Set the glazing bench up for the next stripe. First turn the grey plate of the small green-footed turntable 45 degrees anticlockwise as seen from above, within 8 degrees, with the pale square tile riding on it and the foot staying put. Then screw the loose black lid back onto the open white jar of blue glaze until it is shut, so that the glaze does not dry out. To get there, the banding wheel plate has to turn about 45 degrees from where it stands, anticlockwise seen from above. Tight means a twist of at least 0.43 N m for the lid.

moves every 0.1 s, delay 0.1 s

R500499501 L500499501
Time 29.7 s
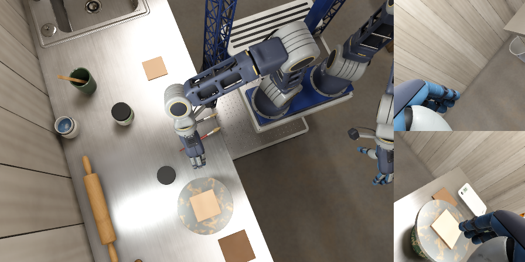C577 R501738285500600500534500406081t513490603i518589604m503590605r489590602e562674338 L623717268500600500466500594080t513510603i518411604m503411605r489410602e643672371

R502500499501503500500
R506502497502507499500
R511504493503511499500
R516505488504514499500
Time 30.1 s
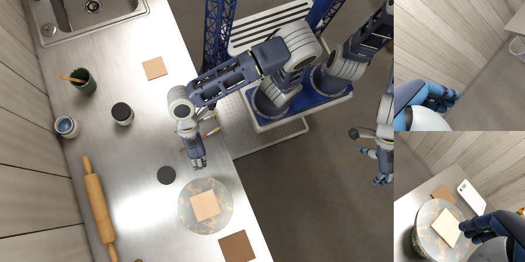C577 R504739283501600503525503403081t513490603i518589604m503590605r489590602e565674339 L623717268500600500466500594080t513510603i518411604m503411605r489410602e643672371

R520506485505516498500
R520507485506517498500
R520507485506517498500
R520507485505517499500
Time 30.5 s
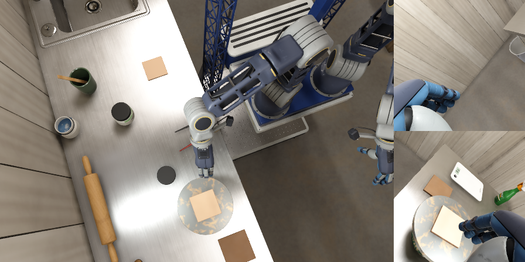C577 R512743276506599511500511401081t513490603i518589604m503590605r489590602e571673341 L623717268500600500466500594080t513510603i518411604m503411605r489410602e642672371

R520508485505517499500
R520507485506517498500
R520507485506517498500
R520507485505517498500
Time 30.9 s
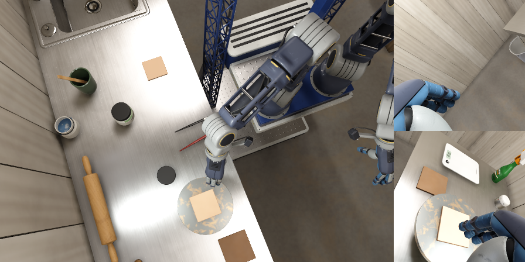C577 R521746269512598517475520405081t513490603i518589604m503590605r489590602e574672342 L623717268500600500466500594080t513510603i518411604m503411605r489410602e643672371

R519508486505517498500
R518510486505517498500
R517513486505517499500
R516516488505517499500
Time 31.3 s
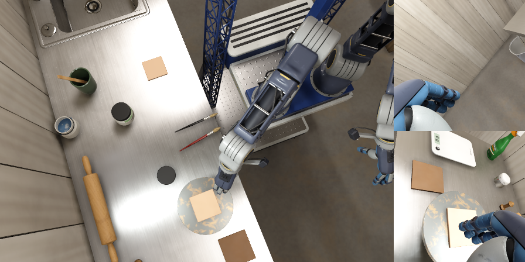C577 R530751262519596521453528416081t513490603i518589604m503590605r489590602e574673339 L623717268500600500466500594080t513510603i518411604m503411605r489410602e643672371

R513519491505517498500
R510522493505517498500
R507522496505517498500
R504520498505517498500
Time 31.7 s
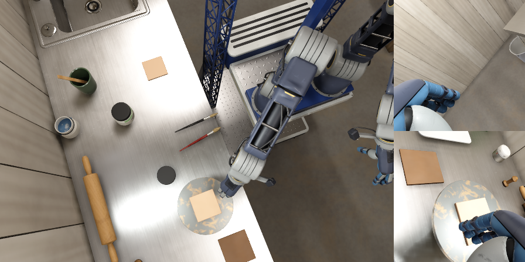C577 R534760259527593523434536434081t513490603i518589604m503590605r489590602e571674333 L623717268500600500466500594080t513510603i518411604m503411605r489410602e643672371

R501516500505515498500
R499510501504511499500
R499505501502507500500
hold
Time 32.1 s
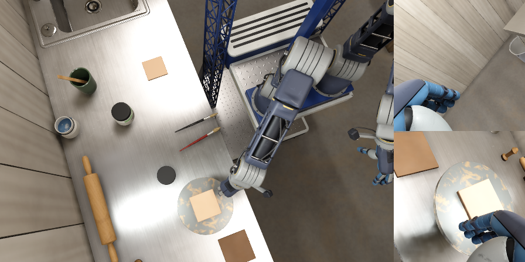C577 R535766258533592523424540448081t513490603i518589604m503590605r489590602e569675328 L623717268500600500466500594080t513510603i518411604m503411605r489410602e643672371

hold
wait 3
R500498502
hold
hold
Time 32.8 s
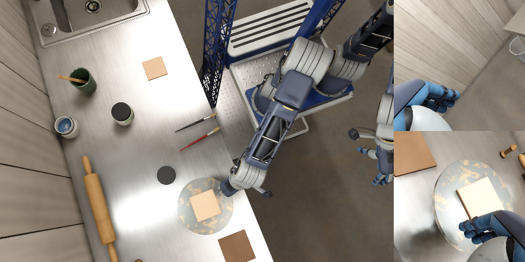C577 R535766258533592523424540449081t513490603i518589604m503590605r489590602e569675328 L623717268500600500466500594080t513510603i518411604m503411605r489410602e643672371

R500500502
R500505502
R500510502
R500514501
R500515502
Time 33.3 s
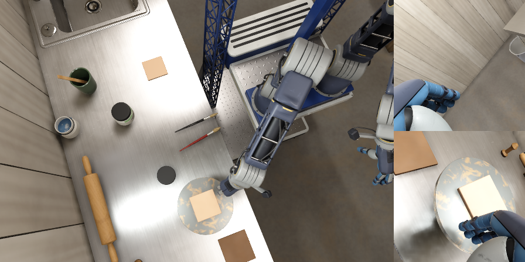C577 R535770259533592523424540449081t513490603i518589604m503590605r489590602e569675327 L623717268500600500466500594080t513510603i518411604m503411605r489410602e643672371

R500511501
R500506502500499499500
R499506505501497499500
R497505508501494499500m500503501
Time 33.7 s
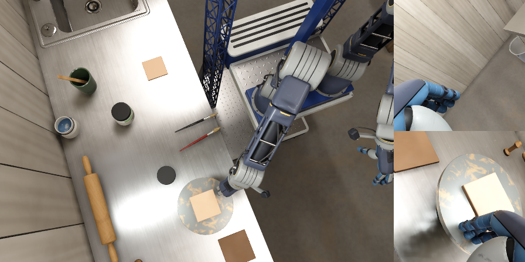C577 R534772259532592522425539447081t513490603i518589604m504587605r489590602e568675326 L623717268500600500466500594080t513510603i518411604m503411605r489410602e643672371

R495505512501489498500m500505501
R493505514501486498500
R491505515502485498500m500506501
R490505514502485498500m500507500
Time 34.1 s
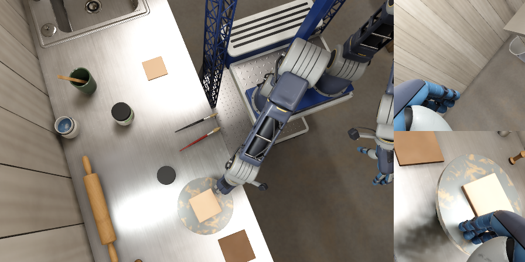C577 R531772263527592527434538435081t513490603i518589604m504586605r489590602e567675328 L623717268500600500466500594080t513510603i518411604m503411605r489410602e643672371

R490505513502485498500m499508500
R489505513502485498500
R488505512502484498500m499509500
R488505511502484498500m500510500
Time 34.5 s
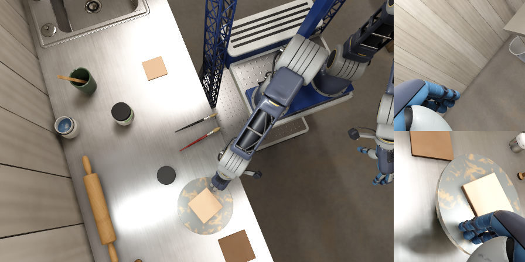C577 R525772267520592532450538422081t513490603i518589604m503587605r489590602e566675330 L623717268500600500466500594080t513510603i518411604m503411605r489410602e643672371

R487505510502485498500
R487505510502485498500m500511499
R487506509503485498500
R488506507503486498500m500512498
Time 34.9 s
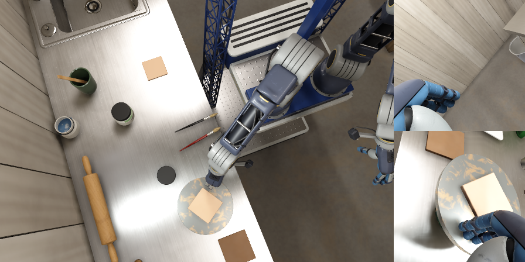C577 R519772271512593536469538413081t513490603i518589604m504587606r489590602e562675330 L623717268500600500466500594080t513510603i518411604m503411605r489410602e643672371

R491506506502490498500
R494506505502493498500
Rm499513498
R500506502
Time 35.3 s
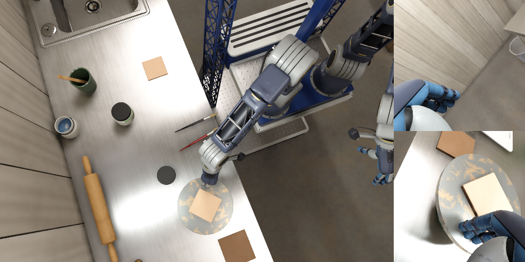C577 R515772272507593537481538409081t513490603i518589604m504588606r489590602e560676330 L623717268500600500466500594080t513510603i518411604m503411605r489410602e643672371

hold
Rm500514498
R501505502m500514497
R501498502
R500491503m500515497
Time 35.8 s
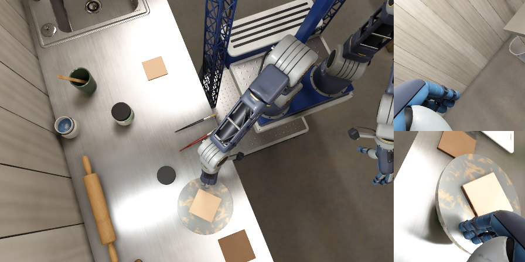C577 R515772272507592538482538409081t513490603i518589604m503589606r489590602e560676330 L623717268500600500466500594080t513510603i518411604m503411605r489410602e643672371

R497484503500504500500
R491481505497509501500m500494501
R479484511495513502500m500489502
R469489516493515502500m500489502
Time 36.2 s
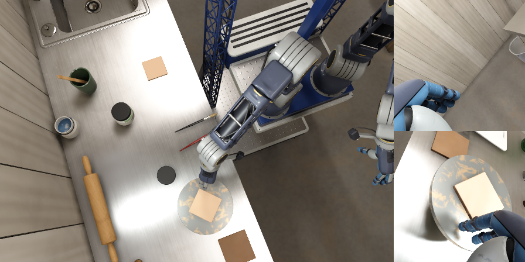C577 R511765274511594533470535411081t513489603i518589604m503596604r489590602e563675333 L623717268500600500466500594080t513510603i518411604m503411605r489410602e642672371

R464495518492516502500
R463499518492517502500
R463500518492517502500
R463500518492516503500
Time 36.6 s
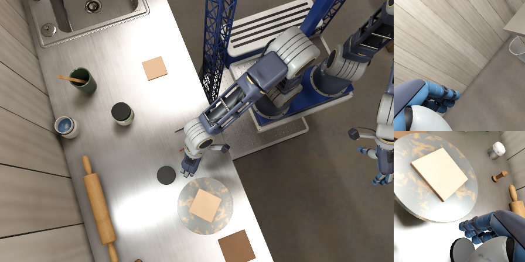C577 R497764280514597520450525417081t513489603i518589604m503590605r489590602e560675335 L623717268500600500466500594080t513510603i518411604m503411605r489410602e643672371

R463500518492516503500
R463500518492517502500
R463500518492517502500e485503505
R464500518492517503500
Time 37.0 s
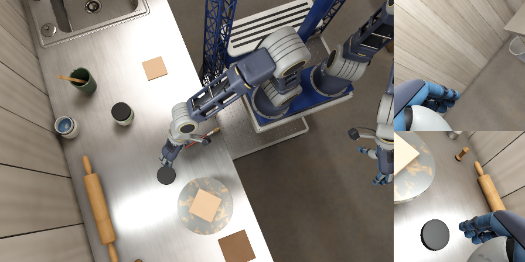C577 R481764288514599505430514430081t513489603i518589604m503590605r489590602e554676336 L623717268500600500466500594080t513510603i518411604m503411605r489410602e643672371

R464500519492517503500
R464500518492517502500
R464501518492517502500
R464501518493516503500
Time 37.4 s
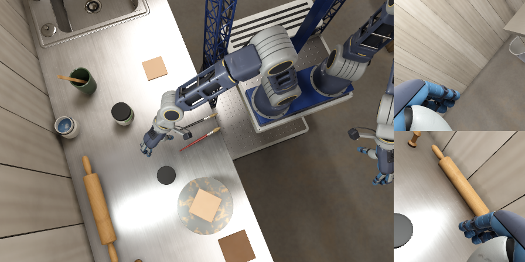C577 R465765295510599490414504449081t513489603i518589604m503590605r489590602e547678337 L623717268500600500466500594080t513510603i518411604m503411605r489410602e643672371

R464500518493516503500
R464500517492517503500
R465501517492517503500
R465501518492517502500
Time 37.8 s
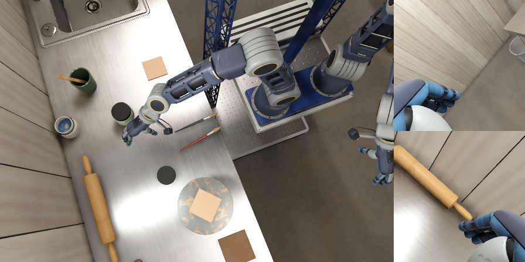C577 R448765302502597477404495473081t513489603i518589604m503590605r489590602e540682338 L623717268500600500466500594080t513510603i518411604m503411605r489410602e643672371

R464500518492517502500
R464500517492516503500
R465501517492516503500
R465501518492517503500
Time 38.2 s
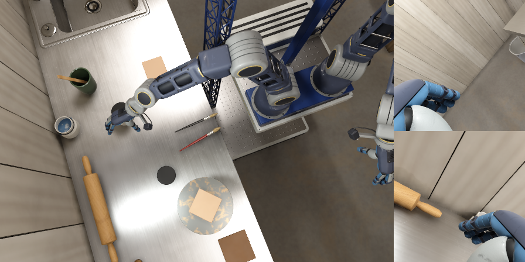C577 R432765309491594467400490498081t513489603i518589604m503590605r489590602e531686339 L623717268500600500466500594080t513510603i518411604m503411605r489410602e643672371

R465500517492517503500
R465500517492517502500
R465501516492517502500
R465501516492517503500
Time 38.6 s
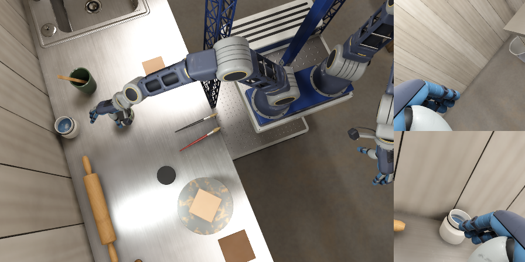C577 R416766317479589459404488525081t513489603i518589604m503590605r489590602e523693335 L623717268500600500466500594080t513510603i518411604m503411605r489410602e643672371

R464501517493517503500
R464501517493517503500
R465501515492517503500
R465503515492517503500
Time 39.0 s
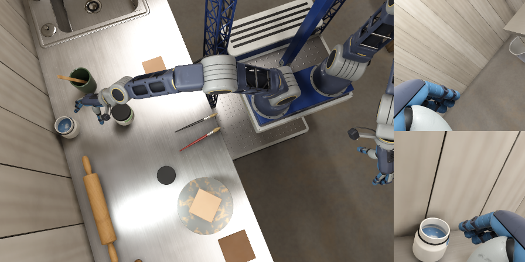C577 R400766324464583457414489550081t513489603i518589604m503590605r489590602e514703327 L623717268500600500466500594080t513510603i518411604m503411605r489410602e643672371

R465509510492516503500
R467514505492516502500
R473518499492517502500
R480519493493516503500
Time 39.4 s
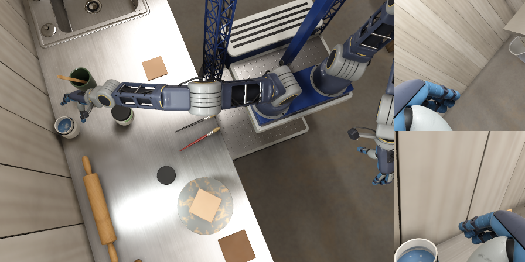C577 R385771327451577458430494571081t513489603i518589604m503590605r489590602e504723315 L623717268500600500466500594080t513510603i518411604m503411605r489410602e643672371

R487515493496510502500
R493509496
R497503500
hold
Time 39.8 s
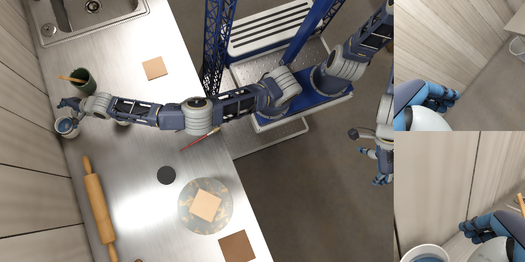C577 R380777324445574461439496579081t513489603i518589604m503590605r489590602e502732311 L623717268500600500466500594080t513510603i518411604m503411605r489410602e643672371

hold
R499503499
R497506497
R495509495
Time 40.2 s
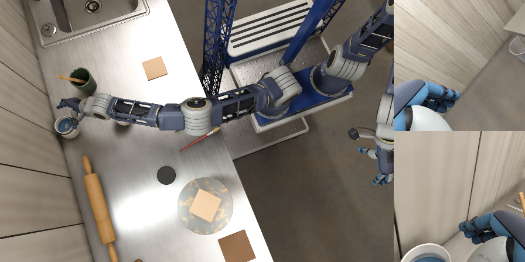C577 R379778324445573461439496579081t513489603i518589604m503590605r489590602e501734311 L623717268500600500466500594080t513510603i518411604m503411605r489410602e643672371

R493510494
R492511494
R492511495
R492510495
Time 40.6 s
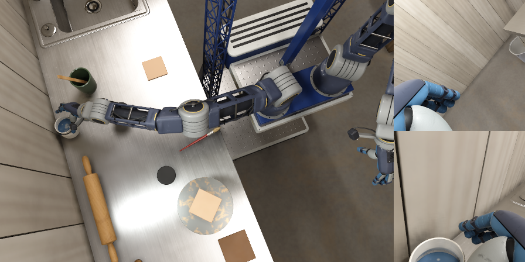C577 R376783321445574461439496579081t513489603i518589604m503590605r489590602e499742311 L623717268500600500466500594080t513510603i518411604m503411605r489410602e643672371

R493508496
R496505497
R498502499
R499501500
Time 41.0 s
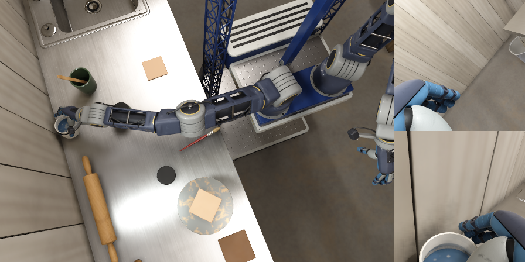C577 R373786319445574461439496579081t513489603i518589604m503590605r489590602e497746313 L623717268500600500466500594080t513510603i518411604m503411605r489410602e643672371

hold
hold
Rt500509501i500495501m500494500r500494500
Rt500516501i500488501m500488500r500488500
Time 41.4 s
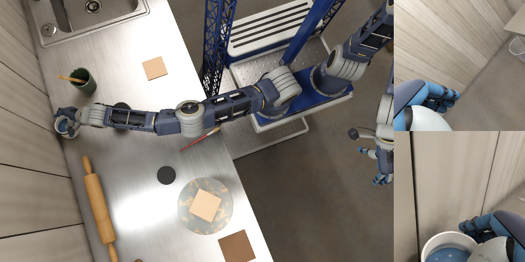C577 R373787319445574461439496579081t513491604i518588605m503589605r490589602e497747313 L623717268500600500466500594080t513510603i518411604m503411605r489410602e643672371

Ri500487501m500488500r500488500
Rt500505500i500490500m500488500r500489500
Ri500501500m500499500r500495500
Rt501517500i500495501m500497500
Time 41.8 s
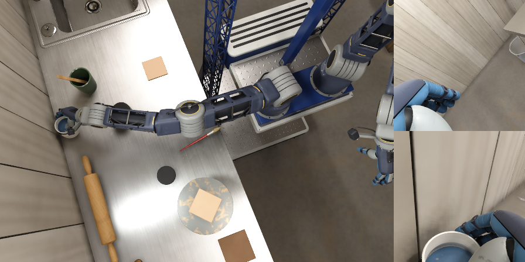C577 R373787319445574461439496579065t513500604i518576605m503578605r489576602e497747313 L623717268500600500466500594080t513510603i518411604m503411605r489410602e643672371

Rt502535496i500486500m500495500r500497500
Rt503544491i499478499m500489499r500495500
Rt502541491m500488499
Rt502541490i499476498m500486499
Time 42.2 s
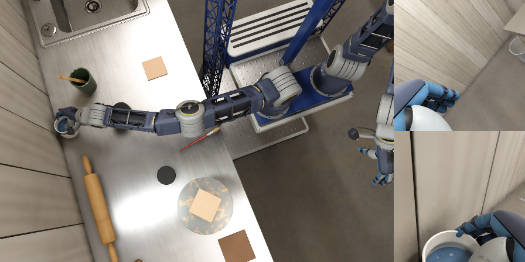C577 R373787319445574461439496579061t514505605i517577606m503579605r489577602e497747313 L623717268500600500466500594080t513510603i518411604m503411605r489410602e643672371

Rr501494500
Rt501538491i500478498m500487499
Rt500535493i500480499m500488499
Rt500530495i500483500m500490500r501495500
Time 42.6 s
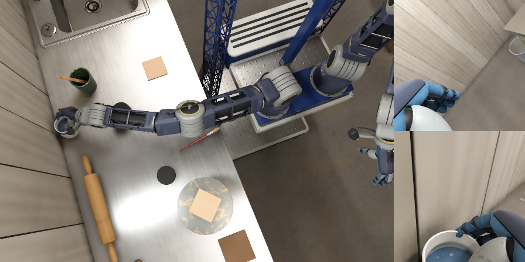C577 R373787319445574461439496579060t514505605i517576606m503579605r489576602e497747313 L623717268500600500466500594080t513510603i518411604m503411605r489410602e643672371

R501497501t499528496i500485500m500491500r501496500
R502494501t499526497i500486500
R507490498t499525497i500486500m501492500
R514489496499499501500
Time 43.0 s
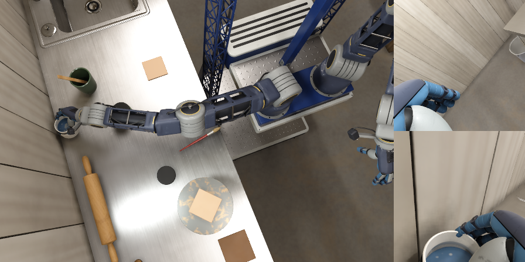C577 R374785319445574461439496579061t512504605i518577606m503579605r490577602e498744311 L623717268500600500466500594080t513510603i518411604m503411605r489410602e643672371

R522490493499498501500t501529496i500484500m500490499r500496500
R528493491500497500500t502531495i500483499r500495500
R532496489500496500500t502532494i500482499m500489499
R534498489500496500500
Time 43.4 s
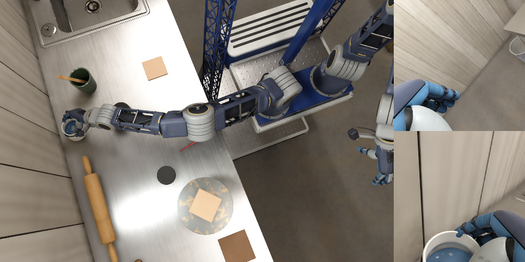C577 R385782314446573458435496576061t512504605i518576606m503579605r490576602e506728306 L623717268500600500466500594080t513510603i518411604m503411605r489410602e642672371

R536499488500496499500t502532495i500483499
R536499488500496499500t502530495i500484499m500490499
R536499488500496500500t502528496i500485500m500491499
R536499488500496500500t502527497i499486500
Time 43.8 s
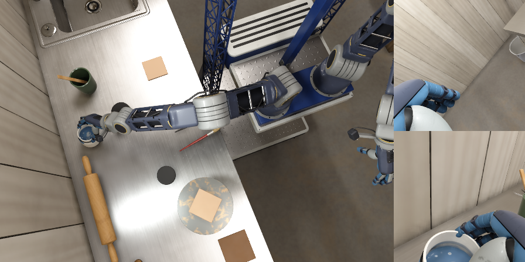C577 R401783308449573455431496572061t512504605i518576605m503578605r490576602e514710313 L623717268500600500466500594080t513510603i518411604m503411605r489410602e642672371

R535498487500496500500t502525497i499487500m500492499
R535498487500496499500t502523498m500493500r500497500
R534499488500496499500i500488500
R531500490500496500500t501522498
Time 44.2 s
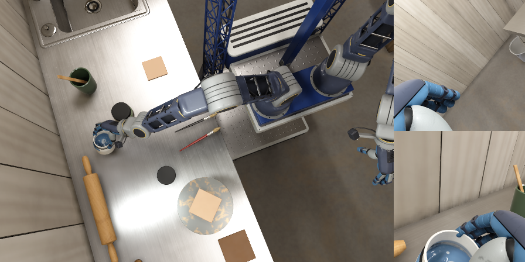C577 R417783301452573452427496568061t513504605i517577605m503578605r490575602e521699319 L623717268500600500466500594080t513510603i518411604m503411605r489410602e643672371

R526501492500496500500
R522503493499496500500t501525497i500487500
R517506496
R511507498t502526497i500486500m501492500r500497500
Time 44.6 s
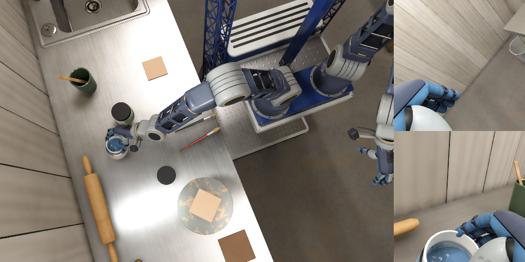C577 R426785298454573449424496564061t512504604i518577605m503578605r489575602e523696323 L623717268500600500466500594080t513510603i518411604m503411605r489410602e643672371

R506506499
R503505500500500499500
R501504501
hold
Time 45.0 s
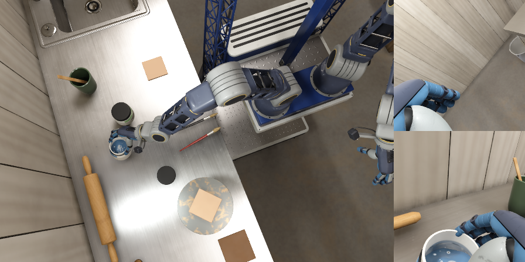C577 R428786297454573450424496564061t515504605i519577606m504578605r490575602e523696322 L623717268500600500466500594080t513510603i518411604m503411605r489410602e643672371

Rt499525497i498486500m500493500
hold
hold
hold
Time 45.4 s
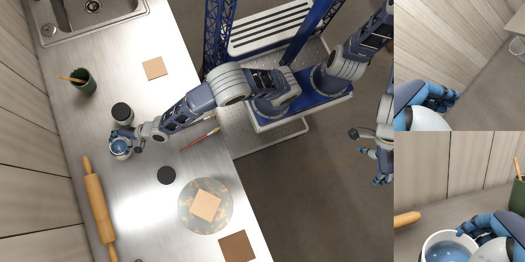C577 R428786297454573450424496564061t515504605i518577606m504578605r489575602e523696322 L623717268500600500466500594080t513510603i518411604m503411605r489410602e643672371

Rt497525497
hold
R500503500502500498500
R499503499504500497500
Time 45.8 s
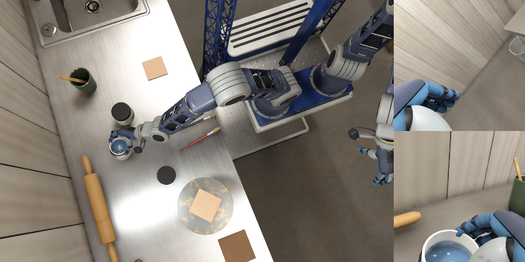C577 R428786297455575451423496564061t514504605i518577606m504578605r489575602e524696321 L623717268500600500466500594080t513510603i518411604m503411605r489410602e643672371

R499503498505500497500
R499502498505500497500
R498501498504500497500
R499500499503500497500
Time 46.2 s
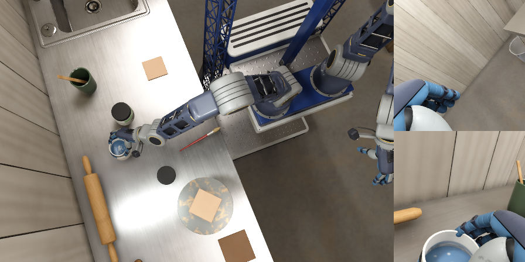C577 R427786296458579456423494564061t513504605i518577606m503578605r489575602e526697314 L623717268500600500466500594080t513510603i518411604m503411605r489410602e643672371

hold
R500500501501500500500
hold
hold
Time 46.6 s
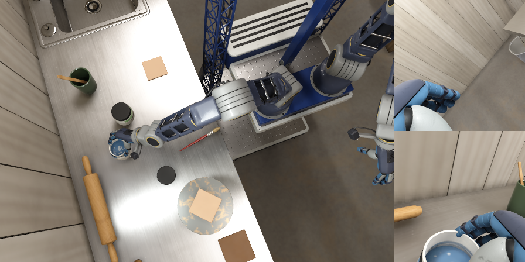C577 R427786296459581458423494564061t513504604i518577606m503578605r489575602e527698312 L623717268500600500466500594080t513510603i518411604m503411605r489410602e643672371

R499501501t499518499i500490500m500495500r501497500
Rt499505500i500497500m500498500r500499500
R500500501t500499500i500501500m500501500r500501500
Rt500497500i500504500m500504500r500504500
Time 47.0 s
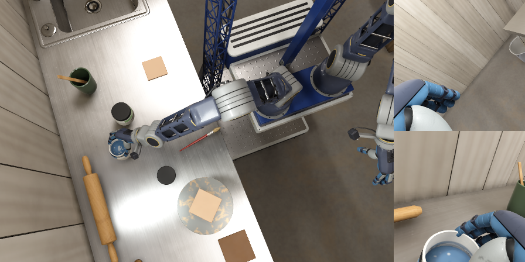C577 R427787296459581458423494564064t513502604i518578605m503579605r489576602e527698311 L623717268500600500466500594080t513510603i518411604m503411605r489410602e643672371

Rt500494500i500506500m500506500r500506500
Rt500485498i500511498m500512500r500513500
Rt500488498i500509499m500508500r500510500
Rt500493499r500506500
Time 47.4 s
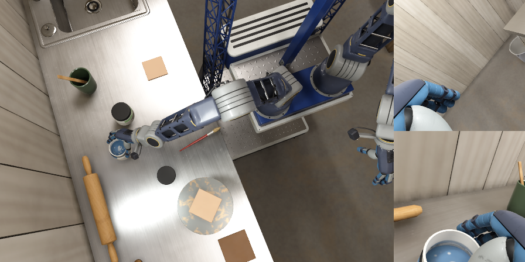C577 R427787296459581458423494564081t513490603i518588604m503589605r489587602e527698311 L623717268500600500466500594080t513510603i518411604m503411605r489410602e643672371

Rr500503500
hold
Rt500501500
hold
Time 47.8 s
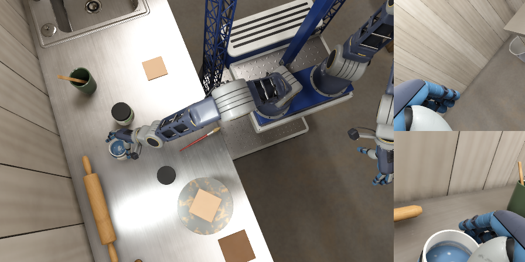C577 R427787296459581458423494564081t513489603i518590604m503590605r489590602e527698312 L623717268500600500466500594080t513510603i518411604m503411605r489410602e643672371

hold
hold
hold
hold
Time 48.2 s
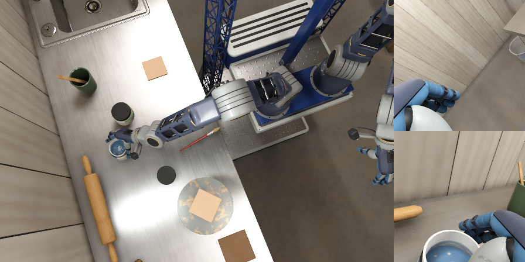C577 R427787296459581458423494564081t513490603i518590604m503590605r489590602e527698312 L623717268500600500466500594080t513510603i518411604m503411605r489410602e643672371

hold
hold
hold
R500499501
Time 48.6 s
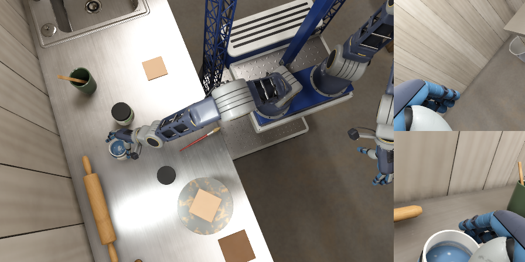C577 R427787296459581458423494564081t513490603i518590604m503590605r489590602e527698312 L623717268500600500466500594080t513510603i518411604m503411605r489410602e643672371

R500497501
R500493501
R500489501
R500485500502496500500
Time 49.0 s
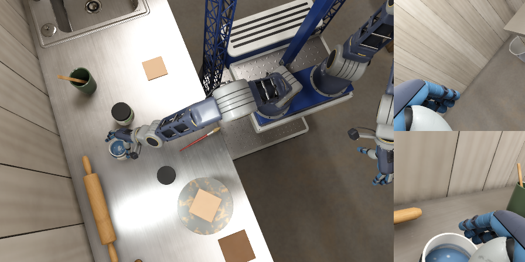C577 R427784296459581458423494563081t513490603i518590604m503590605r489590602e528697311 L623717268500600500466500594080t513510603i518411604m503411605r489410602e643672371

R500480501504491500500
R502473500506488499500
R505468498508486499500
R512470493508484500500
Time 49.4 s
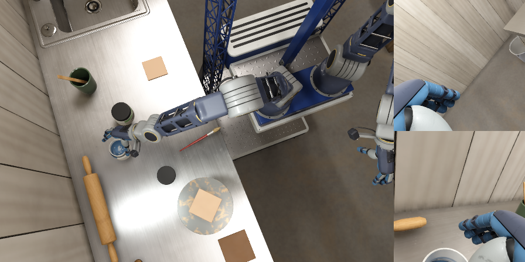C577 R428774295467585459413490549081t513490603i518590604m503590605r489590602e533692313 L623717268500600500466500594080t513510603i518411604m503411605r489410602e643672371

R519477491508484500500
R525486488508485499500
R528493485508485499500
R529497484508484499500
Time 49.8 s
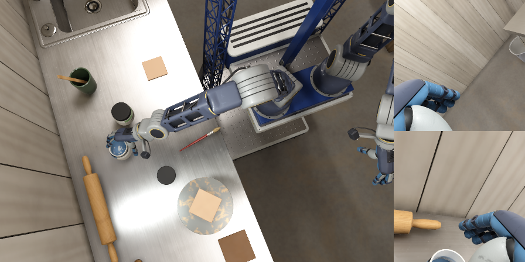C577 R438767289477590463404486526081t513490603i518590604m503590605r489590602e541686318 L623717268500600500466500594080t513510603i518411604m503411605r489410602e642672371

R529498485508484499500
R530499484507484499500
R530499484507485499500
R529499485508485499500
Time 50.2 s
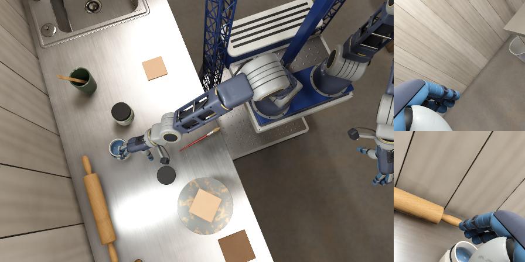C577 R452767282486594469401485500081t513490603i518590604m503590605r489590602e547682322 L623717268500600500466500594080t513510603i518411604m503411605r489410602e643672371

R529499484508484499500
R530500484508484499500
R529501484508485500500
R527508485508485499500
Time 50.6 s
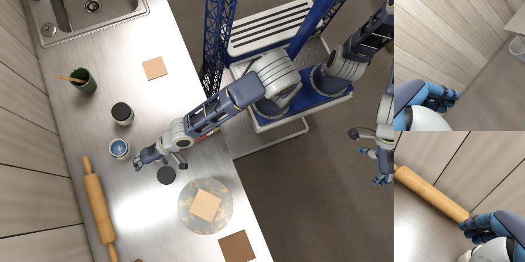C577 R465768274493598479404488475081t513490603i518590604m503590605r489590602e553680322 L623717268500600500466500594080t513510603i518411604m503411605r489410602e643672371

R523516488508484499500
R515524493508484499500
R508529496508485499500
R503528498507485499500
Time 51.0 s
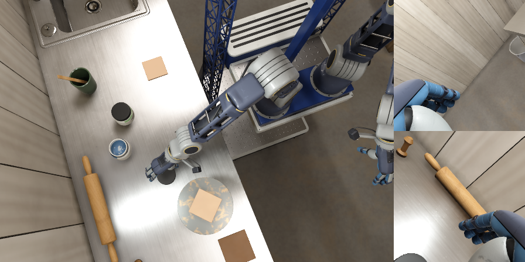C577 R472778271498600491412494452081t513490603i518590604m503590605r489590602e547681323 L623717268500600500466500594080t513510603i518411604m503411605r489410602e643672371

R500524499507485499500
R499516500506488500500
R500510500504492500500
R500504501502496500500
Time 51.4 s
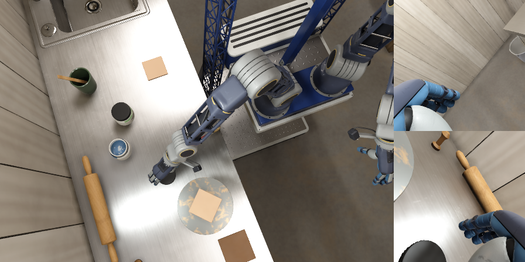C577 R472786270499600500423499437081t513490603i518590604m503590605r489590602e539685325 L623717268500600500466500594080t513510603i518411604m503411605r489410602e643672371

hold
hold
hold
hold
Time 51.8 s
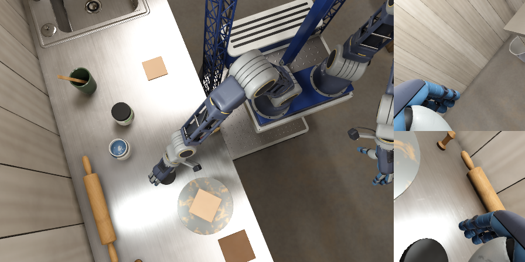C577 R472786270499600500423500436081t513490603i518590604m503590605r489590602e539685325 L623717268500600500466500594080t513510603i518411604m503411605r489410602e643672371

hold
hold
hold
hold
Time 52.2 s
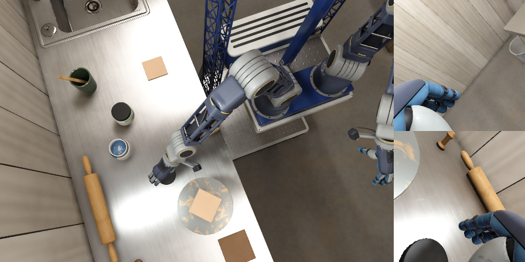C577 R472786270499600500423500436081t513490603i518590604m503590605r489590602e539685325 L623717268500600500466500594080t513510603i518411604m503411605r489410602e642672371

hold
hold
hold
hold
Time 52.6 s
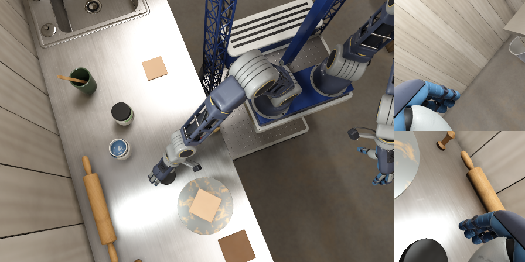C577 R472786270499600500423500436081t513490603i518590604m503590605r489590602e539685325 L623717268500600500466500594080t513510603i518411604m503411605r489410602e642672371

hold
hold
hold
hold
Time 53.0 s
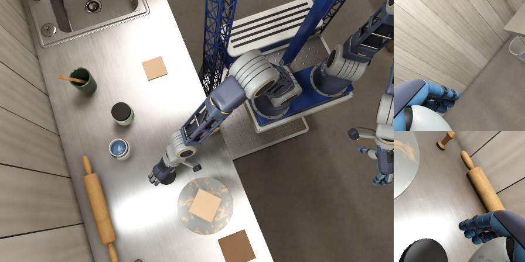C577 R472786270499600500423500436081t513490603i518590604m503590605r489590602e539685325 L623717268500600500466500594080t513510603i518411604m503411605r489410602e643672371

hold
hold
hold
hold
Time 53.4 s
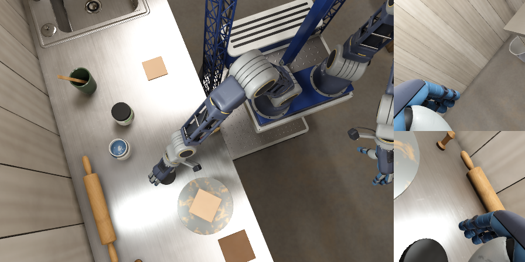C577 R472786270499600500423500436081t513490603i518590604m503590605r489590602e539685325 L623717268500600500466500594080t513510603i518411604m503411605r489410602e643672371

hold
R500505501
R500512501
R500518501
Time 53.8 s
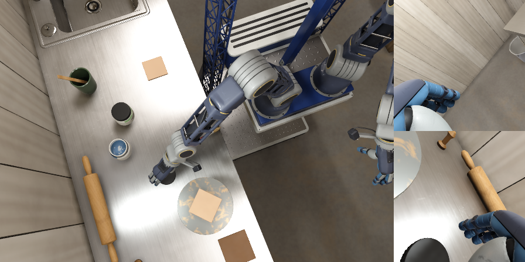C577 R472789270499600500423500436081t513490603i518590604m503590605r489590602e537686325 L623717268500600500466500594080t513510603i518411604m503411605r489410602e643672371

R501521500
R500521501
R501518501
R500512501
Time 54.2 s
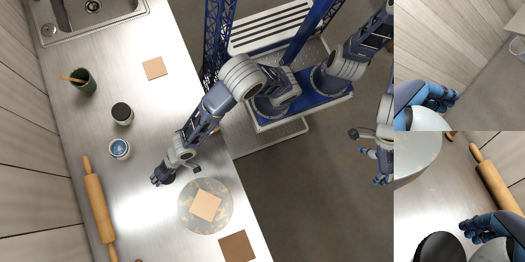C577 R472798270500600500423500436081t513490603i518590604m503590605r489590602e530690324 L623717268500600500466500594080t513510603i518411604m503411605r489410602e643672371

R500507500
hold
hold
Rt500509502i499492502m500494500r500493500
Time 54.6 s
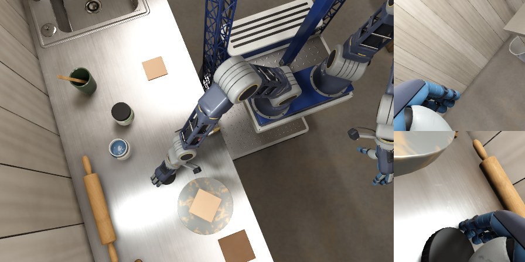C577 R472800270499600500423500436081t513490603i518590604m503590605r489590602e529691324 L623717268500600500466500594080t513510603i518411604m503411605r489410602e643672371

Rt500511502i499486502m500488500r500487500
Ri500490501m500488500r500488500
Rt500506500i500497500m500495500r500494500
Rt500507501m500499500r500497500
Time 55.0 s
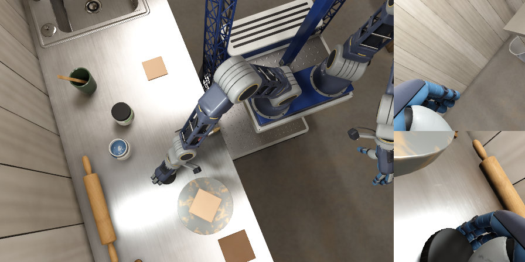C577 R472800270499600500423500436070t513497604i518579606m503580605r489577602e529691324 L623717268500600500466500594080t513510603i518411604m503411605r489410602e643672371

Rt500523501i499490501m500495500
Rt501537497i499480501m500489500
Rt502541494i499476500m501486499r501493500
Ri500475499m501485499
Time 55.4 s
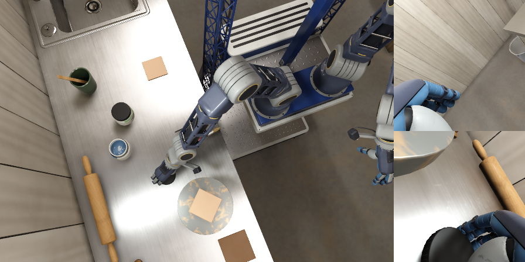C577 R472800270499600500423500436066t513501605i517580606m503581605r489576602e529691324 L623717268500600500466500594080t513510603i518411604m503411605r489410602e643672371

Rr501492500
hold
Rt501540493r500494500
hold
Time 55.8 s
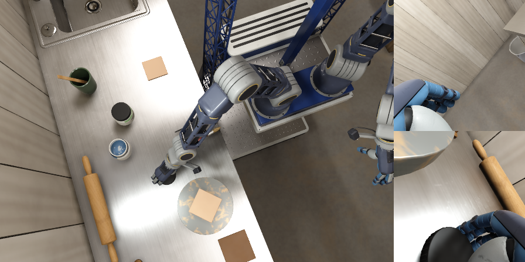C577 R472800270499600500423500436066t514501605i518579606m503580605r489575602e529691324 L623717268500600500466500594080t513510603i518411604m503411605r489410602e643672371

R500498501
R500492501
R500483501499499500500
R500472502500495500500
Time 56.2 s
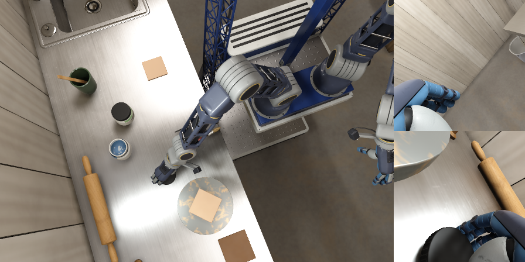C577 R472797270499600500424499435066t514501605i518579606m503580605r489575602e531689325 L623717268500600500466500594080t513510603i518411604m503411605r489410602e643672371

R500462502500490500500
R499458502500486499500e510488524
R495459504500483499500e505492525
R486465508500482500500
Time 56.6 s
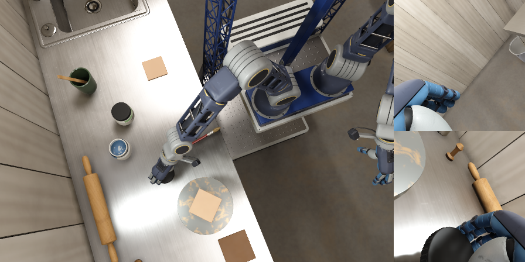C577 R471780271500600500438500422066t514501605i518579606m503580605r489575602e535684334 L623717268500600500466500594080t513510603i518411604m503411605r489410602e642672371

R476472514500482500500
R469483518499482499500
R465492521499483500500
R464498522500483500500e470521512
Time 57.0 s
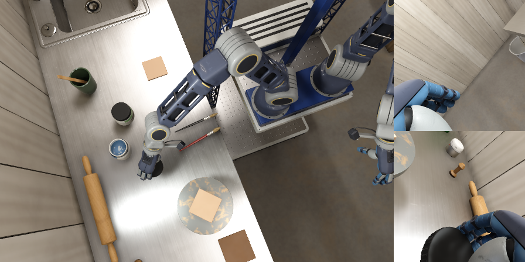C577 R459772278500600500461500408066t514501605i518579606m503580605r489575602e526689344 L623717268500600500466500594080t513510603i518411604m503411605r489410602e643672371

R464499522500482500500e471523504
R463499521499482500500e471526501
R463500521499483500500
R464500521500483500500
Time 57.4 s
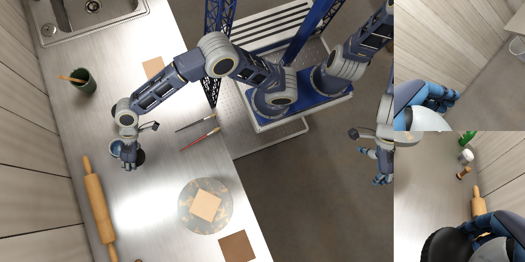C577 R443772287500600499488499401066t514501605i518579606m503580605r489575602e513701346 L623717268500600500466500594080t513510603i518411604m503411605r489410602e643672371

R465501521500483500500
R468505519500483500500
R474508516500483500500t500540493i498476499r501495500
R485509510500486500500
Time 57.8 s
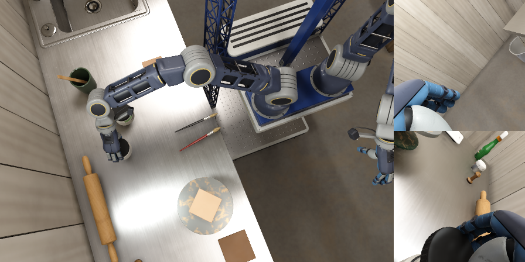C577 R429774295500600499514499401066t514501605i518579606m503580605r489575602e499721344 L623717268500600500466500594080t513510603i518411604m503411605r489410602e643672371

R494508505500490501500
R498504502500495501500
hold
hold
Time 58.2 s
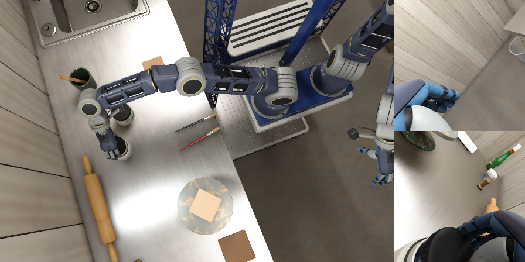C577 R427777296500600500523500403066t513501605i517579606m503580605r489576602e496728342 L623717268500600500466500594080t513510603i518411604m503411605r489410602e643672371

hold
R501501501
R501504501
R501506502
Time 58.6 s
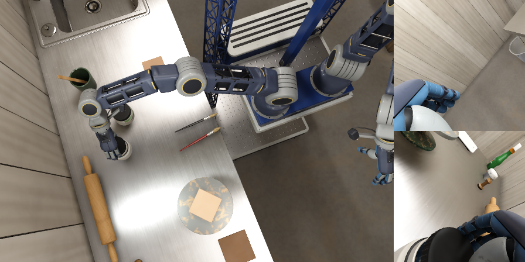C577 R427777296500600500523500403066t513501605i517579606m503580605r489575602e496727342 L623717268500600500466500594080t513510603i518411604m503411605r489410602e643672371

R501508502
R501509501
R501509501
R501508501
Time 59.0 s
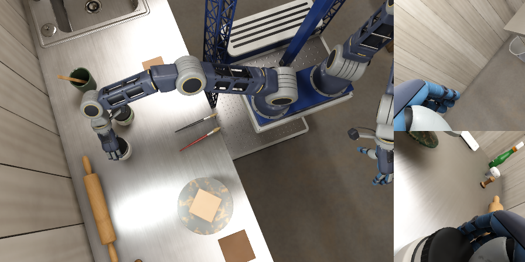C577 R428782296500600500523500403066t513501605i517579606m503580605r489575602e496728343 L623717268500600500466500594080t513510603i518411604m503411605r489410602e643672371

R500507501
R500505501
R500502501
hold
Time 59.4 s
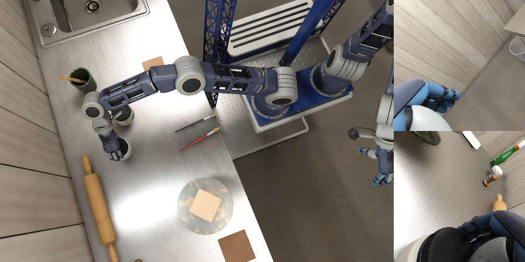C577 R427784296500600500523500403066t513501605i517579606m503580605r489576602e495728344 L623717268500600500466500594080t513510603i518411604m503411605r489410602e643672371

hold
R501502501
R501504501t499540494i500476499m501486499
R500506501
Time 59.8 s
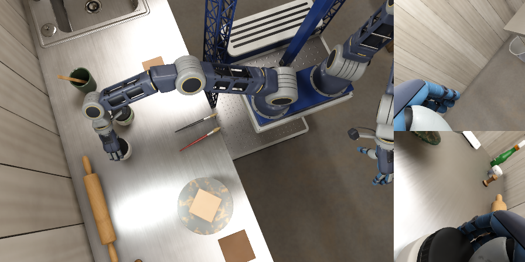C577 R427784296499600499523500403066t513500605i517579606m503580605r489575602e496728344 L623717268500600500466500594080t513510603i518411604m503411605r489410602e643672371

R500508501
R501508501500504499500
R501507501501510499500
R501508501501518499500
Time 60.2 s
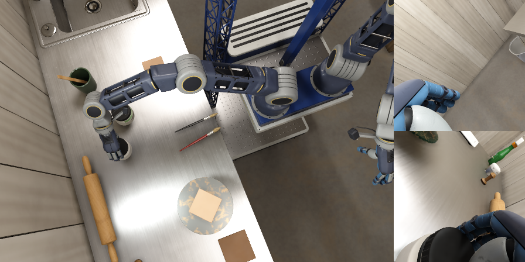C577 R428784296500600500516500401066t511500605i518578606m503580605r490576602e497725345 L623717268500600500466500594080t513510603i518411604m503411605r489410602e643672371

R500508500500526500500t503541494i498478499m501487499
R501507500500530500500
R501507500500531499500
R501508500500532499500
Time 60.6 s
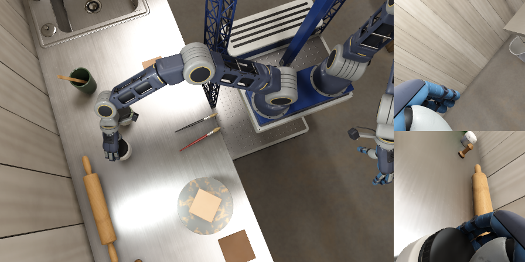C577 R427784295499600499469499405066t510500604i518578606m504580605r490576602e504712347 L623717268500600500466500594080t513510603i518411604m503411605r489410602e643672371

R501508500500533499500t505541494r500494500
R500508500500533499500
R500507500500532499500
R501508500500532499500t505541494r500496500
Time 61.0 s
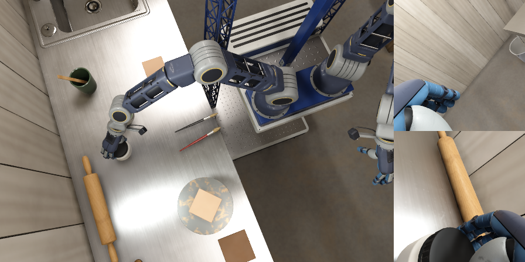C577 R427784295499600500432499426066t511500605i518578606m504580605r489576602e512703340 L623717268500600500466500594080t513510603i518411604m503411605r489410602e643672371

R501508500500532499500
R501508500500531499500
R501508500500529499500
R501507500501522499500
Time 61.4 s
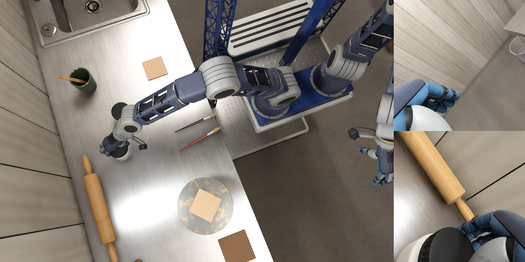C577 R427784295499600499407499464067t512500605i517578606m504580605r489576602e519699323 L623717268500600500466500594080t513510603i518411604m503411605r489410602e642672371

R501507501501515499500
hold
R501507501500503499500
hold
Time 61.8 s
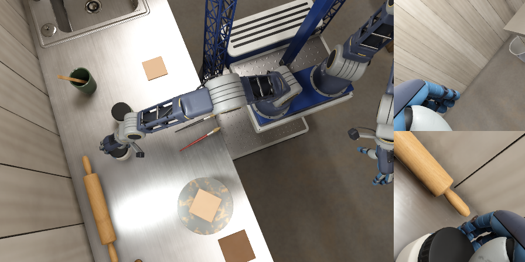C577 R427784295499600500403499476067t513500605i517578606m504580605r489575602e522700316 L623717268500600500466500594080t513510603i518411604m503411605r489410602e643672371

Rt504541494m500487500r500497501
R502507501
Lt500503499i500496498m500498499
Rr500494500 Lt500510495i500489494m500493496r500496498
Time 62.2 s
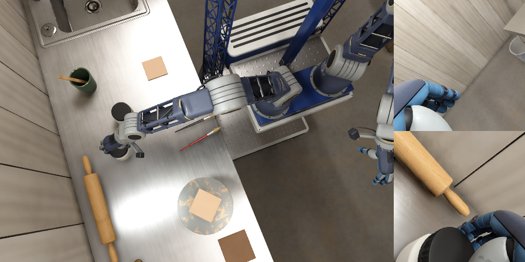C577 R427784295499600500403499477066t513500605i517578606m503580605r489576602e522700316 L623717268500600500466500594080t513511603i518410604m503410605r489410602e643672371

R502507500500500499500 Lt498515491i500483489m500485491r500492496
Lt500517487i500482487m500484489r500484490
Ri499477499r501497500 Lt500512490i500487490m500489492r500483488
Li500493492m500492493
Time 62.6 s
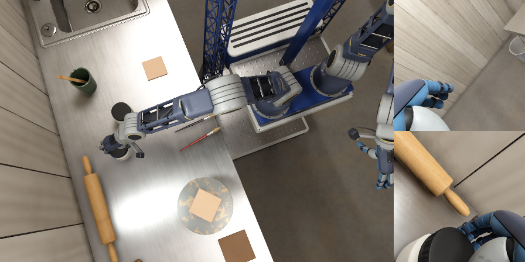C577 R427784295499600500403499477066t513500605i517578606m503580605r489575602e522700316 L623717268500600500466500594080t512528592i518394594m503394595r489396594e642672371

Lm500495496r500494494
Li500498498r500498497
Lt500498502i500506505m500506505r500507505
R501505501 L497501501499500502500t500490508i500511509m500511509r500511509
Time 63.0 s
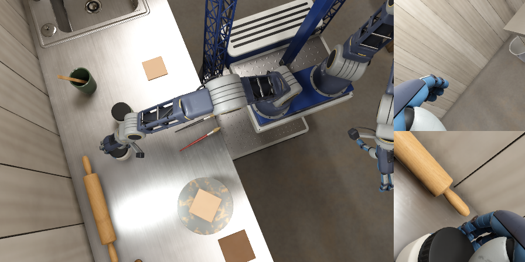C577 R427784295499600500403499477066t513500605i517578606m503580605r489575602e522700316 L623717268500600500466500594080t512531590i518391591m503391592r489391589e642672371

R501502502 L493503500498499504500t500492507i500502501m500501500r500505504
R500495502 L487505498496498506500t500487507i500506502m500503500r500503503
R500486502 L483507497496498507500t500499501i500504503m500504503r500503502
R500472501 L481508497496499507500t500503498i500503502m500504503
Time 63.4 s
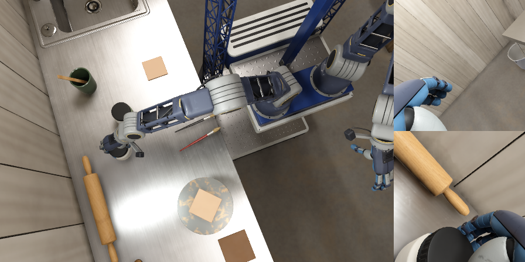C577 R427782295500600500403500477066t515500605i517578606m503580605r489575602e523699316 L618720267492600496464501593080t512519598i518399596m503397596r489398595e642672371

R500463501500499501500 L481509498495499507500t500503498i500501502m500503503
R500460501500495500500 L481509498495498508500t500500501i500502501m500502501
R500460501500490500500t500541493 L482509497496498508500t500496502i500500501m500500501
R500461502500485500500 L481509497496498507500t501487506i500508504m500505502
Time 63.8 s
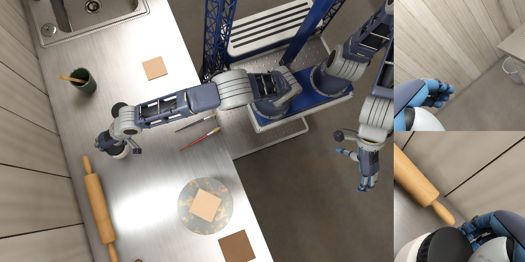C577 R427764295500600500406500466066t515500605i517578606m503580605r489575602e526694320 L608724265480597488461503592080t512520598i518401598m503400599r489401597e642672370

R502461501499483500500 L481509497495498508500t501500500i500501501m500501501
R507463498499482500500 L481508497495499508500t500502500
R514467494500481500500t500540494i500476499r500496500 L481508497496499507500t500505498
R522477489500482500500 L481509497496498507500
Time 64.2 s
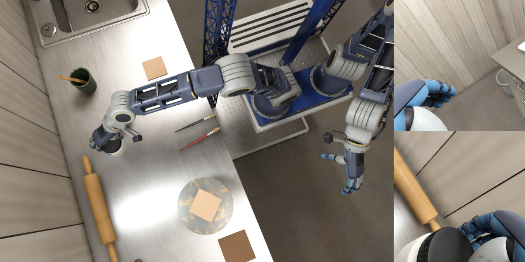C577 R430751293500600500417500444066t514501605i517579606m503580605r489575602e528691328 L600728263470594482459504591080t513520599i518402599m503402600r489401597e641672368

R528486485500482500500 L482510497496498508500
R531494483500482500500 L481509497495498508500
R532498483499482500500 L481509497495498507500
R533499482499482499500 L481509497496499507500
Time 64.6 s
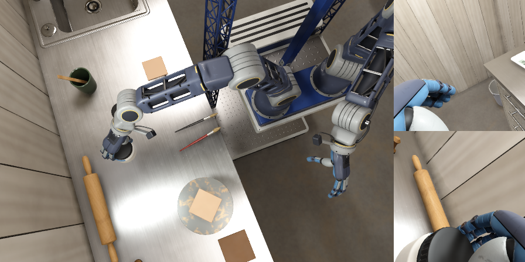C577 R443748286499600500435500424066t514500605i518578606m503580605r489575602e533686332 L591732261461589475455505589080t513520598i518402599m503401600r489401597e639672365

R532499482500482499500t499540494r501495500 L482509497496499508500
R532500483500482500500 L481509498495498508500
R533499483500482500500 L481509497495498507500
R532499483500482500500 L481508497496498507500
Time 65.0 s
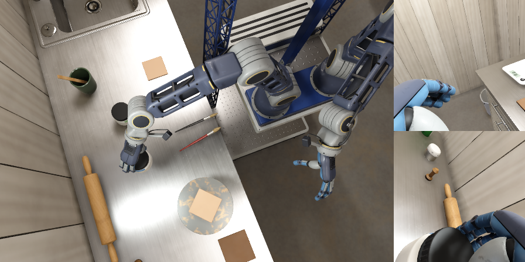C577 R457748277500600500458500409066t512500605i518578606m503580606r489576602e538683333 L582736259452582469453506588080t513520598i518402599m503401600r489401597e637673361

R532499483500481500500 L481509497496498508500
R532499483500482499500 L481509497495498508500
R532499483500482499500 L481509497496498508500
R532499483500482500500 L481509497496498508500
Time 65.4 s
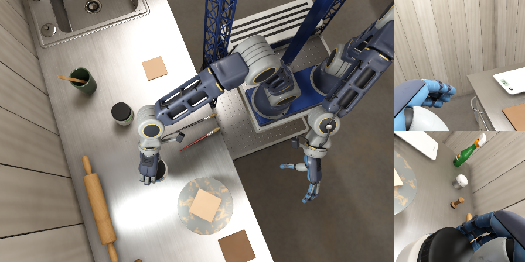C577 R471749269500600500485500401066t512500605i518578606m503580606r489576602e540682333 L573740257444574463450505586080t513520598i518402599m503401600r489401597e634674355

R530499483499483500500t502540494r501494500 L482509497496498507500
R522499488499487500500 L486508499497499505500e496504485
R514499494500492500500 L491506500498500503500e505503484
R510499496500495500500 L495502499498499503500e511503483
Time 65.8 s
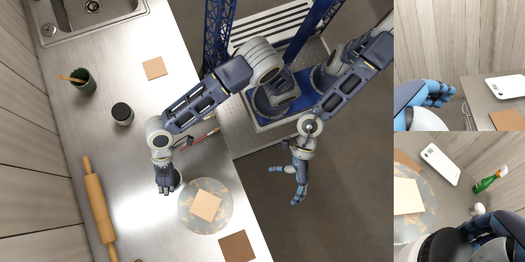C577 R481749263500600500505500400066t512500605i518578606m503580606r489576602e542682332 L567744256439568459448505585080t513520598i518402599m503401600r489401597e632675349

R509499496500495499500 L494506500499500501500e514506475
R509498496500495499500 L491513501e520511461
R509498496500495500500 L492507501499500501500e530517454
R512499495500493500500 L495493500497499505500e538522453
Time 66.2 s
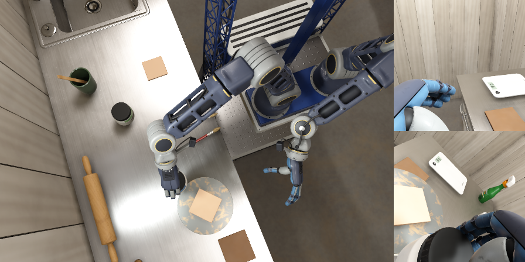C577 R485749261500600500513500401066t512500605i518578606m503580606r489576602e542682331 L564748255438566458448505585080t513520598i518402599m503401600r489401597e641680333

R520499490500488500500t503540494r500494500 L491493498496499507500e536533444
R528499485500484500500 L483502497496499508500e525547433
R531499483500483500500 L479508497495499509500e512556433
R532499483499482500500 L479510497495499508500e502557443
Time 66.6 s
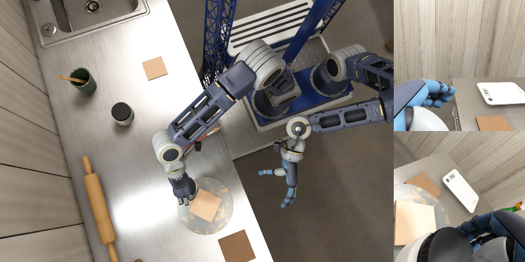C577 R497749253500600500537500407066t513500605i518578606m503580606r489575602e542682329 L557748253431555452445504583080t513520598i518402599m503401600r489401597e652699307

R531499483499482500500 L480511496495499508500e494555454
R531499483500482500500 L480511495496498508500e489552462
R532498483500481500500 L481511494496498508500e486549469
R532499483500482500500 L482512494495499507500e485547475
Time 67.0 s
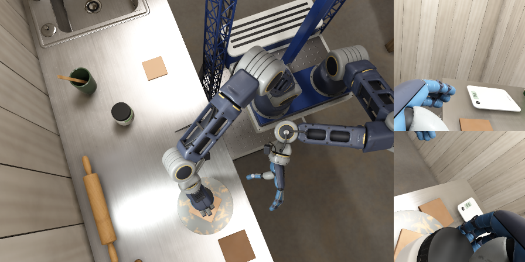C577 R509750246500600500559500419066t513500605i518578606m503580606r489575602e542683325 L549752250428545448442502582080t513520598i518402599m503401600r489401597e648721290

R531499483500482499500 L482512493495499507500e485545480
R530499483500482499500 L483511492495498508500e485542484
R527499485500482500500 L486510492496498508500e486539488
R524498488500483500500 L489509493496499507500e490536491
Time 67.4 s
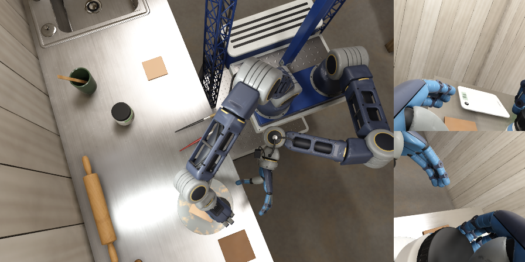C577 R523750237500600500581500441066t513500605i518578606m503580606r489575602e541686319 L541757245424532443440501580080t513520598i518402599m503401600r489401597e642740283

R517498492499486500500 L493506496496499506500e493528494
R509498495499490500500 L496503498497499504500e497520496
R504499499 Le498511498
R501499501500499500500 L500500501500500501500
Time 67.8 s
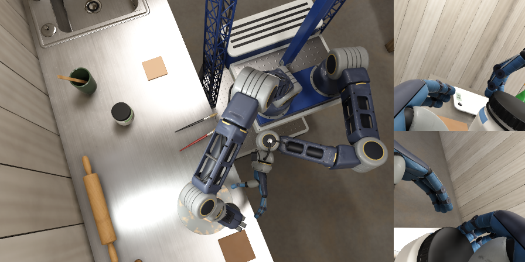C577 R527750235500600500587500451066t513500605i518578606m503580606r489575602e539688315 L540759244424527441439500579080t513520598i518402599m503401600r489401597e640749281

L500499502
hold
hold
L501499501
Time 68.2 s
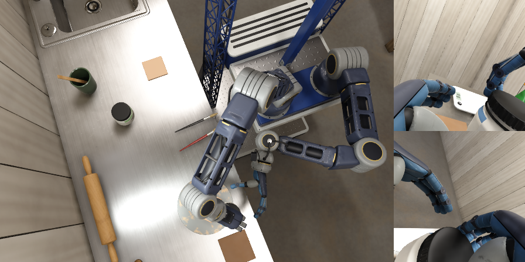C577 R527750235500600500587500452066t513500605i518578606m503580606r489575602e539688315 L540759244423526441439500579080t513520598i518402599m503401600r489401597e639749281

R501498501 L501498502
hold
L500498502
hold
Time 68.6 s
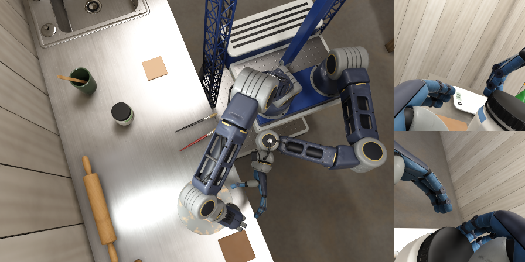C577 R527750235500600500587500451066t513500605i518578606m503580606r489575602e540688315 L540759244423526441439500579080t513520598i518402599m503401600r489401597e640749281

hold
L499499500
L494499496
L488500492
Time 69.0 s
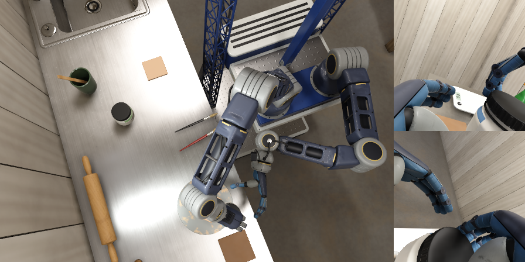C577 R527750235500600500587500451066t513500605i518578606m503580606r489575602e540688315 L538758243423526441439500579080t513520598i518402599m503401600r489401597e638749281

L482502487
L478502484
L478501484
L481501487t500496502i500506503m500505503r500505503
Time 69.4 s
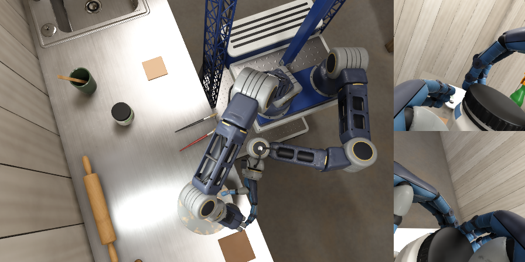C577 R527750235500600500587500451066t513500605i518578606m503580606r489575602e540688315 L529760237423526441439500579080t513520598i518402599m503401600r489401597e630750281

Rt500540494i498476499m502487499r501495499 L487501491t500494503
L493500495i500506503m500505503r500505503
Li500503502m500504502r500504502
Rr501498500 L500499501r500503502
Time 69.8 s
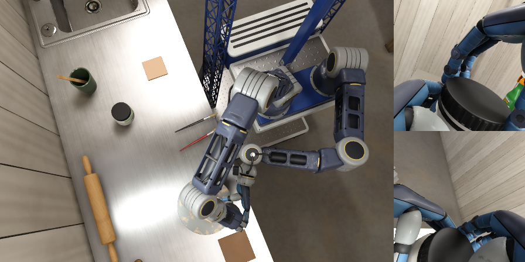C577 R527750235500600500587500451066t513500605i517578606m504580605r489575602e540688315 L525760234423526441439500579080t513514601i517408603m503407604r489406600e626751282

L500499501t500493503i500506503m500508502r500508502
Lt500490503i500512502m500512501r500511501
Rr501495500 Lt500490503i500507502m500511501r500511501
Lt500494501i500497499m500505500r500506500
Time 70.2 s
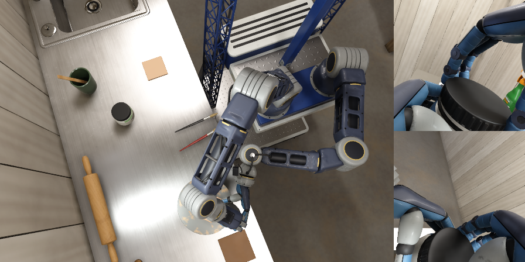C577 R527750235500600500587500451066t512500605i517578606m504580605r489576602e539688315 L525760233423526441439500579078t513507604i517416605m503417605r490417602e626751282

Lt500498500i500504501r500502500
Lt500483502i500516502m500506500r500503501
Lt501467501i499527502m500511500r500506501
Lt501462499i499525501m500513500r500507501
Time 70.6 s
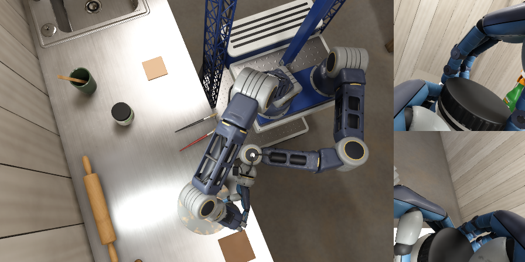C577 R527750235500600500587500451066t512500605i517578606m504580606r489575602e540688315 L525760233423526441439500579073t513504604i518418605m503418605r489418602e626751282

L500499502t501461499i499526499m500518498
Rt502540494m500487499 Lt501461499i499528498
Lt501464500i499527499m501518499
Lt501465500i499524499m501516499
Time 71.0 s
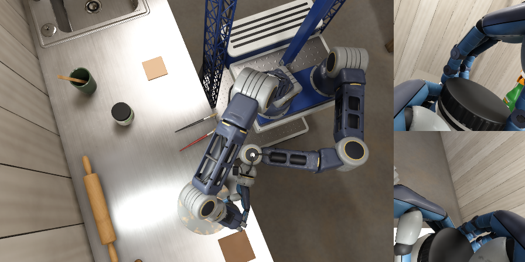C577 R527750235500600500587500452066t512500605i517578606m504580606r489576602e540688315 L525760233423526441439500579072t513503604i518420605m503419605r489418602e626751282

Lt500467501i499522500
Lr501505500
R501497501500505500500 Lt500467501m500515499
R501497501500511500500 Lt500465501
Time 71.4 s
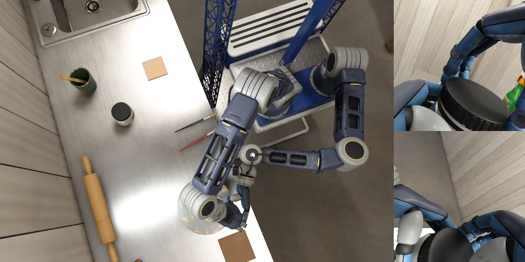C577 R527750235500600501585501447066t512500605i517578606m504580606r489576602e540687315 L525760233423526441439500579073t513505605i518419605m503419605r489418602e626751282

R502497501499520500500t503540494 Lt501460500i499525500m501517499r501507501
R502498500499529500500 Lt501458499i499526499
R502498500499533499500
R502498500499535499500 Li498527498m500518498
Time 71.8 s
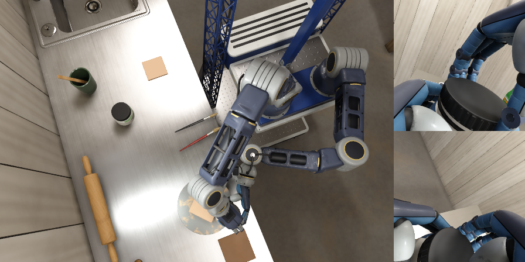C577 R527750235500600500561500420066t513500605i517578606m504580606r489575602e548682321 L525760233423526441439500579072t513504605i519419605m504418605r489418602e626751282

R501498500499535500500
R501497500499535500500
R501497500499536500500
R501498500500535500500
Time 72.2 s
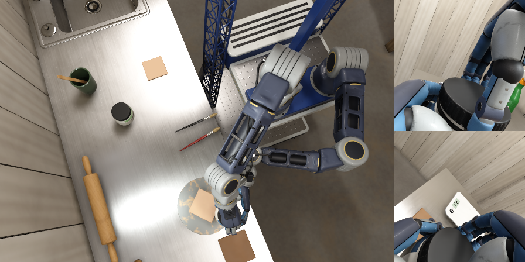C577 R528750234500600500512500401066t513500605i517578606m504580605r489575602e559677326 L525760233423526441439500579072t513504605i518419605m503418605r489418602e626751282

R501498500500533500500
R500498500500532501500
R500498500500530501500
R500498499499529500500e518499495
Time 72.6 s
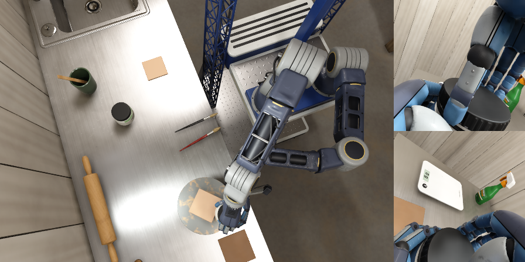C577 R528750234500600501465501406066t513500605i517578606m504580605r489575602e568675327 L525760234423526442439500579072t514504605i518419605m503419605r489418602e626751282

R500498500499529500500 Lt499459498i499527499
R501498500500530500500
R500498500500531500500
R499497500500533501500t505540494i500475499m500486499e515504483
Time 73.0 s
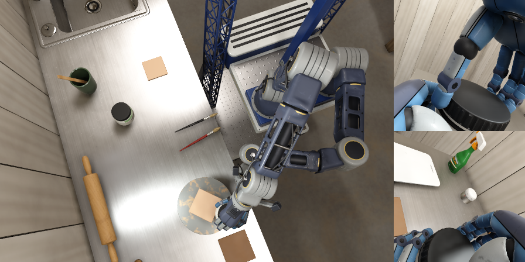C577 R528751233501600499428500431066t512500605i517578606m504580605r489576602e574675324 L525760233423526441439500579071t514503605i518419605m503418605r489418602e626751282

R499497500501535501500
R499498499501535501500
R499498500500535501500 Lt498460498i498528499m502518498r502507500
R499498500500536500500
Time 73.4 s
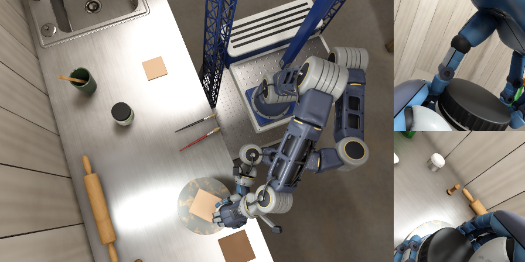C577 R527751233500600500403500476066t513500605i518578606m503580605r490576602e579678314 L525760233423526441439500579071t514503605i518419605m503418605r489418602e626751282

R499498500500536500500
R499498500501535500500
R499498501501535500500
R499498501500534500500
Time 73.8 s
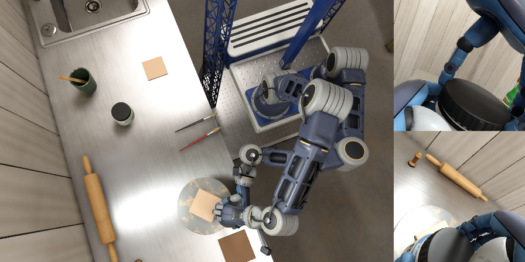C577 R526751233500600500404500528066t510501605i519578606m503580605r490576602e582685301 L525760233423526442439500580071t512503605i518419605m503418605r490418602e626751282

R499498501500532500500t507540494i498475499r500493500
R500498502500529500500
R500498502500525500500t512539494i497477499
R500497502501521500500t514539494r499492500 Lt503460499r501509501
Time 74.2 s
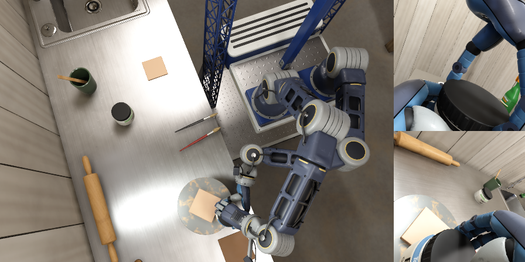C577 R526751233499600499423500564065t506501604i519577606m505581605r490579602e582691291 L526760234422526443440500580071t509503604i518420605m504418605r490418602e627751282

R501498502501518499500t516539494
R501498502500513499500
R501498502500509500500t517539494m498485499 Lt505460499r501508501
hold
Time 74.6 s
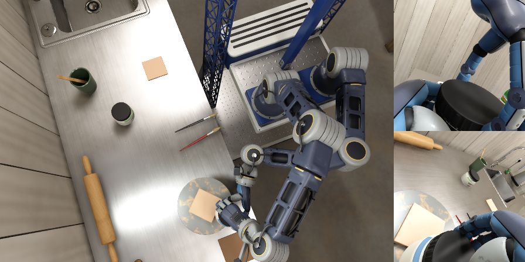C577 R526751233499600500434500576064t511502605i520576606m505581605r489579602e580695287 L526760234422526443441500581072t510503604i518420605m504418605r490418602e628751282

hold
Lt504468501i498522500m500515499r500506501
Lt501488502i499509501m500506500r500502500
Lt500501499i500499500m500499500r500499500
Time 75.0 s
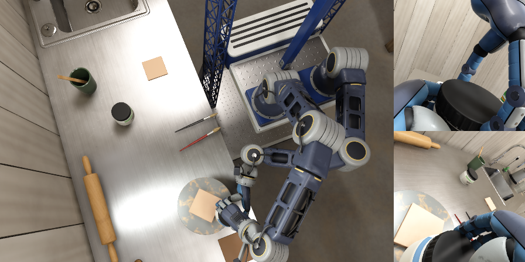C577 R525751233499600500435500576064t512502605i520576606m505581605r489579602e580695287 L525760234422526443441500581073t511504604i518419605m503418605r489418602e628751282

Rt513539493i496478499m498485499r501491500 Lt500503499i500497500m500497500r500497500
Lt500504498i500496500m500495500r500495500
Rt503537494i498476499r502494500 Lt500514494i499482493m500481492r500484494
Rt496536494m501487499r502499500 Lt502517492i499480490m500484493r500483493
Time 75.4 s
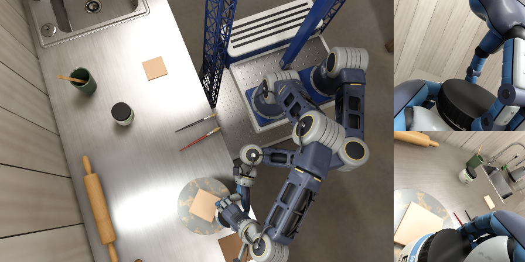C577 R526751233499600500436500577062t527504605i516577606m501579606r488574602e580695287 L525760234423526442440500580080t510510602i518411603m503410604r489411601e626751282

Rt492536495r502501500 Lt500511495i499483490r500487494
Rt490536495m502488499 Lt502504498i500496497
Rt489536495r501498500 Lt501500500i500502501r500499499
Rt491537494i501477499r501494500 Li500504502
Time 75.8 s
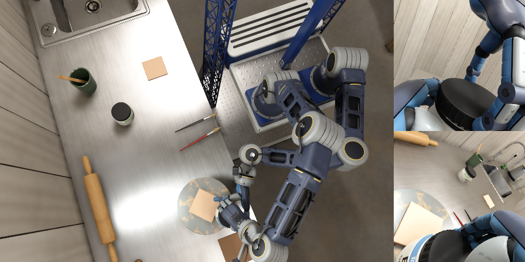C577 R526751233499600500437500577063t519502605i516576606m502579606r489576602e580695287 L525760234423526441439500579080t512521597i518398596m503399598r489398595e626751282

hold
Rt495538494m502487499r501493500 L500498501i500501501
hold
Rt495538493r501492500 L501498502
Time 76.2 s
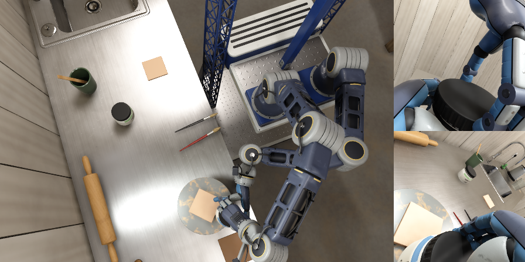C577 R526751233499600500437500578063t516502605i517576606m502579606r489576602e580695287 L525760233423526441439500579080t512521597i518399597m503399598r489398595e626751282

L505498505
L510498509t500501500
Ri500480499r501492500 L519498515
R500498502 L527496522
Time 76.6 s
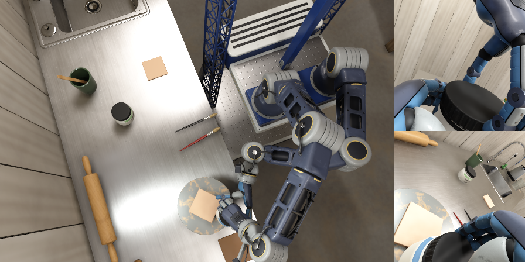C577 R526751233499600500437500578064t512501605i517575606m503579606r490577602e580695287 L530760237423526441439500579080t512522597i518399598m503399598r489398595e631750281

R494498505 L531494526e529497498
R485498510500499500500 L532492526e529497499
R474497517 L529491524e526497500
R465497522500498500500 L525491521e521496501
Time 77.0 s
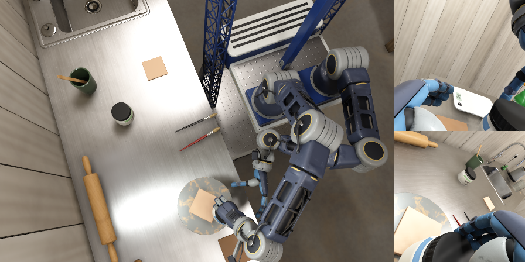C577 R519751237500600500436499577064t512501605i518575606m503579606r490577602e578694288 L543757248423526441439500579080t512522597i518399598m503399598r489398595e643748281

R460497525500498500500 L518493515e515497501
R459497526500498500500 L511495510
R459497526500498500500 L505498505
R459498525500498500500 L502499502
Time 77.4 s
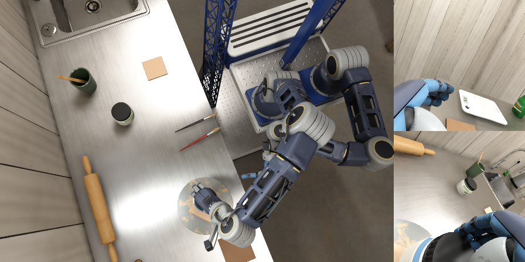C577 R502750248500600501434500575064t512501605i518575606m503579606r490577602e571691292 L549755252423526441439500579080t512522597i518399598m503399598r489398595e647747281

R459498525500498500500
R459497526500498500500t501539494r500492500
R459497526499497500500
R459498525e478500507
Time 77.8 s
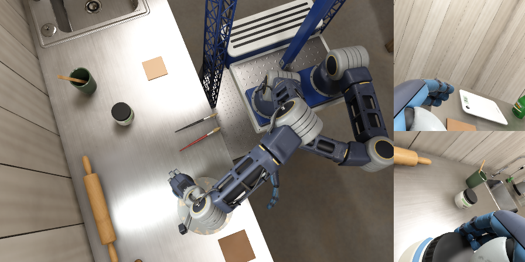C577 R481750260500600500431500572064t512501605i518575606m503579606r490577602e563690295 L549755252423526441439500579080t512522597i518399598m503399598r489398595e647747281

R459499525500498501500
R459502525500498501500
R460506525500498500500
R461510525500498500500
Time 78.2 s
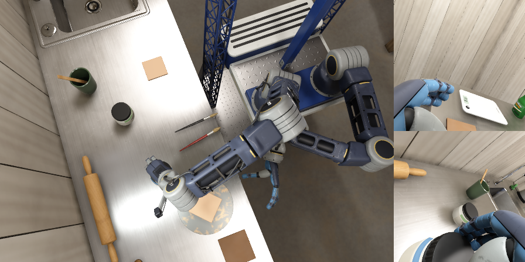C577 R463752271500600500429500570064t512501605i518575606m503579606r490577602e553692296 L549755252423526441439500579080t512522597i518399598m503399598r489398595e647747281

R462514525500498500500
R463517524500498500500t502539494
R464519524500498501500
R465520523499498501500
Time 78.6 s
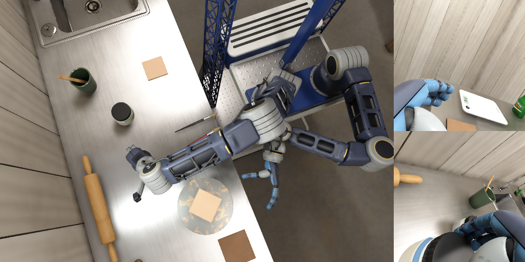C577 R449760280500600501427500568064t513501605i518575606m503579606r489577602e542697297 L549755252423526441439500579080t512522597i518399598m503399598r489398595e647747281

R465520523499498500500
R465520523500497500500
R467522522
R471523519500498501500
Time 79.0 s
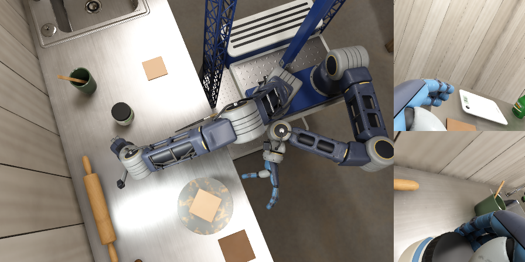C577 R433770289500600501425500566064t513501605i518575606m503579606r489577602e530704298 L549755252423526441439500579080t512522597i518399598m503399598r489398595e647747281

R478523515
R485523511499499500500
R492521507
R496516504
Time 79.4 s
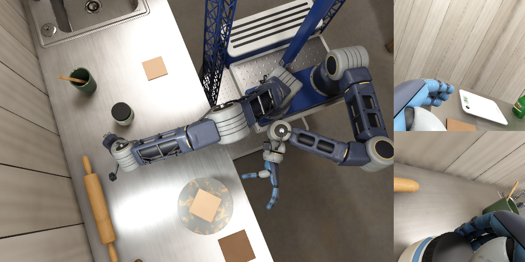C577 R426781294500600500423500564064t513501605i518575606m503579606r489577602e523710299 L549755252423526441439500579080t512522597i518399598m503399598r489398595e647747281

R499511502
R500506502
R500502502
hold
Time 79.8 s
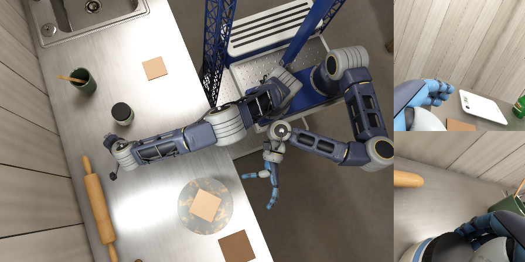C577 R425784294500600500423500564064t513501605i518575606m503579606r490577602e522712298 L549755252423526441439500579080t512522597i518399598m503399598r489398595e647747281

hold
R501500501t501532497i499484500m501490499r500494500
Rt500512500i499494500m501496500r500498500
Rt500499500i500501500m500501500r500501500
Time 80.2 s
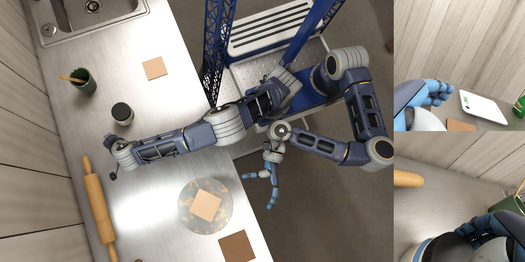C577 R426784294500600500423500564064t513501605i518576606m503580606r490577602e522712298 L549755252423526441439500579080t512522597i518399598m503399598r489398595e647747281

R501499501t500497500i500503500m500503500r500503500
Rt500496500i500502501m500505500r500505500
Rt500491499i500509499m500509500r500511500
Ri500509498r500508500
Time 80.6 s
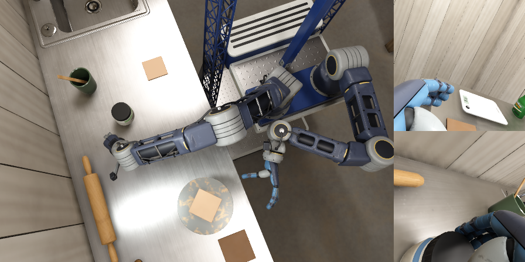C577 R426784294500600500423500564075t513495605i518581607m503585606r489583602e522712298 L549755252423526441439500579080t512522597i518399598m503399598r489398595e647747281

Rt499494499r500506500
Rm500501499r500503500
Ri500502499
hold
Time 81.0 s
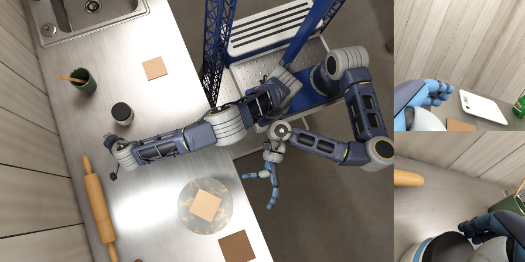C577 R426784294500600500423500564081t512489603i518588605m503589605r489590602e522712298 L549755252423526441439500579080t512522597i518399598m503399598r489398595e647747281

hold
R500498501
hold
hold
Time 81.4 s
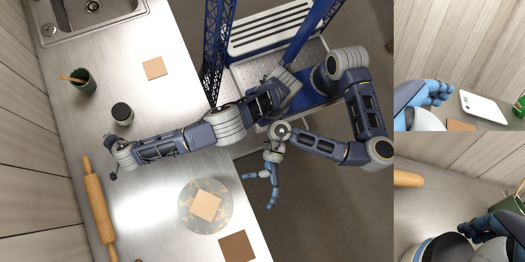C577 R426784294500600500423500564081t512489603i518585605m503590605r489590602e522712298 L549755252423526441439500579080t512522597i518399598m503399598r489398595e647747281

R501499502498500503500
R502499503494500506500
R503499504491500508500
R503500504489499510500
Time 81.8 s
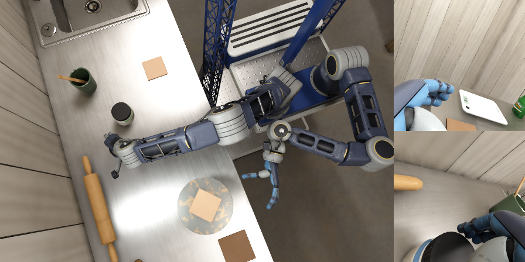C577 R426784295490599490423499564081t512489603i518585605m503590605r489590602e525708299 L549755252423526441439500579080t512522597i518399598m503399598r489398595e647747281

R503500504488499511500
R504500504488500510500
R504500504488500510500
R503501505488500511500
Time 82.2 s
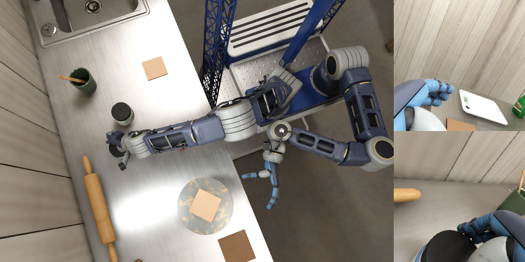C577 R427785295477594475423498564081t512489603i518585605m503590605r489590602e530703300 L549755252423526441439500579080t512522597i518399598m503399598r489398595e647747281

R503501504488500511500
R503501504488500511500
R503501504488500511500
R503501504488499510500
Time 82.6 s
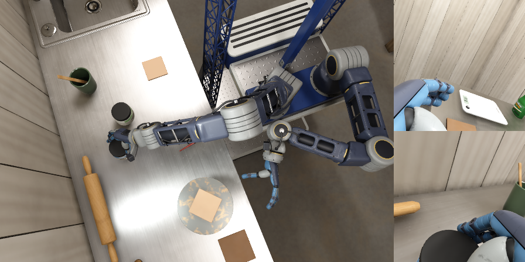C577 R427785296462583459424497564081t512489603i518585605m503590605r489590602e532702299 L549755252423526441439500579080t512522597i518399598m503399598r489398595e647747281

R502501504490499508500
R502500503492500506500i500504499
R502500502496500504500
Re502503495
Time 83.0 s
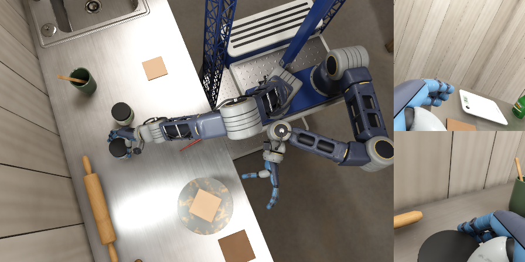C577 R428785297454573450423496564081t512489603i518587605m503590605r489590602e532701300 L549755252423526441439500579080t512522597i518399598m503399598r489398595e647747281

hold
Rt500507501i500496501m500495500r500495500
Rt500509501i500488501m500488500r500487500
R500499501t500508501i500488500m500487500
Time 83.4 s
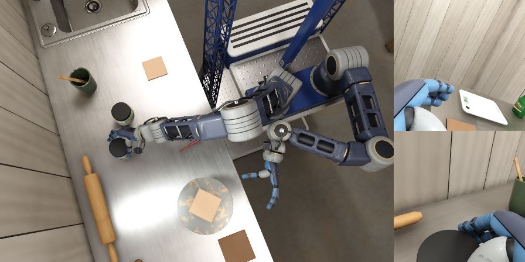C577 R428785297454573450423496564073t512496604i518580606m503582605r489582602e532702299 L549755252423526441439500579080t512522597i518399598m503399598r489398595e647747281

Rt500506500i500498500m500495500r500495500
Rt500503500i500506499r500496500
Rt501517501i500495501m500497500
Rt501531499i500483501m501490499
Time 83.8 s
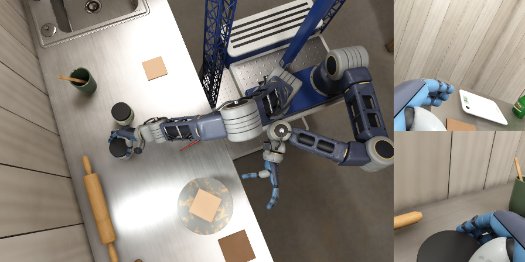C577 R428786296454573450423496564070t512499604i518582606m503580605r490577602e532702299 L549755252423526441439500579080t512522597i518399598m503399598r489398595e647747281

Rt503543494i499475500m501485499
Rt502541494m501485499
Rt502541493i499476500m500483499r500498500
hold
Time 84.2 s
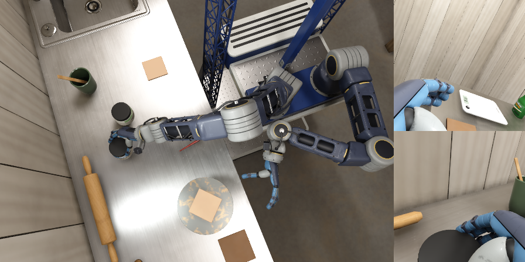C577 R428786296454573450423496564066t513501605i518580606m503580605r489576602e532702299 L549755252423526441439500579080t512522597i518399598m503399598r489398595e647747281

Ri499475499r500493500
hold
hold
R500497501
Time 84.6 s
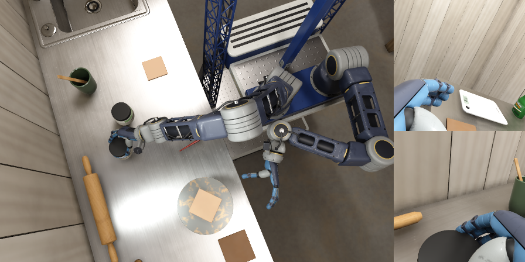C577 R428785297454573450423496564066t513501605i518580606m502579605r489574602e532702299 L549755252423526441439500579080t512522597i518399598m503399598r489398595e647747281

R499494501
R494491504
R489490507i500477499r501498500
R482491509500502500500
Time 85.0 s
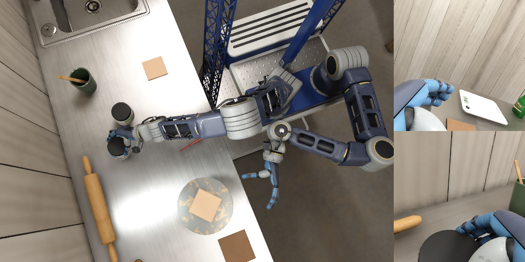C577 R425783298454573450423496564066t513501605i518579606m502579605r489573602e531701301 L549755252423526441439500579080t512522597i518399598m503399598r489398595e647747281

R476493511500504500500
R471496513499504500500
R468497515499504500500t501540493i499478500m502484498r500496500
R467498515500504500500
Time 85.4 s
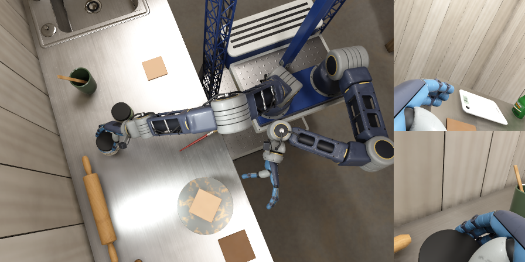C577 R413782303452573452427497569066t512501605i518579605m503579605r489574602e523705306 L549755252423526441439500579080t512522597i518399598m503399598r489398595e647747281

R468498514500504501500
R468498515500503501500
R468498515500503500500t503539494i498478500
R467498516500504500500
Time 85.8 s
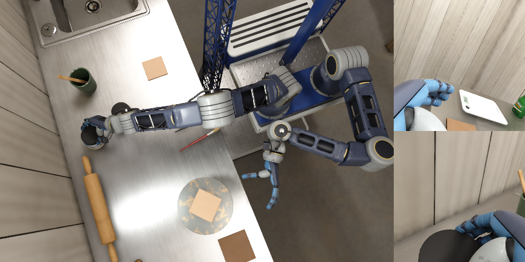C577 R398782309449573455431496572066t511501605i518579606m503579605r489574602e513712311 L549755252423526441439500579080t512522597i518399598m503399598r489398595e647747281

R468498514500504501500
R470499514499504501500
R471499514499504500500
R475501512500504500500
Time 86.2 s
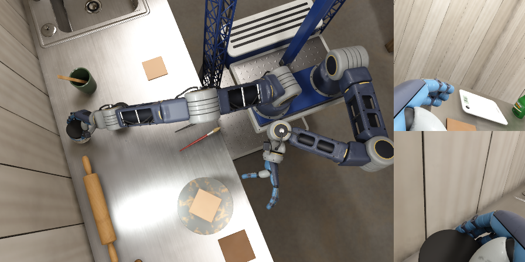C577 R383782316446573459436497577066t512501605i518579606m503579605r489574602e504722317 L549755252423526441439500579080t512522597i518399598m503399598r489398595e647747281

R479502510500504501500
R485504508
R490505506
R495505504500500500500
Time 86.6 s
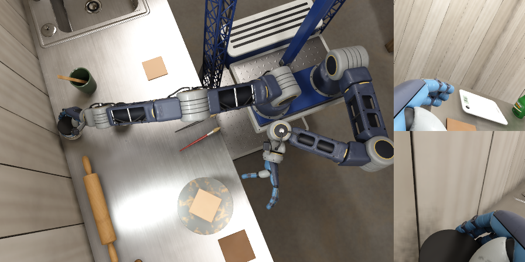C577 R377784318444573460439496579066t512501605i518579606m503579605r489574602e499731320 L549755252423526441439500579080t512522597i518399598m503399598r489398595e647747281

R498504502
hold
Rt503539494r501498500
hold
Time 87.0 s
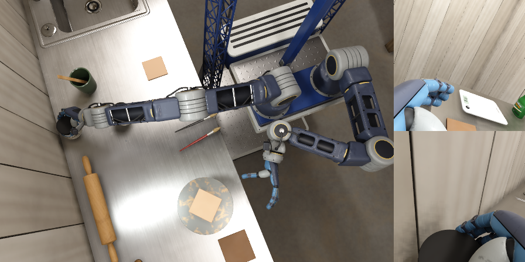C577 R376785318445573460439496579066t513501605i518579606m503579605r489574602e498733321 L549755252423526441439500579080t512522597i518399598m503399598r489398595e647747281

hold
R499500500501500498500
R498500499502500496500t500529497i499484500m500489499
Rt500510501i499494501m500496500r500499500
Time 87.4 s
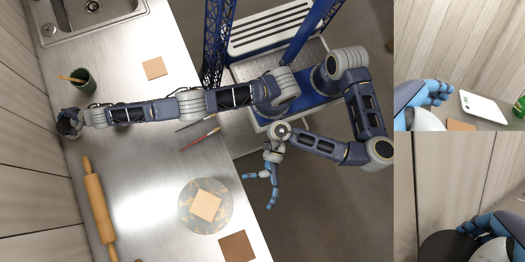C577 R376786318447576462438496579066t514501605i518580606m503579605r490574602e497734321 L549755252423526441439500579080t512522597i518399598m503399598r489398595e647747281

Rt500499500i500501500m500501500r500501500
R500499501500500500500t500497500i500503500m500503500r500503500
Rt500496500i500505500m500505500r500506500
Rt500491498i500506499m500510500r500514500
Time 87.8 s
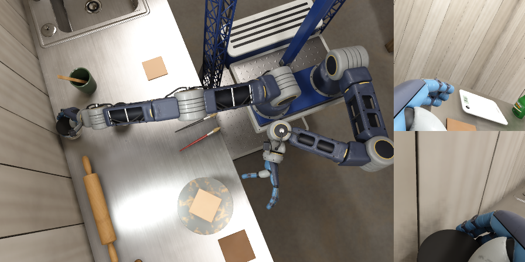C577 R376786318447576462438496579074t514496604i518583606m503582605r490577602e497735321 L549755252423526441439500579080t512522597i518399598m503399598r489398595e647747281

Rt499492498i500506499m500508500r500511500
Rt499495499
Rm500501500r500504500
Ri499500500
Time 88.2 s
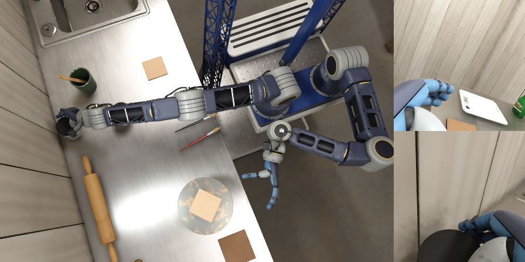C577 R376786318447576462438497579081t513489603i518589604m503590605r490588602e497735321 L549755252423526441439500579080t512522597i518399598m503399598r489398595e647747281

hold
hold
hold
hold
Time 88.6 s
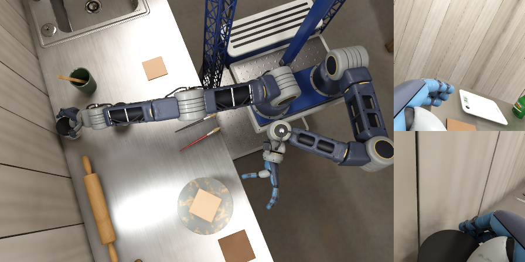C577 R376786318447576462438497579081t513489603i517589604m503590605r490590602e497735321 L549755252423526441439500579080t512522597i518399598m503399598r489398595e647747281

hold
R501498501
R501497501
R504494504
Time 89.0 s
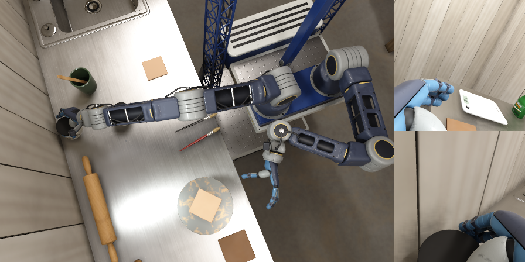C577 R376785318447576462438496579081t513489603i517589604m503590605r490590602e497734321 L549755252423526441439500579080t512522597i518399598m503399598r489398595e647747281

R508489507
R515480510
R521472513
R527469513
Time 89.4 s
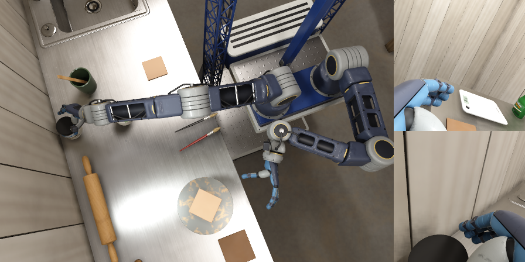C577 R382777322447576462438496579081t513489603i517589604m503590605r490590602e502723321 L549755252423526441439500579080t512522597i518399598m503399598r489398595e647747281

R531470510
R534471507
R534472505
R531475504
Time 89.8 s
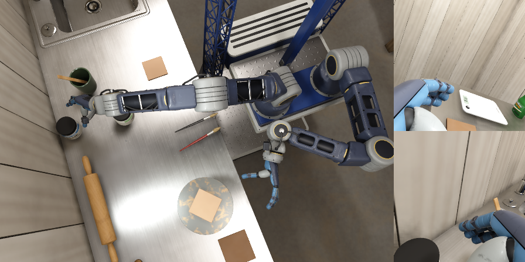C577 R396765324447576462438496579081t513489603i517589604m503590605r490590602e515705320 L549755252423526441439500579080t512522597i518399598m503399598r489398595e647747281

R527480503
R520486502
R512490502
R505495502
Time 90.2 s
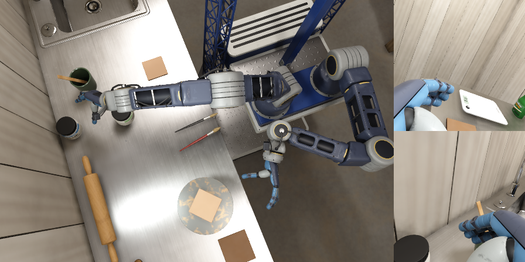C577 R405758325447576462438496579081t513489603i517589604m503590605r490590602e523697319 L549755252423526441439500579080t512522597i518399598m503399598r489398595e647747281

hold
hold
hold
hold
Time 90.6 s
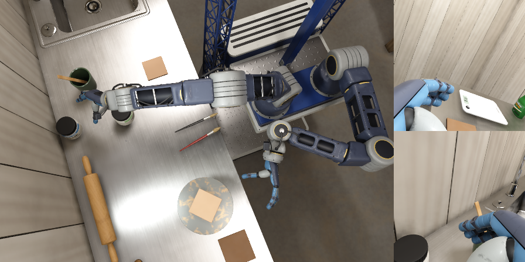C577 R405758325447576462438496579081t513489603i517589604m503590605r490590602e523697320 L549755252423526441439500579080t512522597i518399598m503399598r489398595e647747281

hold
hold
hold
hold
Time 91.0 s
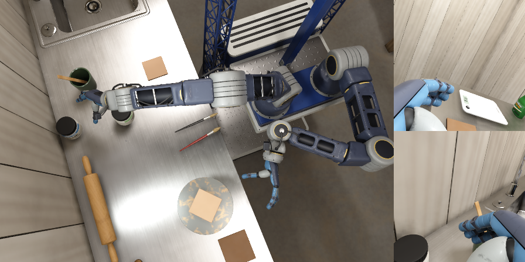C577 R405758325447576462438496579081t513489603i517589604m503590605r490590602e523697319 L549755252423526441439500579080t512522597i518399598m503399598r489398595e647747281

hold
hold
hold
hold
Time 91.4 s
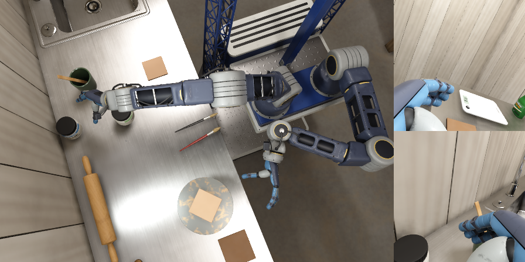C577 R405758325447576462438496579081t513489603i517589604m503590605r490590602e523697319 L549755252423526441439500579080t512522597i518399598m503399598r489398595e647747281

hold
hold
hold
hold
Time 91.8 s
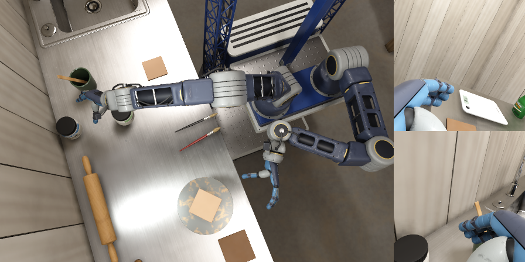C577 R405758325447576462438496579081t513489603i517589604m503590605r490590602e523697319 L549755252423526441439500579080t512522597i518399598m503399598r489398595e647747281

done
